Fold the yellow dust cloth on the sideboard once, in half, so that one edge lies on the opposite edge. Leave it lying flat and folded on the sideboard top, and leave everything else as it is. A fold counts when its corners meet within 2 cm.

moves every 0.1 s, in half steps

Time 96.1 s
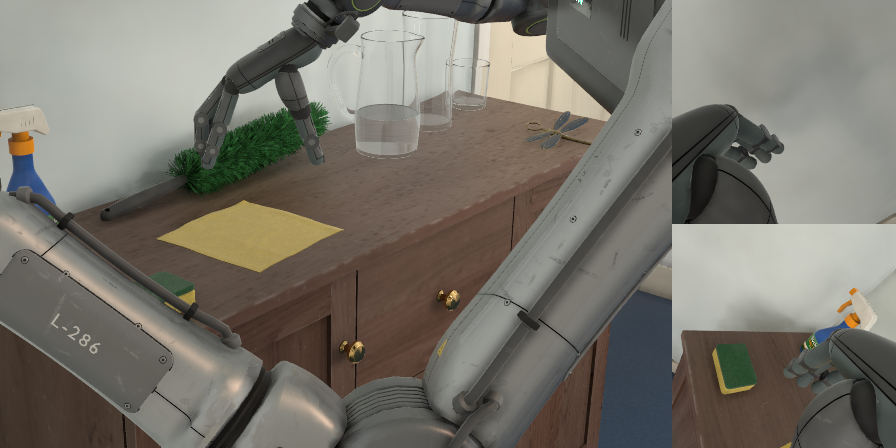C522 R475610588500600500400500493114t518487647i525624648m505625649r485625645l467623622e571566640 L411610403500600500600500507114t518513647i525376648m505376649r485375645l467377622e510597392

R503498498 L503498498
Rm500498500
Ri497500500m500477498r500488501l500497501 L502498499
Ri495500500m500448482r500451492l502474508
R502496499i494500499m502437454r502430465l507437495
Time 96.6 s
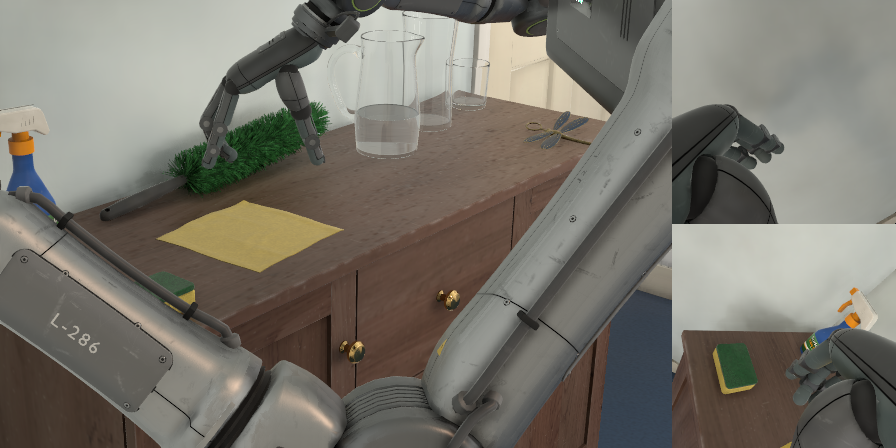C522 R476610588500600500400500493098t518487647i521623648m504583638r485589642l468605629e571567640 L411610403500600500600500507114t518513647i525376648m505376649r485375645l467377622e510597392

Rm503455450r503442437l509429462
Ri498502499m502482465r503474446l506455446
Rl501488458
Rm500499492l500501484
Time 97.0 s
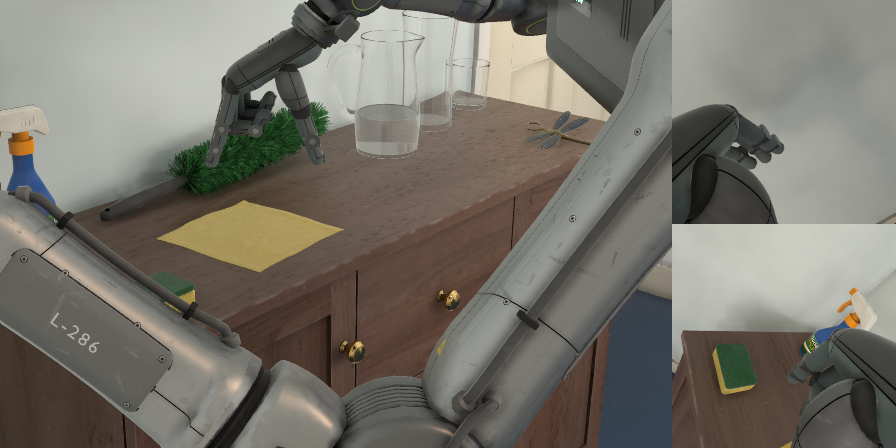C522 R476609588500600500400500493081t518487647i518621649m507552593r488547580l474545575e571566640 L411610403500600500600500507114t518513647i525376648m505376649r485375645l467377622e510597392

Ri499500500r500500498l500501494
R507500509500504500500t500503501i500496500l501501496
R512502526500510500500t500507501i500493500
R520504548500516500500t500510501i500491500
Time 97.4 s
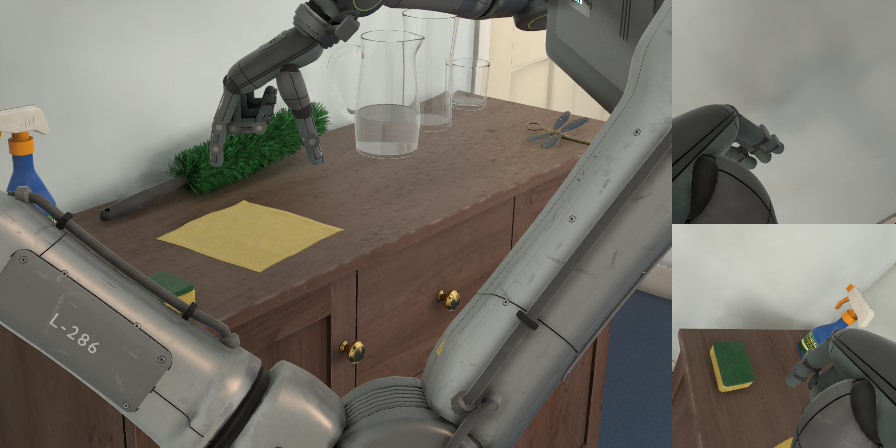C522 R476610589500600500400500495075t518490648i518616649m507552589r488547579l475546571e572565641 L411610403500600500600500507114t518513647i525376648m505376649r485375645l467377622e510597392

R529508566500522500500t500511500i500490500
R532510577501526502500t500510500i500490500
R534512583501528502500t500510500i500490500
R535512584501530502500t500510500i500490500
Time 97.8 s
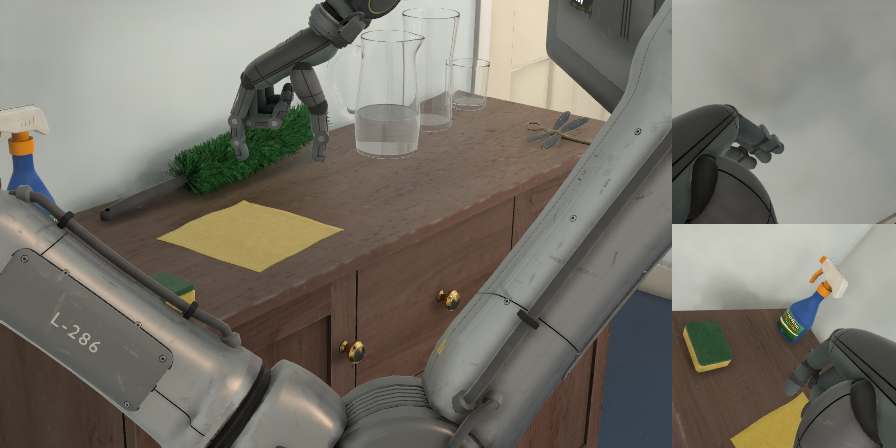C522 R480611600500600500400500507055t518504648i518603649m507552589r488547579l475546571e578552647 L411609403500600500600500507114t518513647i525376648m505376649r485375645l467377622e510597392

R534514585500530500500t500511500i500489500
R535516584500530500500t500510500i500489500
R535518584500530500500t500510500i500489500
R535520584503530500500t500510500i500489500
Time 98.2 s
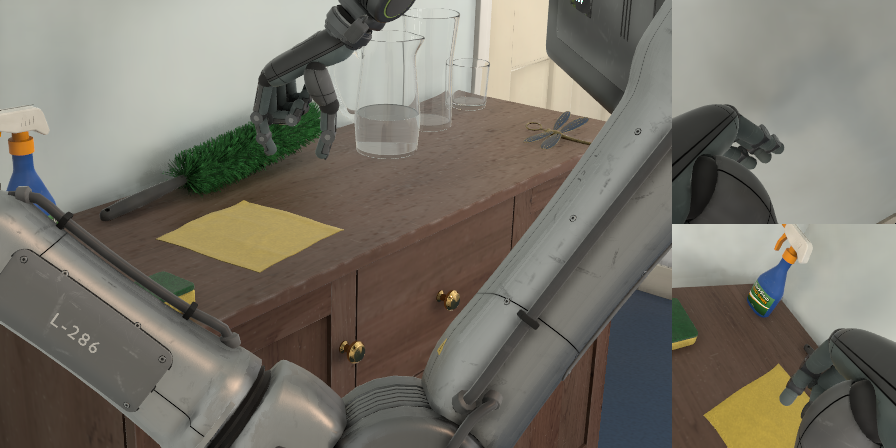C522 R485615614500600499403500524033t518519648i518588649m507552589r488547579l475546571e582537650 L411610403500600500600500507114t518513647i525376648m505376649r485375645l467377622e510597392

R535522584503530500500t500510500i500489500
R534526583503530500500t500510500i500495500
R533530581500530500500t500510500i500496500
R531534579500530500500t501509498i501488497m500500498r500501498l500500499
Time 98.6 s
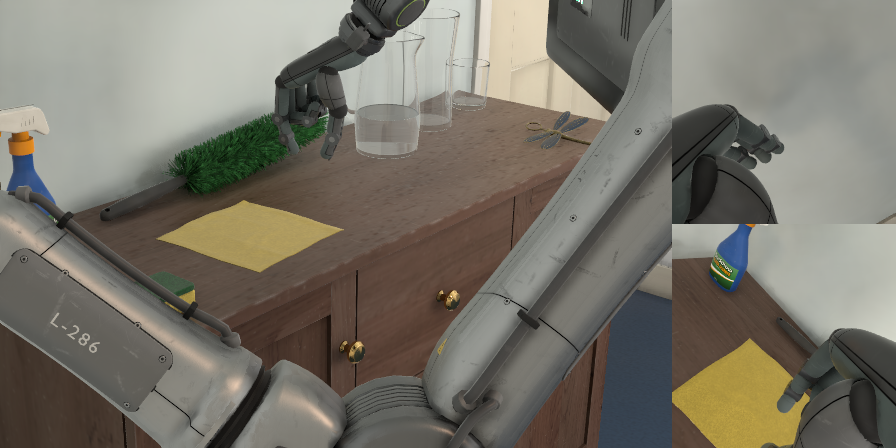C522 R490619627500600500408500539017t518531648i518579649m507552589r488547579l475546571e585530651 L411610403500600500600500507114t518513647i525376648m505376649r485375645l467377622e510597392

R530540578501530502500t500500499i500498500m500501500r500501500l500500501
R531546572503530500500t499500500i499501500l500500501
R529554566503530500500t500509498i500494498m500500499r500500499l500500499
R526562556502526499500t502523494i503478493m500500496r500500496l501500497
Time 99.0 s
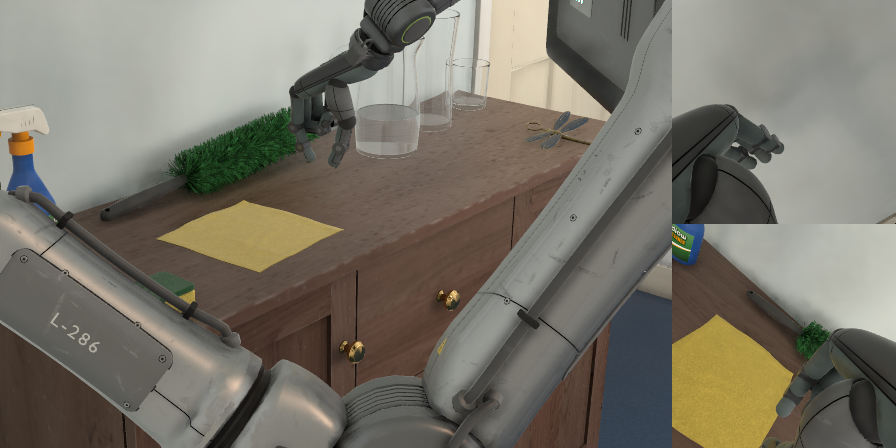C522 R493625637500600500414500552012t518534647i518575648m507552588r488548579l474546571e590533650 L411610403500600500600500507114t518513647i525376648m505376649r485375645l467377622e510597392

R521570547500522500500t500499501i500503501m500499500r500499500l501500500
R516566533i498512503m500500502r500500502l500500501
R510556520
R506538508i499505501
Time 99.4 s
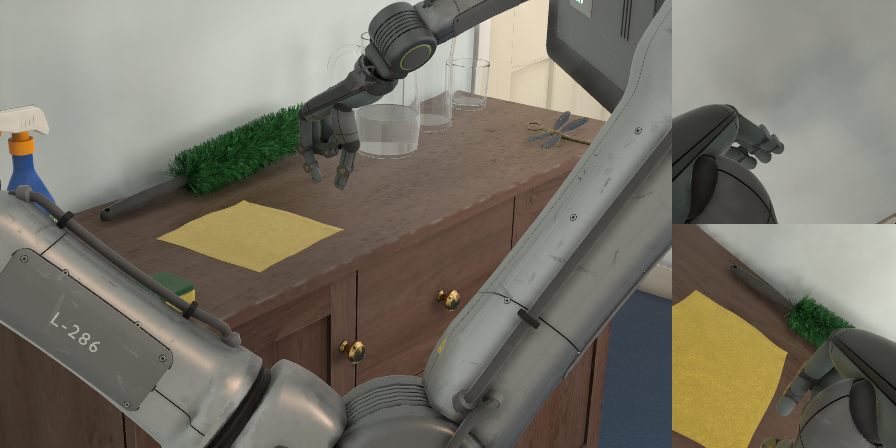C522 R496637644500600499420500559013t518534648i518577649m507552588r488548579l474546571e594545646 L411609403500600500600500507114t518513647i525376648m505376649r485375645l467377622e510597392

R502522503
R502508499
hold
hold
hold
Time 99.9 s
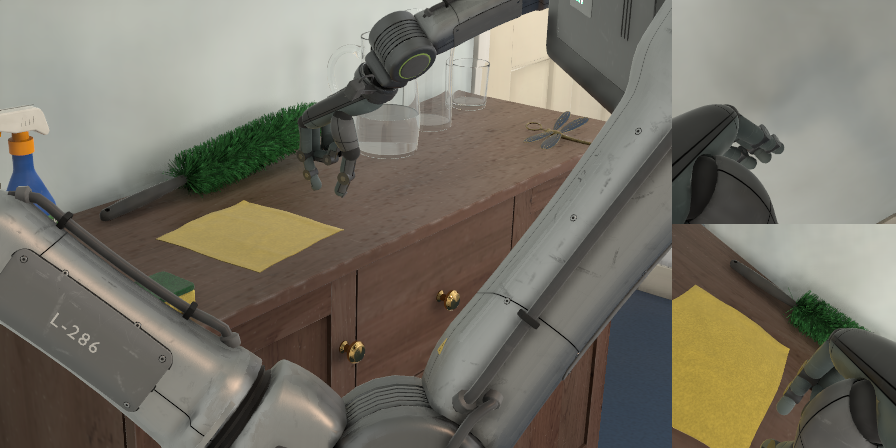C522 R496639644500600500420500560014t518533648i518578649m507552588r488548579l474546571e595549644 L411610403500600500600500507114t518513647i525376648m505376649r485375645l467377622e510597392

hold
hold
R506494498
hold
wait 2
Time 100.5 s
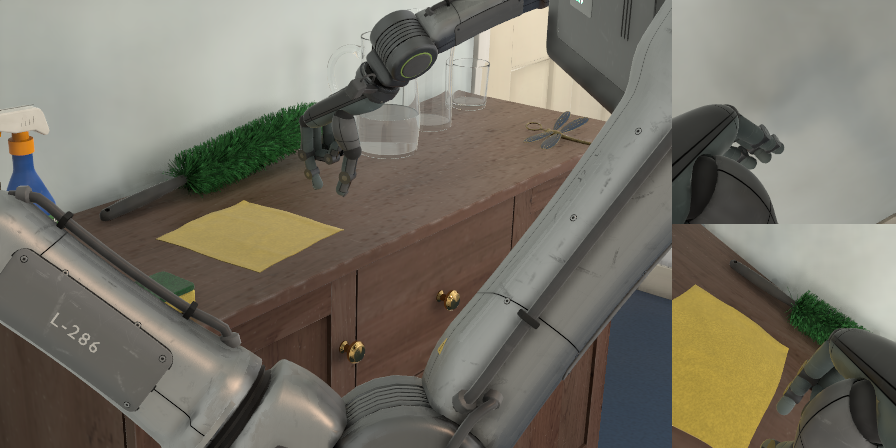C522 R496638644500600500420500560014t518533648i518578649m507552588r488548579l474546571e596549644 L411610403500600500600500507114t518513647i525376648m505376649r485375645l467377622e510597392

hold
R500500497
R499508493
R497522490
R496538485
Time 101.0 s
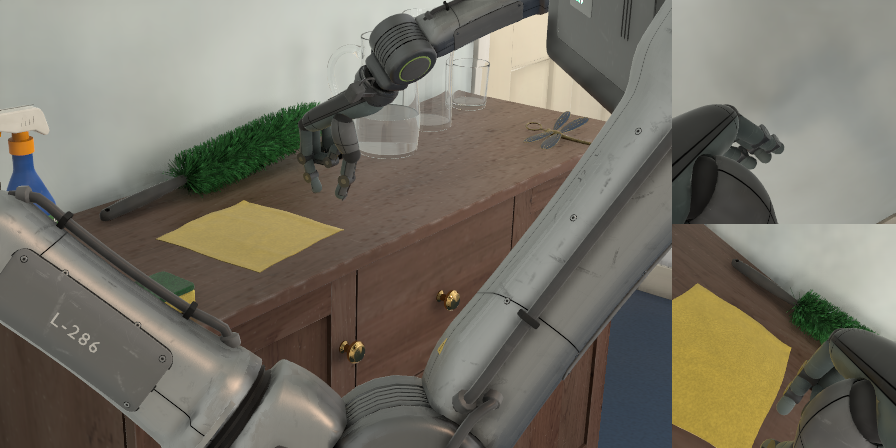C522 R496640643500600500420500560014t518533648i518578649m507552588r488548579l474546571e596551643 L411610403500600500600500507114t518513647i525376648m505376649r485375645l467377622e510597392

R495550481
R495554481
R495552484
R499544488
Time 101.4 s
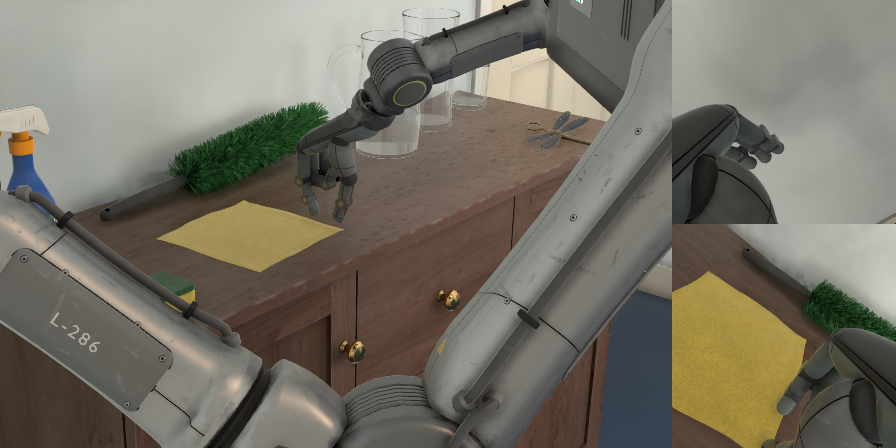C522 R495648641500600500420500560014t518533648i518578649m507552588r488548579l474546571e597563637 L411609403500600500600500507114t518513647i525376648m505376649r485375645l467377622e510597392

R499534493
R502522496
R502512499
R502508499
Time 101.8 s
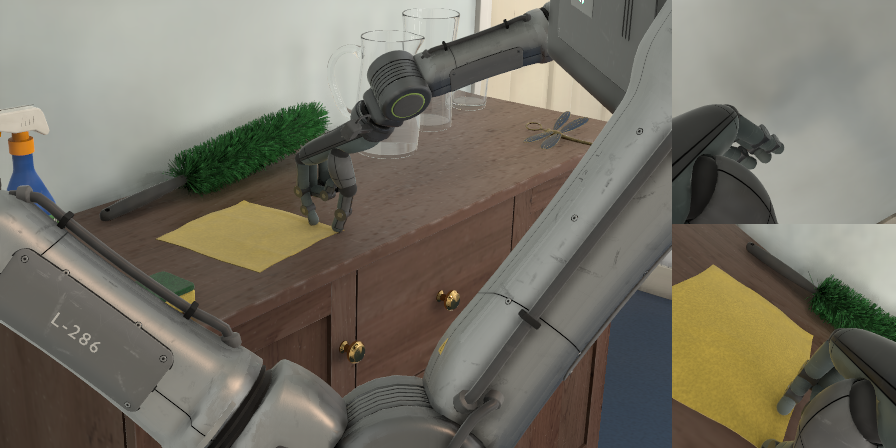C522 R495651640500600500420500559014t518533648i518578649m507552588r488548579l474546571e597568634 L411609403500600500600500507114t518513647i525376648m505376649r485375645l467377622e510597392

R502506499
R502504499500502500500
R502502499
hold
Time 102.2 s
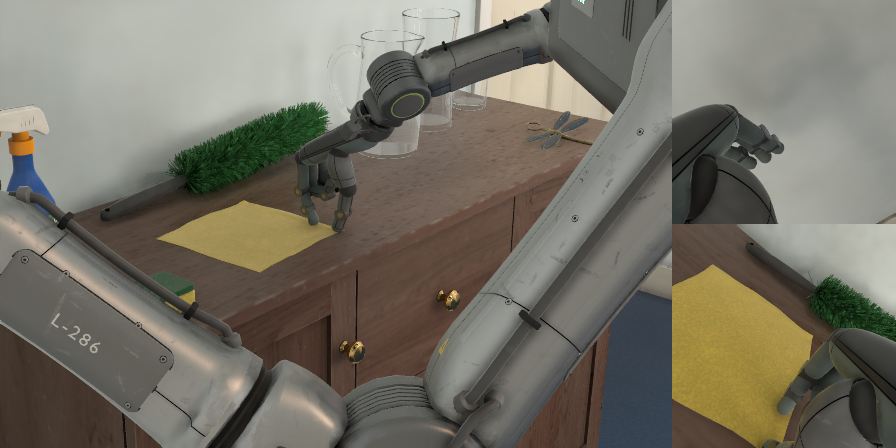C522 R495651640500600500420500560014t517533648i518578649m507552588r488548579l474546571e597568634 L411610403500600500600500507114t518513647i525376648m505376649r485375645l467377622e510597392

hold
Rt501501500
hold
Ri500501500
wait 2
R502500499t501502499
hold
Rt501508499i501494499m500500499r500500499l501500499
R503500498t501512497i502489497m500500496r500500496l501500497
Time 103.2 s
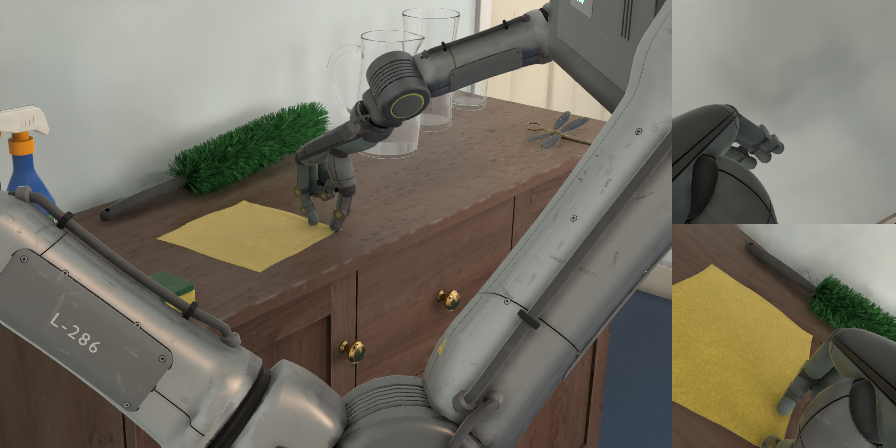C522 R495652641500600500420500560008t519538647i519575649m507552588r488548578l475546570e597568634 L411610403500600500600500507114t518513647i525376648m505376649r485375645l467377622e510597392

R503502498t501514496i502485496
R503500498t500511497m500500496r500500496l501501497
Rm500500496r500500497l501501497
R502498499t500505499i500495499m500500496r500500497l501501497
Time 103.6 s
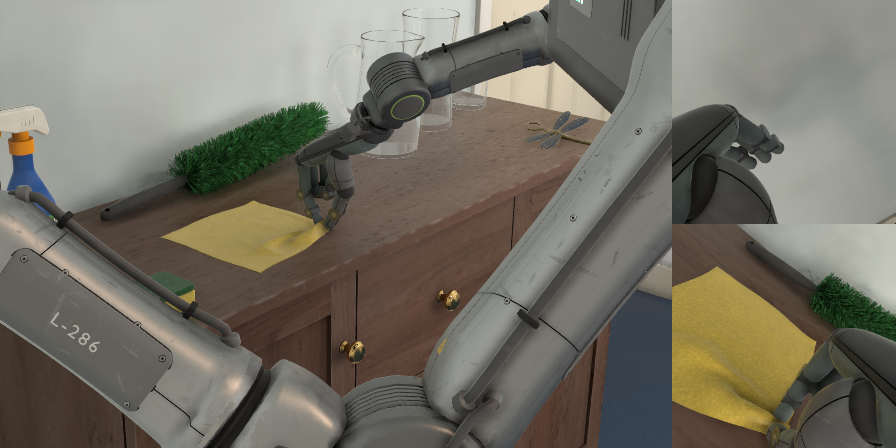C522 R495652640500600500420500560000t519547645i520566646m508552582r489548573l475547566e597568634 L411609403500600500600500507114t518513647i525376648m505376649r485375645l467377622e510597392

R502500499t501506498i501494498m500500496r500500497l500500497
R502502499t500507498i501493498m500500496r500501497l500500497
R502504499t500505499i501496499r500501497
Rt500502500i500498500m500500497r499501497l500501498
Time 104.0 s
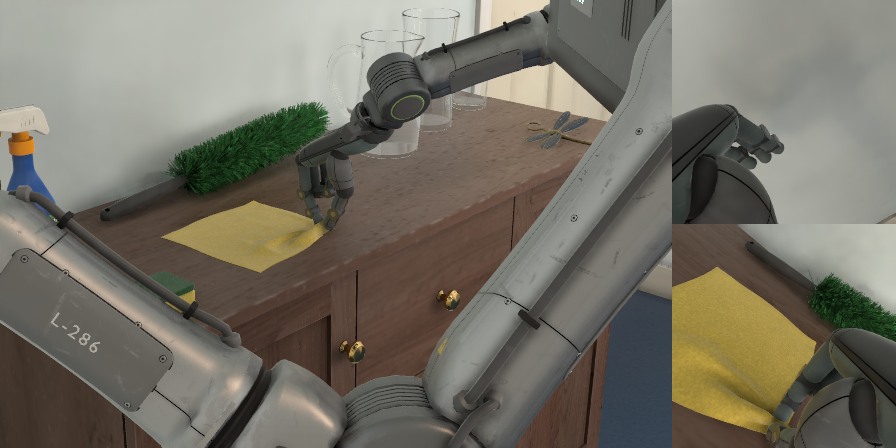C522 R495652640500600500420500560000t519547645i520565647m508553578r489549570l475547563e597568634 L411609403500600500600500507114t518513647i525376648m505376649r485375645l467377622e510597392

Rt500501500i500499500m500501497r499501497
Rt500506499i501495499l500501499
R503502498t500508498i501493498r500502499l500501499
Rt500509497i501492497r500502499l500501499
Rt500510497i501491497
Rt501510497
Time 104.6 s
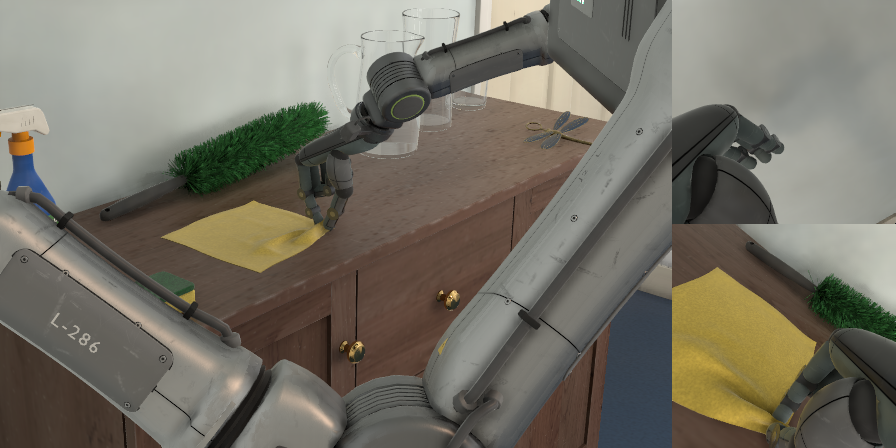C522 R495652640500600500420500560000t519548646i520565647m508553575r488551567l474549561e597568634 L411610403500600500600500507114t518513647i525376648m505376649r485375645l467377622e510597392

hold
R503502500i502490497
hold
Rt501511496
Ri501489496
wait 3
R504500499
R504498499502498499500
R504494499
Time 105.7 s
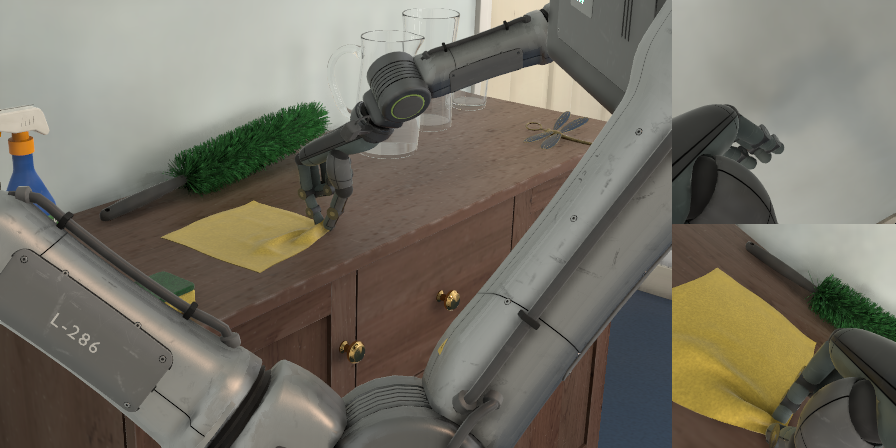C522 R495652640500600500420500560000t519547646i520565648m508553575r488551567l474549561e597568634 L411610403500600500600500507114t518513647i525376648m505376649r485375645l467377622e510597392

R504490499
R503480500500500500500
R500472500i502489496
R495464504
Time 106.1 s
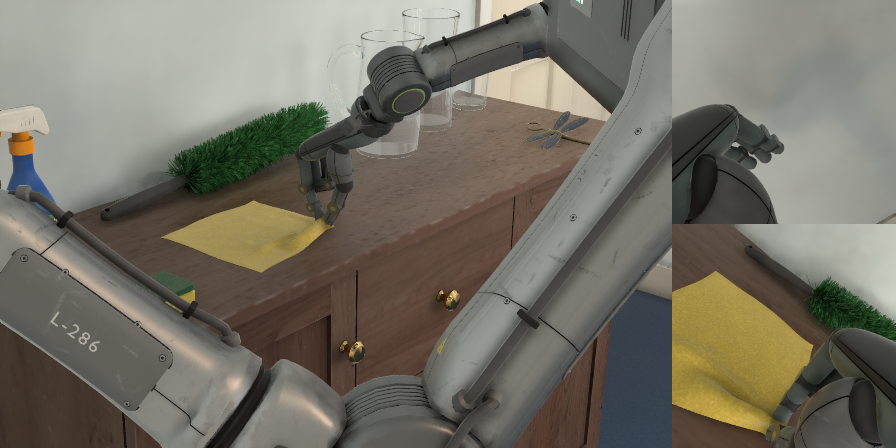C522 R495649641500600500420500560000t519547646i520565648m508553575r488551567l474549561e597566636 L411609403500600500600500507114t518513647i525376648m505376649r485375645l467377622e510597392

R489460509
R475454520
R461452531
R447456539
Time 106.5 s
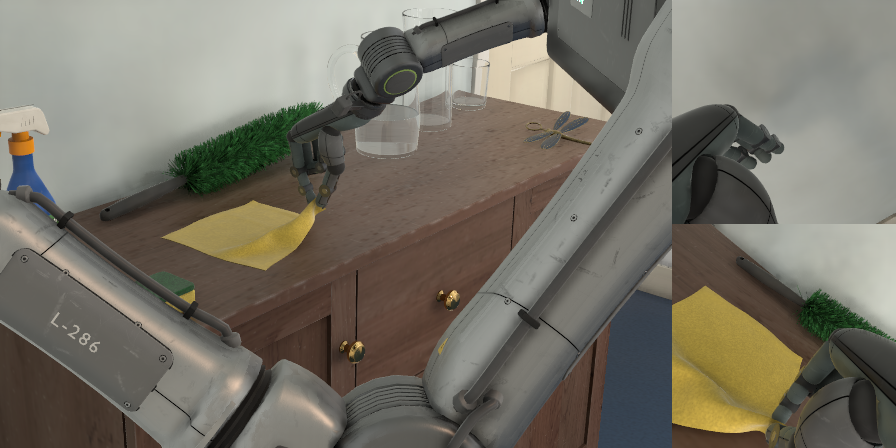C522 R491643644500600500420500560000t519547646i520564648m508553575r488551567l474549561e594560640 L411609403500600500600500507114t518513647i525376648m505376649r485375645l467377622e510597392

R437464546
R435478550
R435490550
R440504547
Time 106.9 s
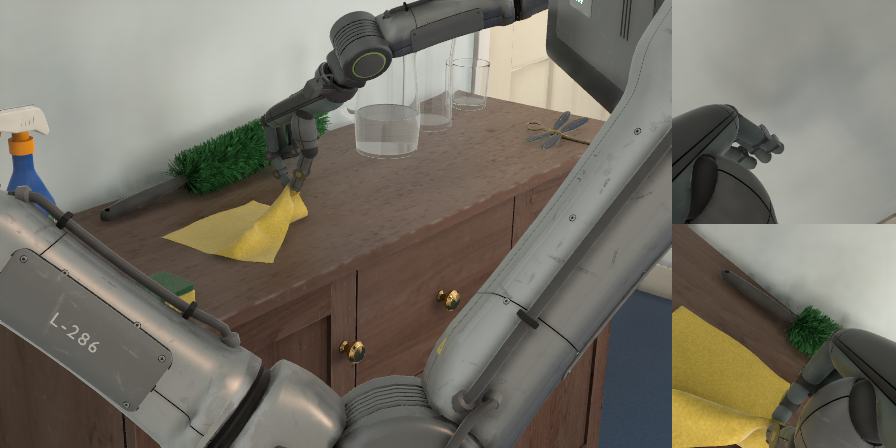C522 R481640651501600500420500559000t519547646i520564648m508553575r488551567l474549561e585558643 L411610403500600500600500507114t518513647i525376648m505376649r485375645l467377622e510597392

R443514544
R448522541
R451528538
R459530532
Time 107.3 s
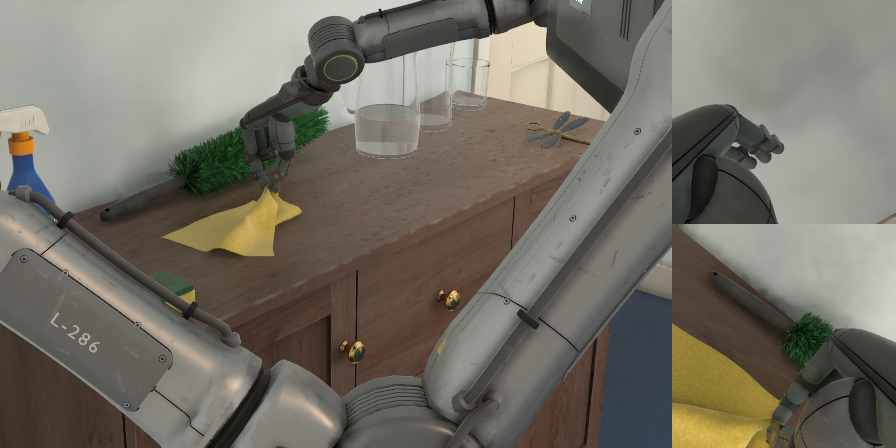C522 R473643657501600500420501559000t519547646i520564648m508553575r488551567l474549561e577563641 L411610403500600500600500507114t518513647i525376648m505376649r485375645l467377622e510597392

R467532526
R476530518
R484524512
R491516505
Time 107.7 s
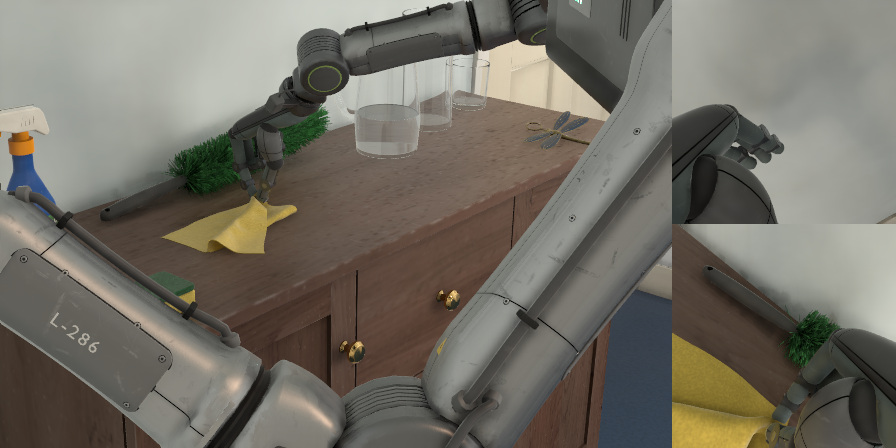C522 R468649661500600500420500559000t519547646i520564648m508553575r488551567l474549561e573569638 L411610403500600500600500507114t518513647i525376648m505376649r485375645l467377622e510597392

R497506502
hold
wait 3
Rt500509497i501492497m500500501r500500501l500500501
Rt500502499i500498499m500499506r500498505l501499504
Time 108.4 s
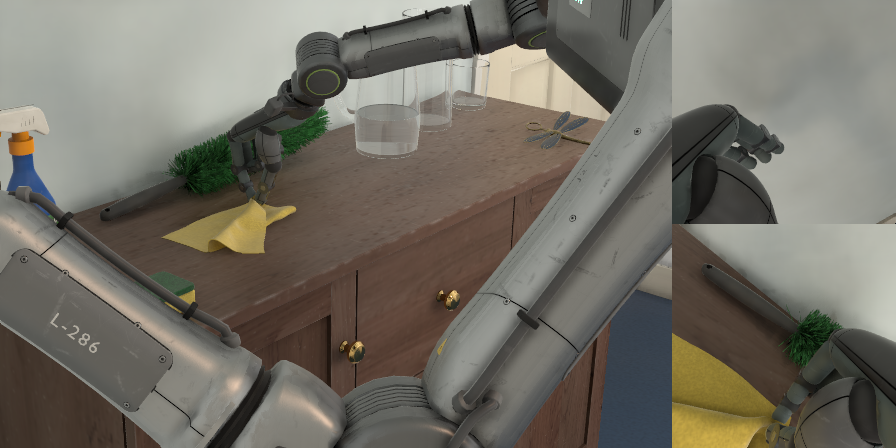C522 R468649662500600500420500560000t519547646i520565648m508553575r488551567l474550561e572570638 L411610403500600500600500507114t518513647i525376648m505376649r485375645l467377622e510597392

Rt499493501i499507501m500498511r500497510l501497509
Rt499487501i498512501m500499507l501498505
Rt499485502i498514502r500499505
Rt500492501i499508501m499500503r500500503l500500502
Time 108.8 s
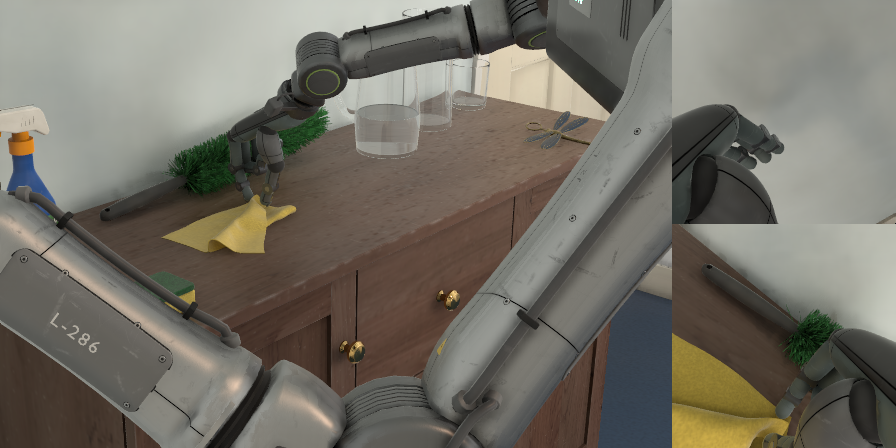C522 R468649661500600500420500560010t518536648i518575649m508552584r488548577l475547567e572570638 L411610403500600500600500507114t518513647i525376648m505376649r485375645l467377622e510597392

hold
hold
Rm500500502l501500502
hold
R500488500
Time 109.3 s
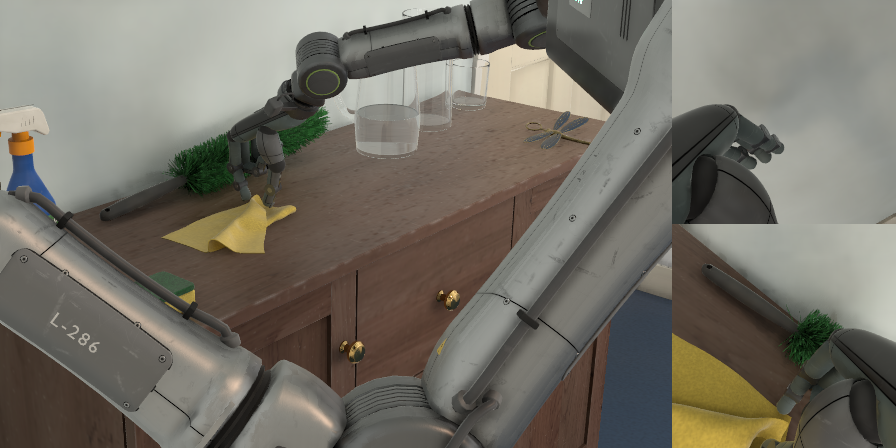C522 R468649661500600500420500560014t518533648i518579650m507551588r488548579l475547571e572570638 L411610403500600500600500507114t518513647i525376648m505376649r485375645l467377622e510597392

R498474501i500499500
R497464500500496500500
R499464498500490500500
R501466492500480500500
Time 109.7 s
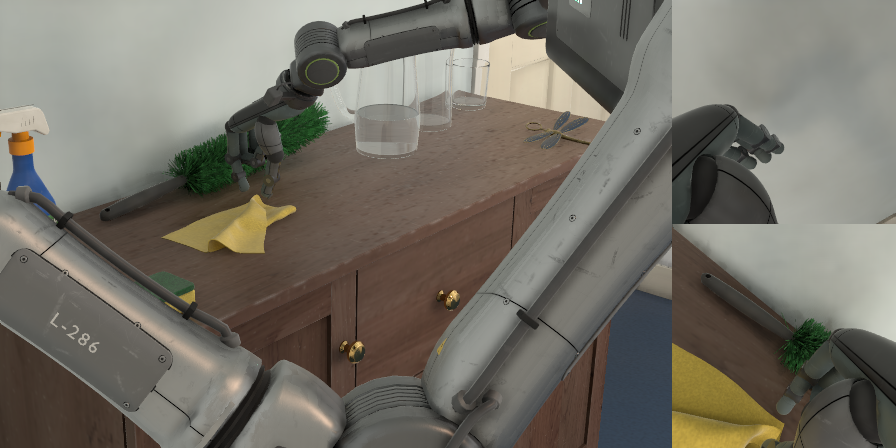C522 R467645662500600500418500557014t518533648i518578650m507551588r488548579l475547571e572567639 L411610403500600500600500507114t518513647i525376648m505376649r485375645l467377622e510597392

R504470482500474500500
R506470465500466500500
R508472448500462500500
R509474427500458500500
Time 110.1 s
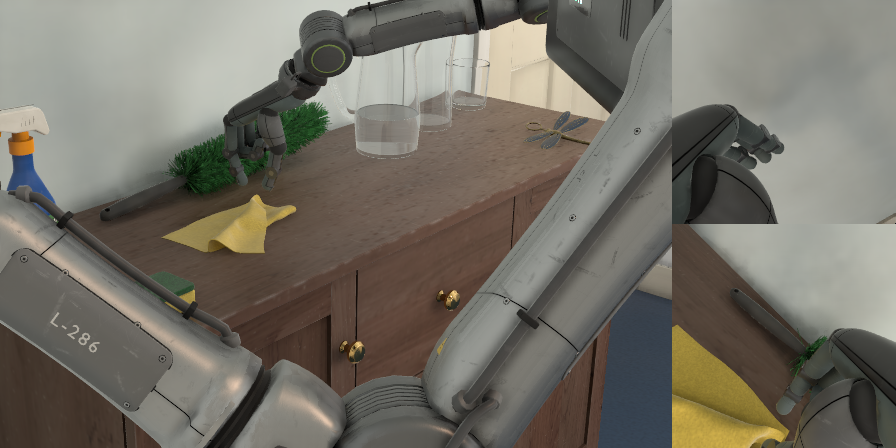C522 R468641657500600501409500543014t518533648i518578650m507551588r488548579l475547571e574563642 L411610403500600500600500507114t518513647i525376648m505376649r485375645l467377622e510597392

R513480409500456500500
R513486393500458500500
R513494383499460498500
R514498388497466500500
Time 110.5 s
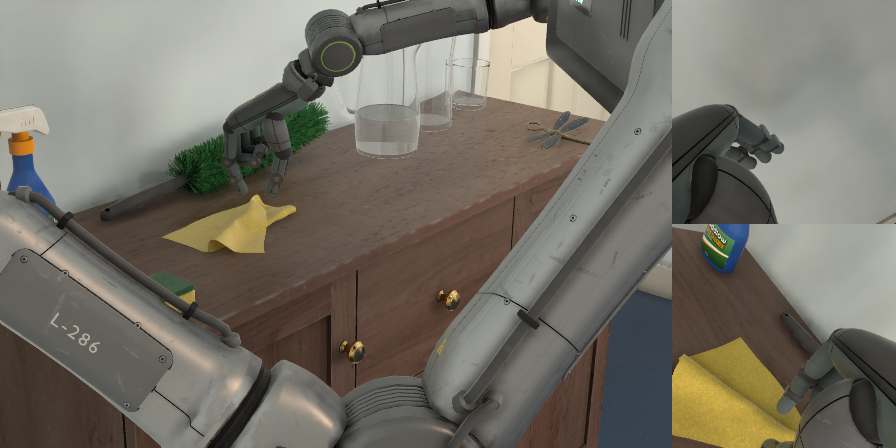C522 R469640641500600501402500522014t518533648i518578650m507551588r488548579l475547571e577562642 L411610403500600500600500507114t518513647i525376648m505376649r485375645l467377622e510597392

R513500399497472500500
R510502419498478501500
R508502438500484500500
R506500459
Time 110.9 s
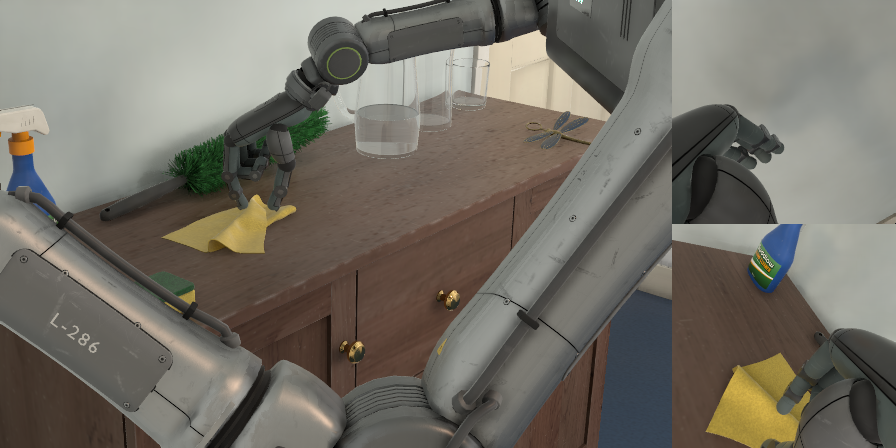C522 R471640629500600501401500510014t518533648i518578650m507551588r488548579l475547571e579566639 L411610403500600500600500507114t518513647i525376648m505376649r485375645l467377622e510597392

hold
hold
R502498496
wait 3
R497504490498496501500
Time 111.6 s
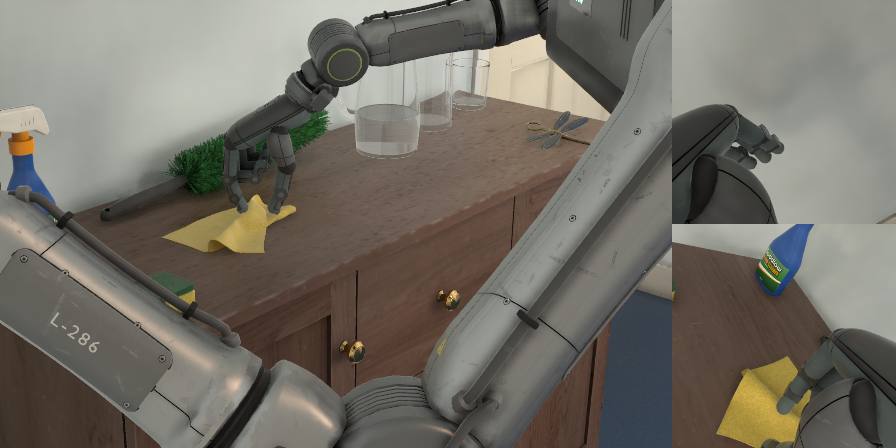C522 R471640627500600501400500509014t518533648i518578650m507551588r488548579l475547571e580568638 L411610403500600500600500507114t518513647i525376648m505376649r485375645l467377622e510597392

R491514479498492501500
R487532467498486501500
R482546461497480500500
R486552465500482500500
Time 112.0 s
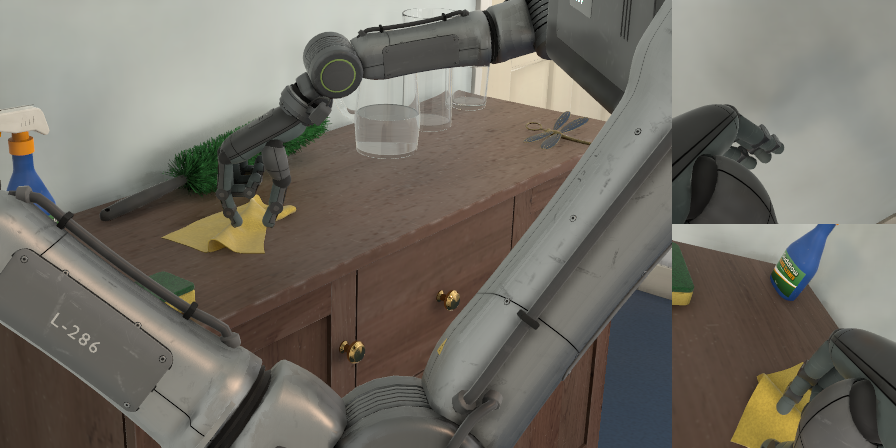C522 R469644624500600500400500503014t518533648i518578650m507551588r488548579l475547571e578573635 L411610403500600500600500507114t518513647i525376648m505376649r485375645l467377622e510597392

R490546475
R496534485500494500500
R499520493
R500510497
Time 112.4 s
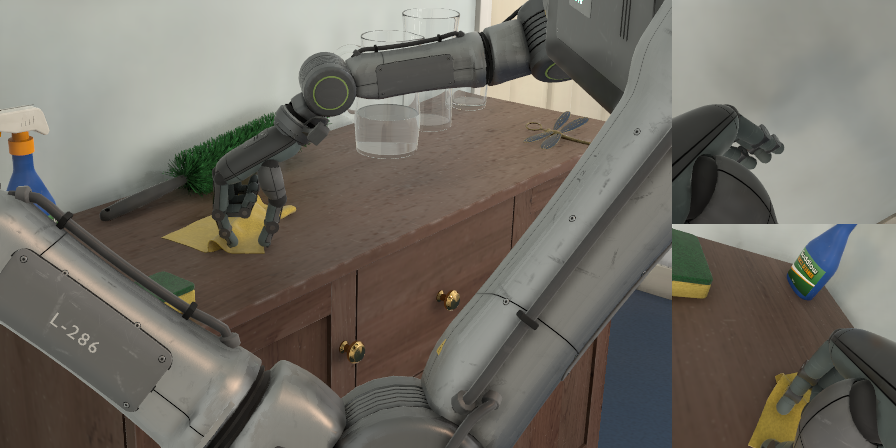C522 R468651621500600500400500498014t518533648i518578650m507551588r488548579l475547571e577580630 L411609403500600500600500507114t518513647i525376648m505376649r485375645l467377622e510597392

R502506499
R502506499
R503506498
hold
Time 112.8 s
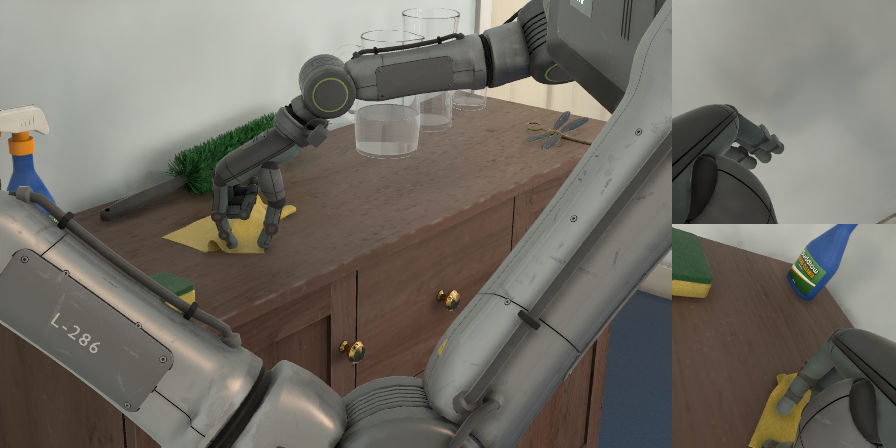C522 R467651621500600500400500498013t518533648i518577649m507551588r488548579l475547571e576580630 L411609403500600500600500507114t518513647i525376648m505376649r485375645l467377622e510597392

R504504499
R504502499i500501500
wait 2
Rt500501500
Rt500502500i500499500
Rt501508498i501493498m500500498r500500498l500500498
Rt501514496i502487496m500500496r500500496l500500497
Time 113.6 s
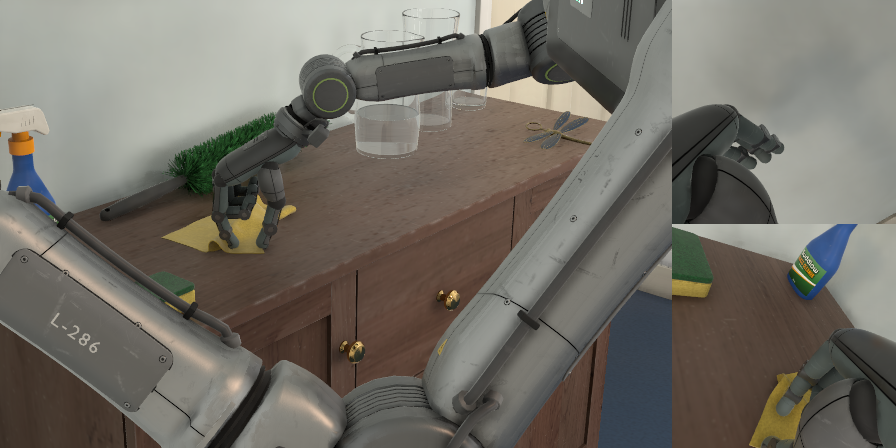C522 R467652621500600500400500498007t519538647i519574648m507551587r488548578l475547570e577580630 L411610403500600500600500507114t518513647i525376648m505376649r485375645l467377622e510597392

Rt501515496i502485496l501500497
Rm500500496r500500496l501501497
R500498497t500505499m500500496r500500497l501501497
R503500498t500506499i500495499m500500496r500500497l500500497
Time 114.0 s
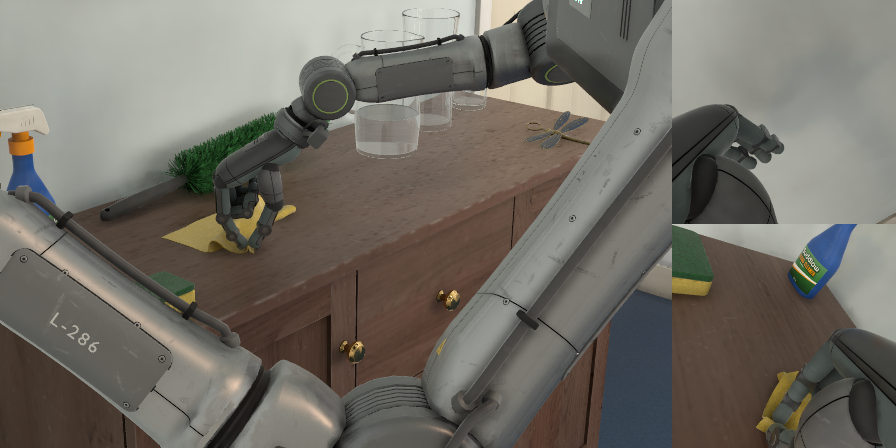C522 R468652621500600499400500498000t519547645i520565646m507552582r488548574l475548566e577581630 L411609403500600500600500507114t518513647i525376648m505376649r485375645l467377622e510597392

R502502499m500500496r500501497l500500497
R502504499i501495499m500500496r500501497
Rt500503499i500497499m500500496r500501497l500501497
R502504499t500501500i500500501m500500497r500501497
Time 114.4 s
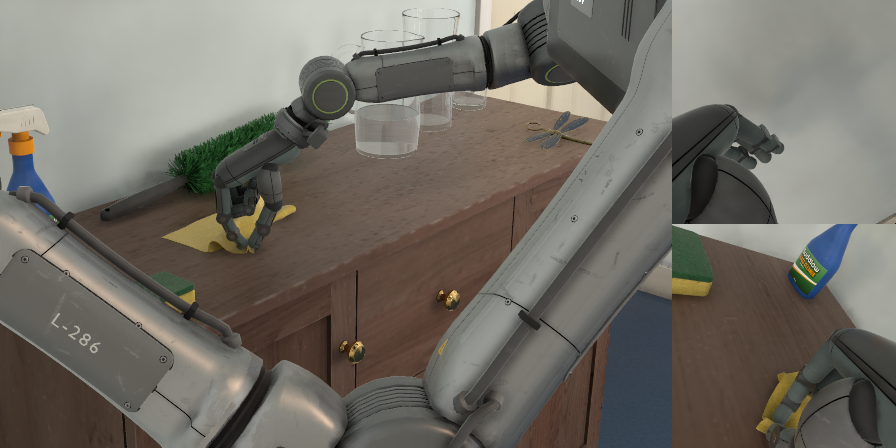C522 R467652621500600499400500498000t519547646i520564647m508552577r489549569l475548562e576581630 L411609403500600500600500507114t518513647i525376648m505376649r485375645l467377622e510597392

Rt500500501i500501501m500501498
R504502499t500503500i500498500r499501498l500501499
R504502499t500504499i500497499m500501499r499502499
Rt500509497i501492497
Rt501510497i502491497r500501499
Ri502490497
hold
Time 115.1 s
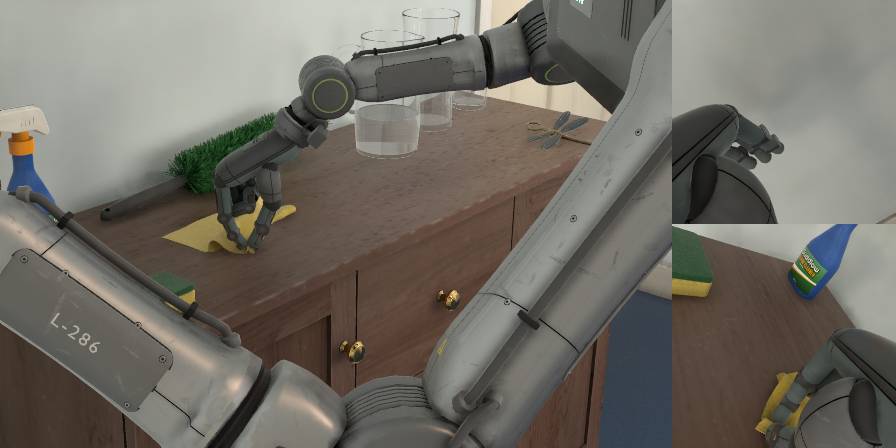C522 R467652621500600499400500498000t519547647i520564648m508553575r488551567l474549561e576581630 L411610403500600500600500507114t518513647i525376648m505376649r485375645l467377622e510597392

Rt500511496
R503502498i501489496
Rt500512496
hold
Rt501512496
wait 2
R504500499
R504498502501502502500
R504494502
R504490502
R503480500i502489496
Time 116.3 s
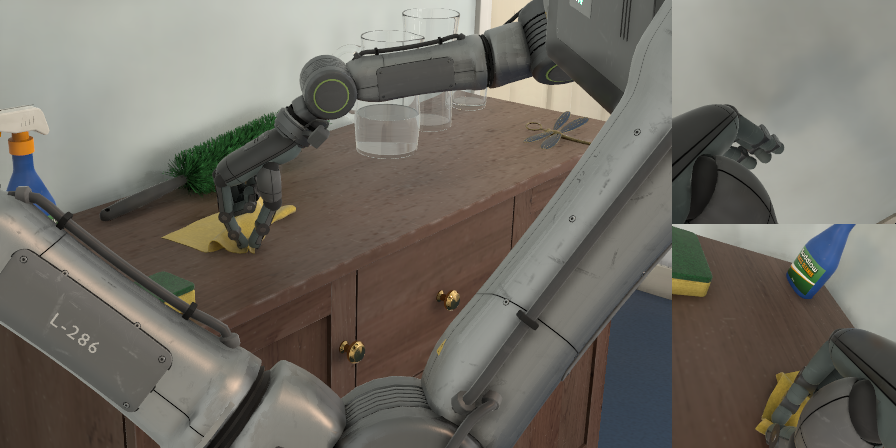C522 R468651621500600500400500498000t519547647i520564648m508553575r488551567l474549561e577580630 L411610403500600500600500507114t518513647i525376648m505376649r485375645l467377622e510597392

R500472500500502500500
R496464501500504500500t501513496
R490458503500510500500
R478454507500518500500
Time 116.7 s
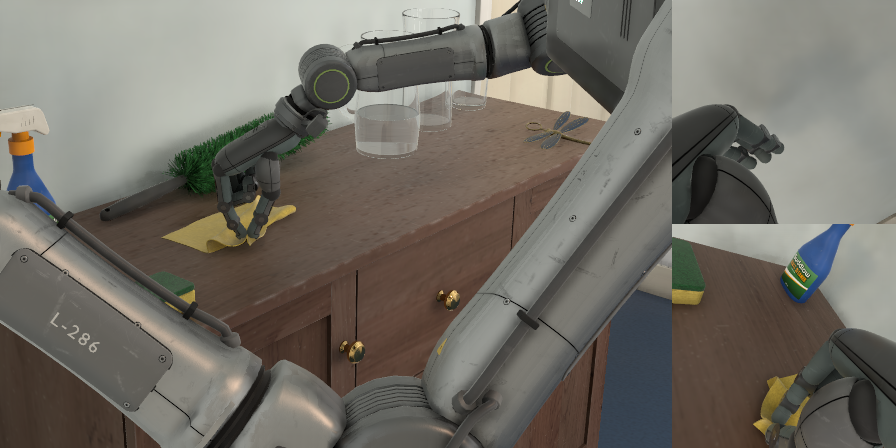C522 R467648621500600500400500500000t519547647i520564648m508553575r488551567l474549561e576577632 L411609403500600500600500507114t518513647i525376648m505376649r485375645l467377622e510597392

R464452513500528500500i502488495
R449456517500538500500t501513495
R442464520500544500500
R440478521500546500500
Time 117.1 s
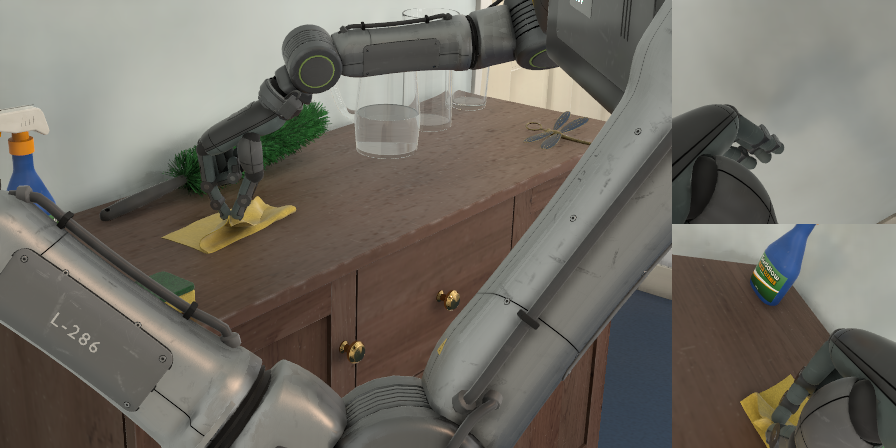C522 R460641624500600499401500517000t518547647i520564648m508553575r488551567l474549561e571577633 L411609403500600500600500507114t518513647i525376648m505376649r485375645l467377622e510597392

R440492521502546499500
R445506520503544500500
R445516517503542500500
R452524517503540500500
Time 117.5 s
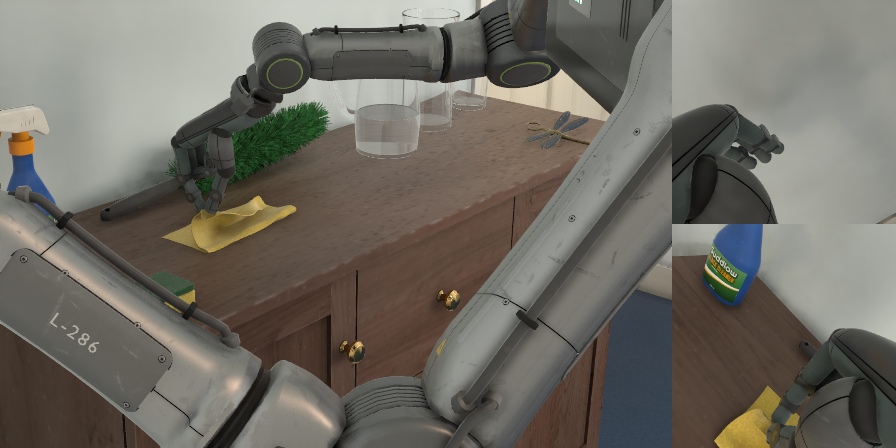C522 R451641627500600499408500540000t518547647i520564648m508553575r488551567l474549561e561583629 L411610403500600500600500507114t518513647i525376648m505376649r485375645l467377622e510597392

R455528514501536502500
R461532512500530500500
R469532509500524500500
R478530507502518499500
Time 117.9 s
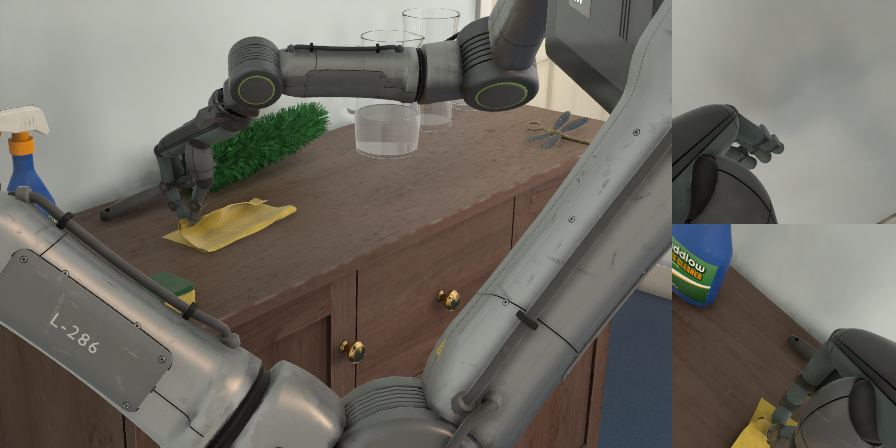C522 R445646630500600499416501555000t518547647i520564648m508553575r488551567l474549561e554589622 L411610403500600500600500507114t518513647i525376648m505376649r485375645l467377622e510597392

R485524504503514500500
R493516501
R497508500
hold
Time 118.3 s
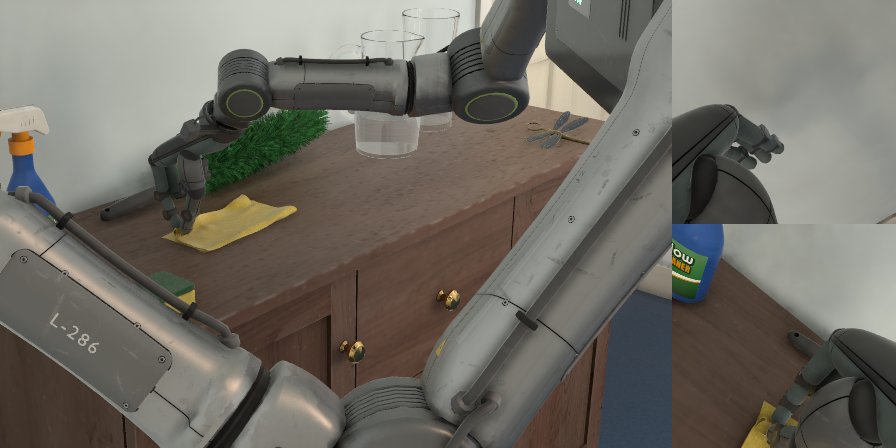C522 R443649630500600500420500560000t518547647i520564648m508553575r488551567l474549561e551591619 L411610403500600500600500507114t518513647i525376648m505376649r485375645l467377622e510597392

hold
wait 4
Rt501510497i501491497m500500501r500500501l500500501
Rt501503499i500498499m500500502r500499502l500499502
Rt500495501i499505501m500499508r500499506l501498506
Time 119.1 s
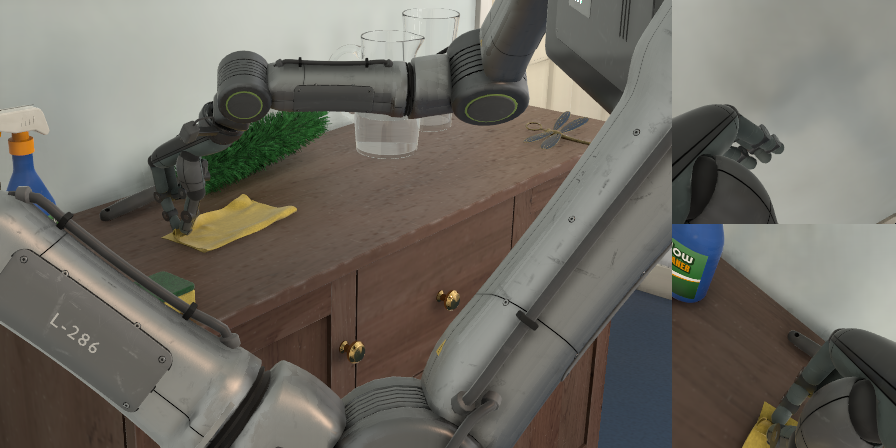C522 R442650630500600500420500560000t518547647i520564648m508553575r488551567l474549561e551592619 L411610403500600500600500507114t518513647i525376648m505376649r485375645l467377622e510597392

Rt500493501i499507501r500498510l501498505
Rt500493501i499507501
Rt500497501i500502501m500500503r500499505l500500502
Rt500497500i499503500m500500503l500500502
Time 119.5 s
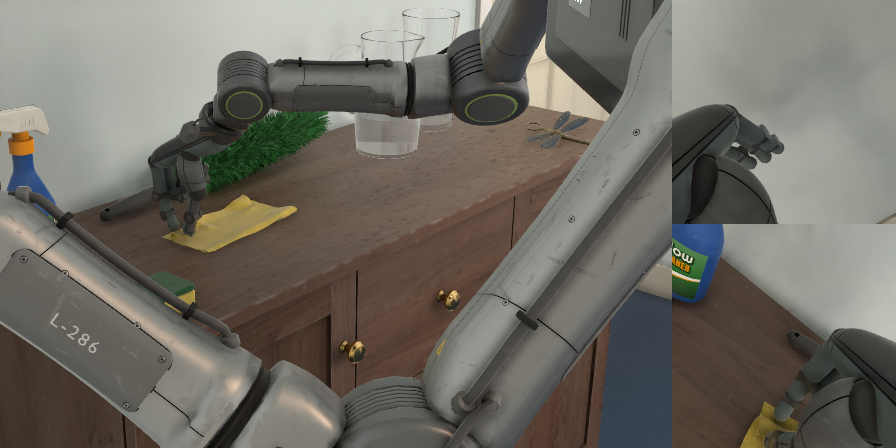C522 R442650630500600500420500560003t518541648i519570649m508552583r488548577l474547567e551592619 L411610403500600500600500507114t518513647i525376648m505376649r485375645l467377622e510597392

Rt500494500i499506500
Rt500493500i499507500m499500503l500500502
hold
Rm500500502l501500502
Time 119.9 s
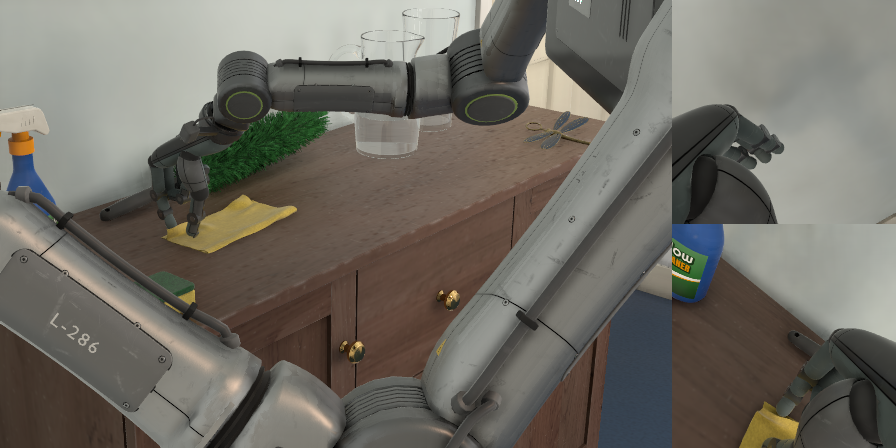C522 R442650630500600500420500560012t518534648i518577649m507552587r488548578l474547570e551592619 L411610403500600500600500507114t518513647i525376648m505376649r485375645l467377622e510597392

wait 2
R502496499
R500486500
R498472501
R502458509
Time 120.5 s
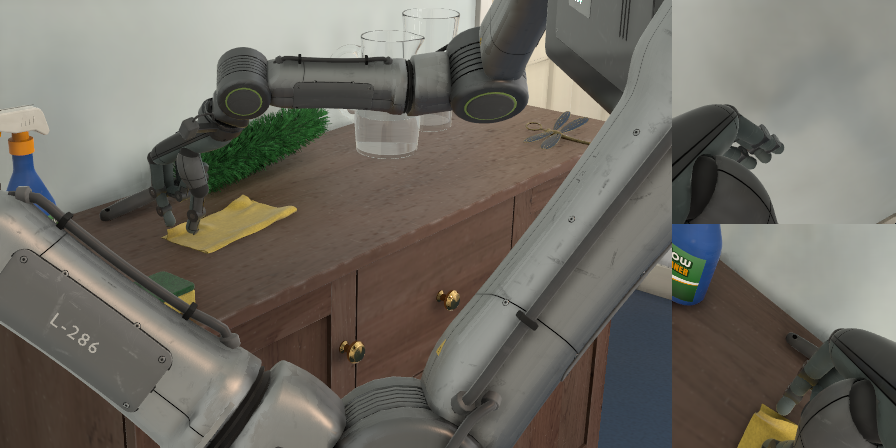C522 R442648631500600500420500560014t518533648i518578649m508552588r488548578l475547571e550591619 L411610403500600500600500507114t518513647i525376648m505376649r485375645l467377622e510597392

R509450518
R526450540
R543456565
R560466590
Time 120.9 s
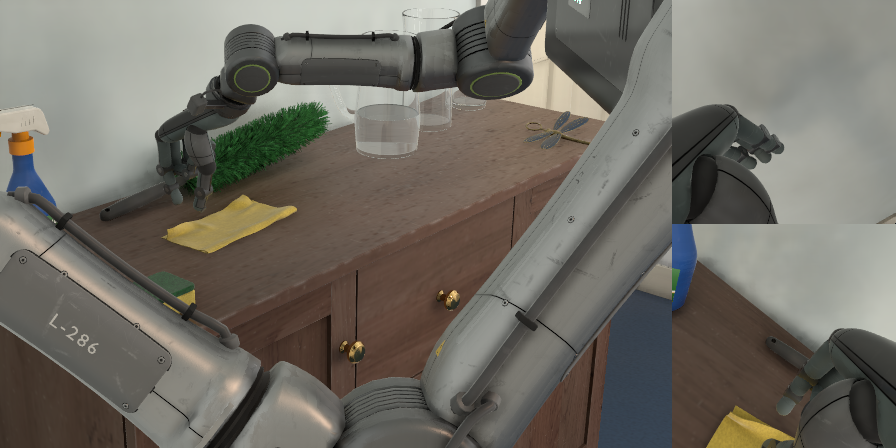C522 R445642635500600500420500560014t518533648i518578649m508552588r488548578l475547571e553585626 L411610403500600500600500507114t518513647i525376648m505376649r485375645l467377622e510597392

R571476607
R577486615
R578492617
R573496610
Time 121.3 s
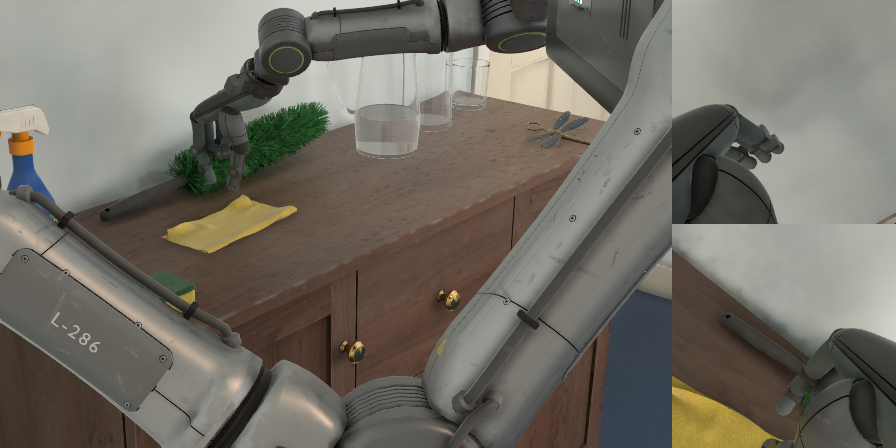C522 R457639654500600500420500560014t518533648i518578649m508552588r488548578l475547571e562572637 L411609403500600500600500507114t518513647i525376648m505376649r485375645l467377622e510597392

R563498598
R550500578
R539500556
R527498535
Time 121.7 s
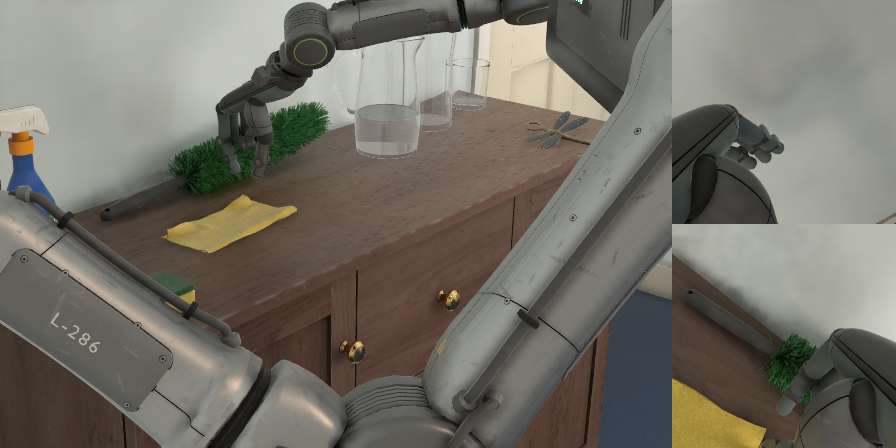C522 R464640666500600500420500560014t518533648i518578649m508552588r488548578l475547571e568563642 L411610403500600500600500507114t518513647i525376648m505376649r485375645l467377622e510597392

hold
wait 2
R502498499
hold
hold
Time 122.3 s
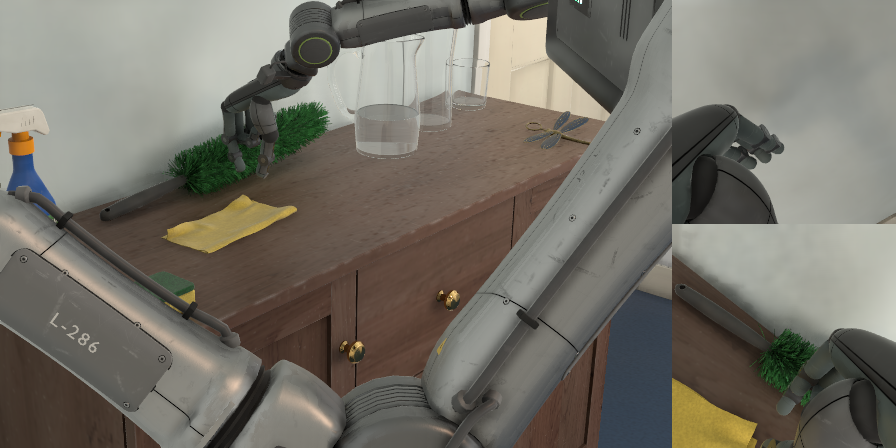C522 R465640668500600500420500560014t518533648i518578649m508552588r488548578l475547571e569562643 L411610403500600500600500507114t518513647i525376648m505376649r485375645l467377622e510597392

R494506492
R485518484
R480536478
R482552481
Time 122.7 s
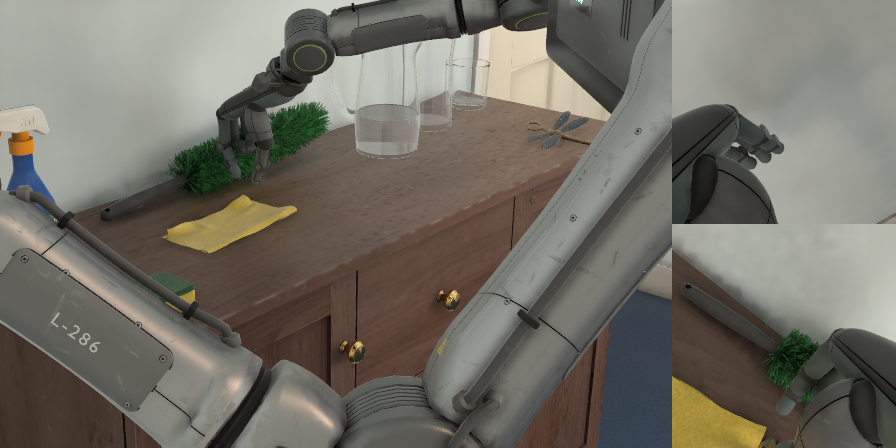C522 R463643666500600500420500560014t518533648i518578649m508552588r488548578l475547571e568565641 L411610403500600500600500507114t518513647i525376648m505376649r485375645l467377622e510597392

R489554486
R495544491
R501528494
hold
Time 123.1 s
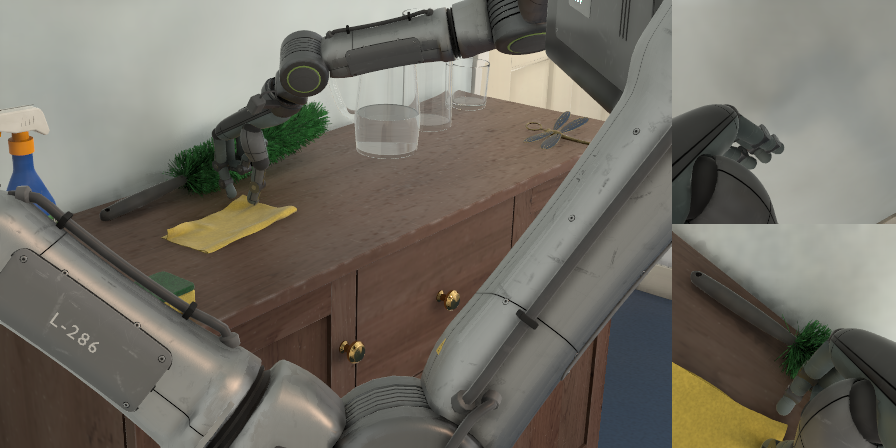C522 R462650665500600500420500560014t518533648i518578649m508552588r488548578l475547571e565572637 L411610403500600500600500507114t518513647i525376648m505376649r485375645l467377622e510597392

hold
hold
hold
Rt500503500i500497500
Rt501506499i501496499
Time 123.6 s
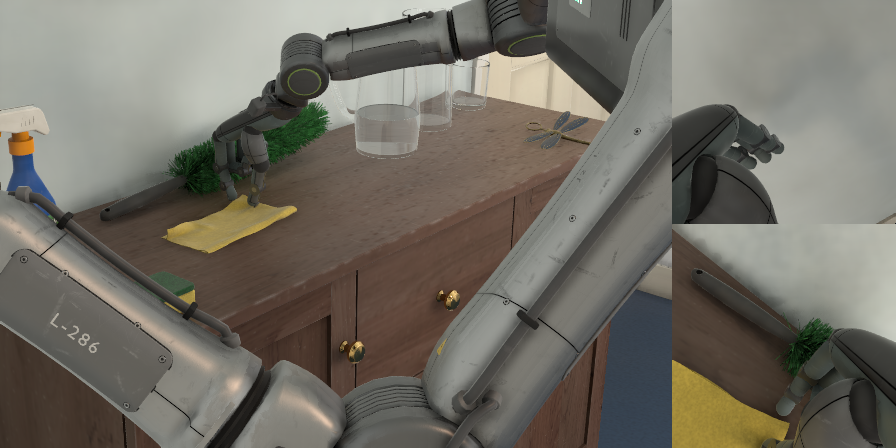C522 R462651665500600500420500560011t518535648i518576649m508552588r488548578l475547571e565573636 L411610403500600500600500507114t518513647i525376648m505376649r485375645l467377622e510597392

Rt500502500i500499500
Rt500503500i500497500
Rt500501500i500499500
Rt501509498i501492498m500500498r500500498l500500499
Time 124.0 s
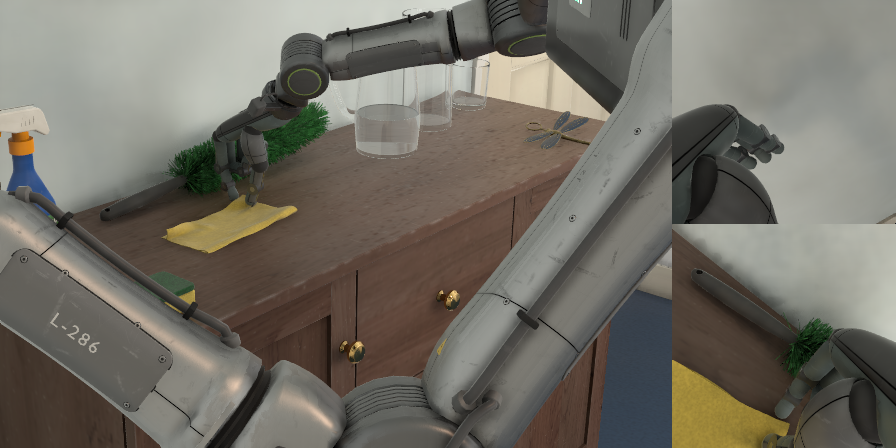C522 R462651665500600500420500560007t518538648i518574649m508552588r488548578l475547571e565573636 L411610403500600500600500507114t518513647i525376648m505376649r485375645l467377622e510597392

Rt500502500i500498500m499500500r500500501l500499500
Rt500502499i500498499r499500500
Rt500506498i501494498m500500498r500500498l500500498
Rt501514496i502487496m500500496r500500496l501500497
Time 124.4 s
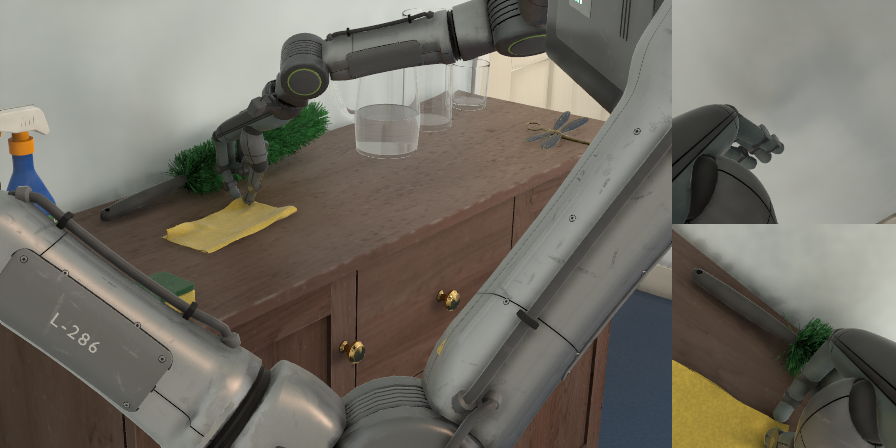C522 R462651665500600500420500560000t518543647i519569648m507552587r488548578l474546570e565573636 L411610403500600500600500507114t518513647i525376648m505376649r485375645l467377622e510597392

Rt501513496l501501497
Rm500500496r500500497l501501497
Ri501492497m500500496r500500497l501501497
Rr500500497l500501497
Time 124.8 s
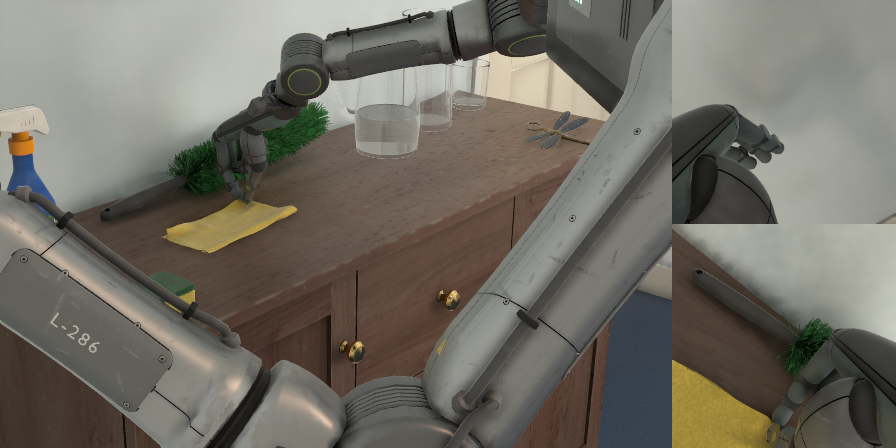C522 R462651665500600500420500560000t519548646i520564647m507552582r488548573l475548566e565573636 L411610403500600500600500507114t518513647i525376648m505376649r485375645l467377622e510597392

Rt501510497m500500496r500501497l500501497
Rr500501497
Ri502491497m500500497r500501497l500501497
Rm500500497r500501497
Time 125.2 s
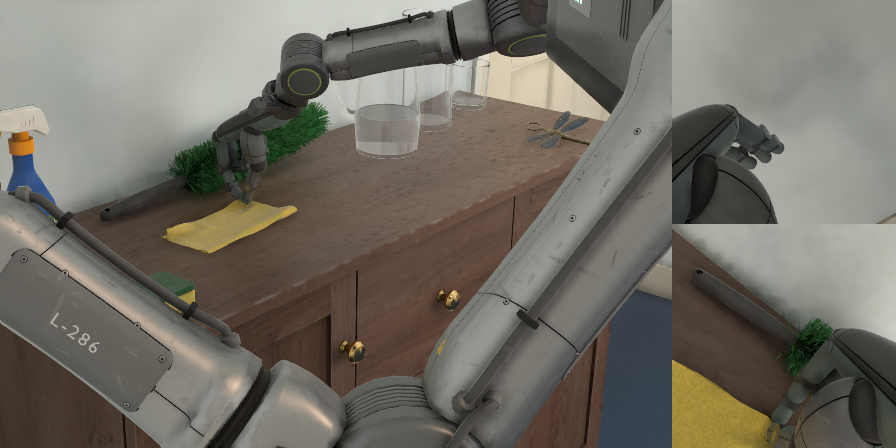C522 R462651665500600500420500560000t519548646i520564647m507553578r489549569l474549562e565573636 L411610403500600500600500507114t518513647i525376648m505376649r485375645l467377622e510597392

Rm500501497
Rt500511496r499501498l500501499
Ri501490496r499502499
Rm500500499
R504490499
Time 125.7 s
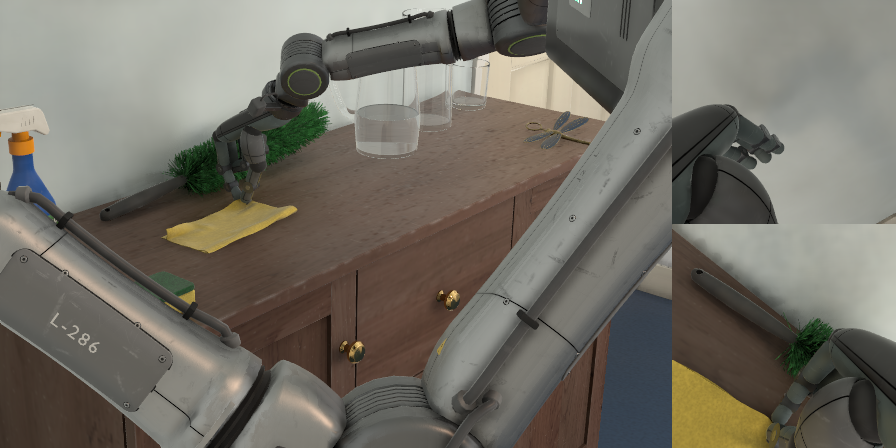C522 R462651665500600500420500560000t519548646i520564647m507554575r488551567l474550561e565573636 L411610403500600500600500507114t518513647i525376648m505376649r485375645l467377622e510597392

R509486498
R517486499
R523490500
R523500500
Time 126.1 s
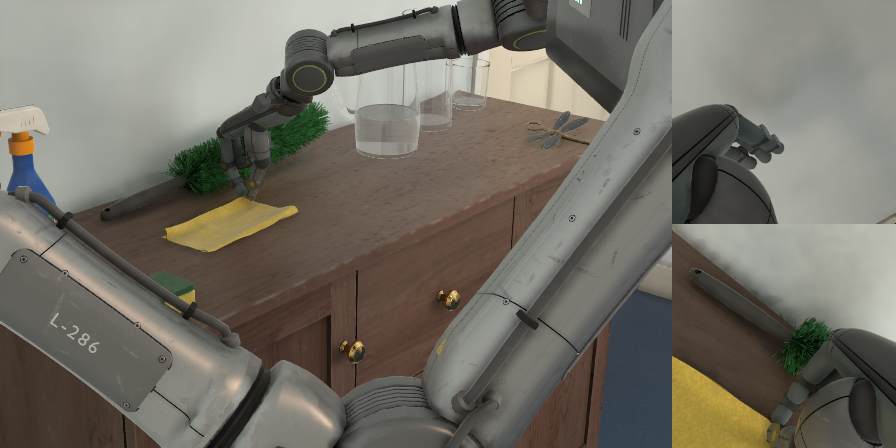C522 R464649665500600500420500560000t519548646i520564647m507554575r488551567l474550561e567571637 L411610403500600500600500507114t518513647i525376648m505376649r485375645l467377622e510597392

R520506500
hold
R507504499
hold
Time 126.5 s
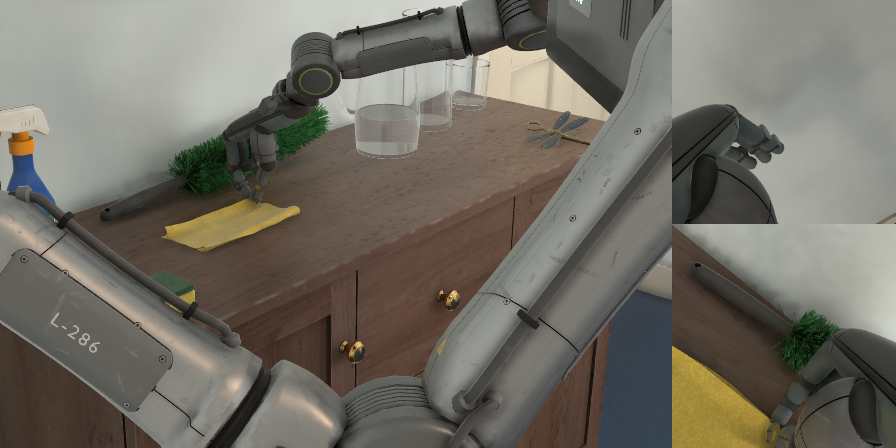C522 R466650665500600500420500560000t519548646i520564647m507554575r488551567l474550561e569571637 L411610403500600500600500507114t518513647i525376648m505376649r485375645l467377622e510597392

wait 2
Ri502491497
Rt501506498i501495498m500500502r500499502l501498502
Rt499497501i499503501m500498509r500498508l501499503
Rt499489502i498511502m500500509r500498506l501497509
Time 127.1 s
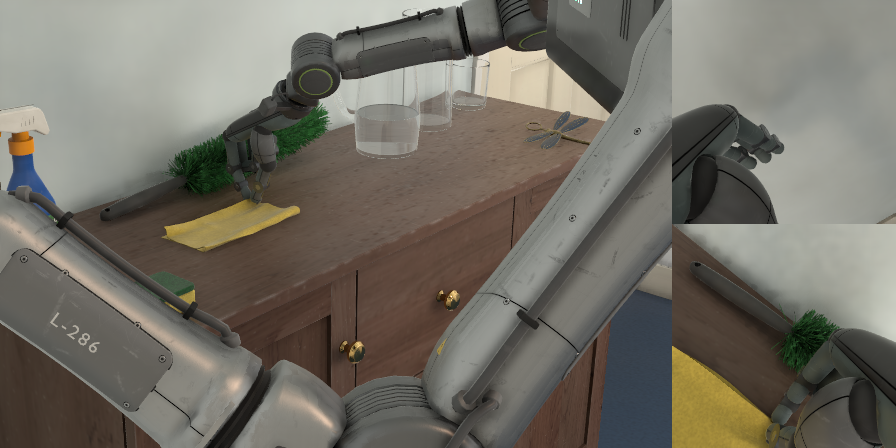C522 R466651665500600500420500560000t518547647i520565648m508552580r488549572l474549563e569571637 L411610403500600500600500507114t518513647i525376648m505376649r485375645l467377622e510597392

Rt499484502i498515502m500499506r500499504
Rt500488501i499511501m500500503r500500502
Rt500495500i499505500m500500503r500500502l500500502
Rr500500502
R502492499m500500503r500500502
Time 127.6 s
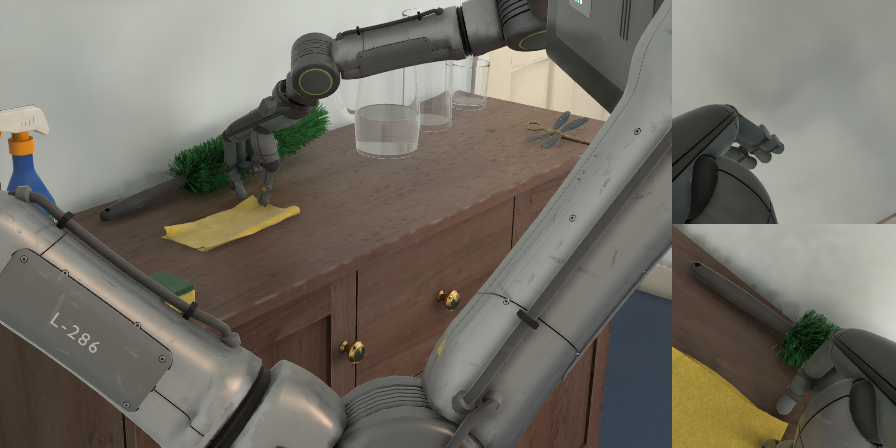C522 R466651665500600500420500560014t518533648i518579649m508552586r488548576l474547570e569571637 L411610403500600500600500507114t518513647i525376648m505376649r485375645l467377622e510597392

R500476500r500500502
R498458501i500499500r500500502
R502446499
R509438495
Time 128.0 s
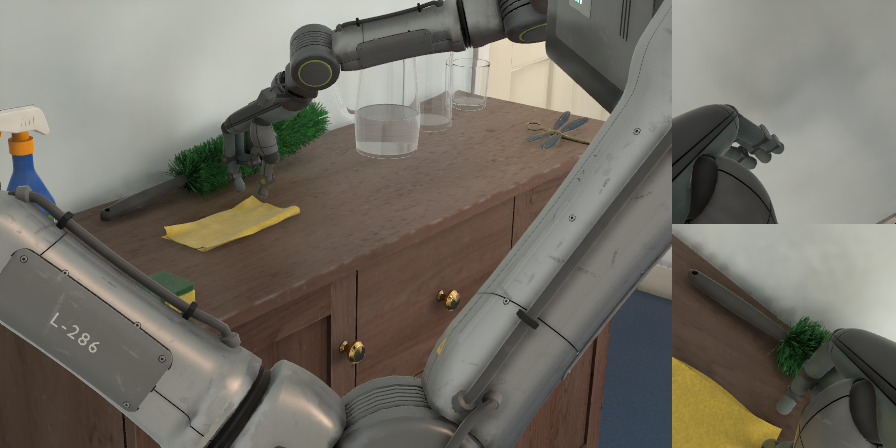C522 R465646666500600500420500560014t518533648i518578649m508552588r488548578l474547570e569568639 L411610403500600500600500507114t518513647i525376648m505376649r485375645l467377622e510597392

R523430487
R540422479
R558420467
R576424458
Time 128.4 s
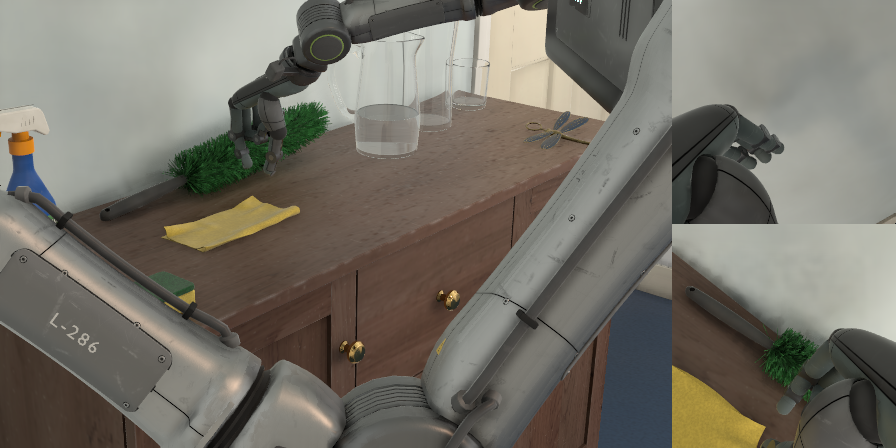C522 R469637664500600500420499560014t518533648i518578649m508552588r488548578l474547570e574556645 L411610403500600500600500507114t518513647i525376648m505376649r485375645l467377622e510597392

R589434448
R594446445
R589458448
R578470454
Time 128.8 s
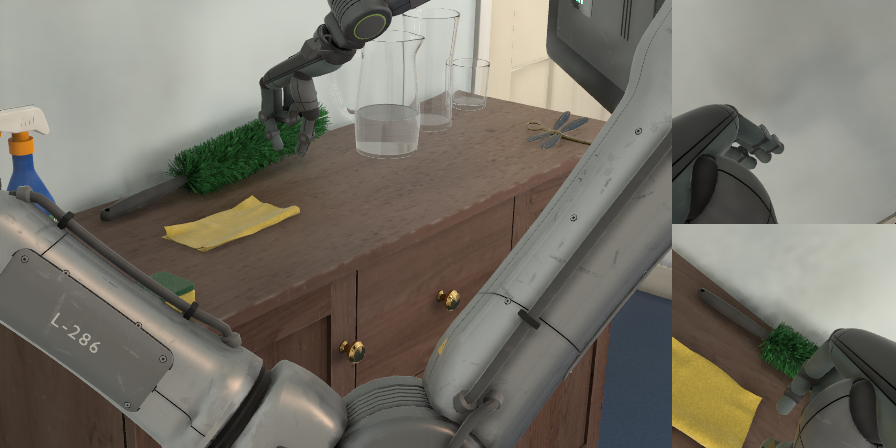C522 R483627656499600501420499560014t518533648i518578649m508552588r488548578l474547570e583537650 L411609403500600500600500507114t518513647i525376648m505376649r485375645l467377622e510597392

R560478463
R545486473
R528490483
R515494491
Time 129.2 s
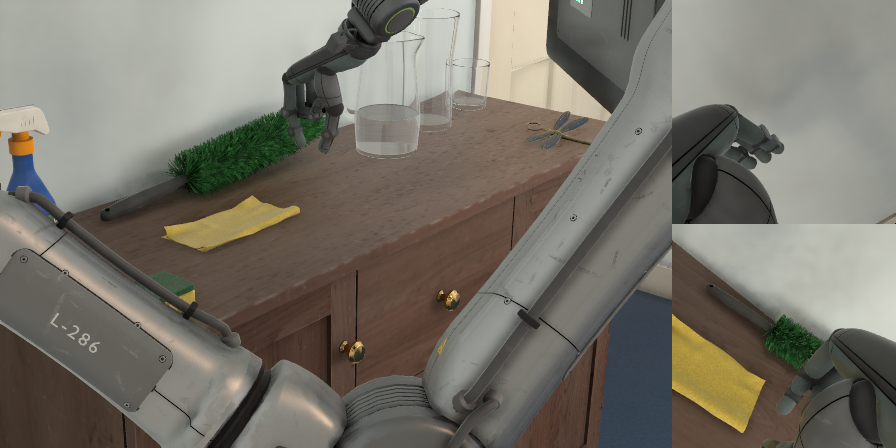C522 R490624652499600500420499560014t518533648i518578649m508552588r488548578l474547570e585527652 L411610403500600500600500507114t518513647i525376648m505376649r485375645l467377622e510597392

hold
hold
hold
hold
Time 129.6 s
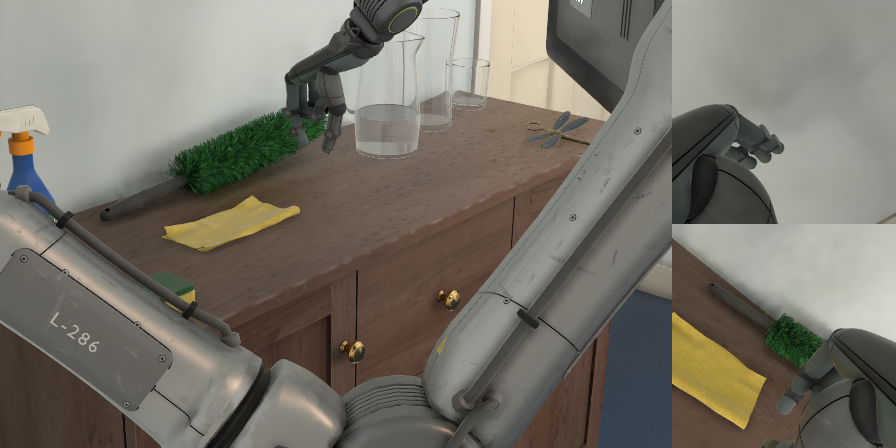C522 R491624651500600500420500560014t518533648i518578649m508552588r488548578l474547570e585526652 L411609403500600500600500507114t518513647i525376648m505376649r485375645l467377622e510597392

hold
hold
hold
hold
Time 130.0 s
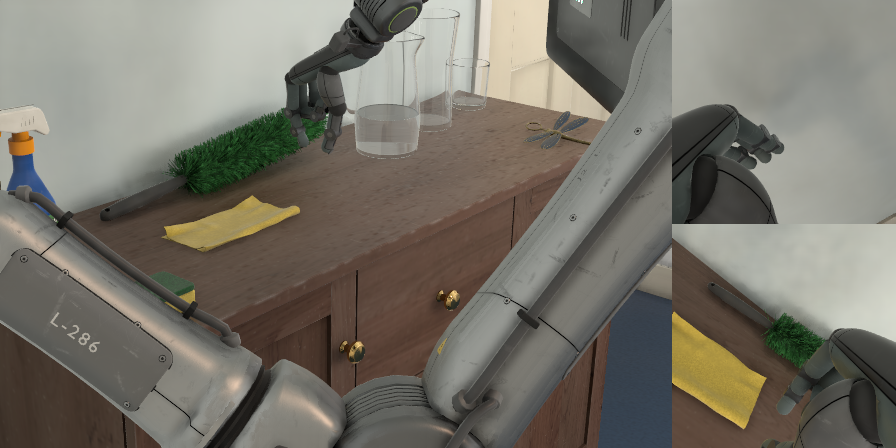C522 R491624651500600500420500560014t518533648i518578649m508552588r488548578l474547570e585526652 L411610403500600500600500507114t518513647i525376648m505376649r485375645l467377622e510597392

done
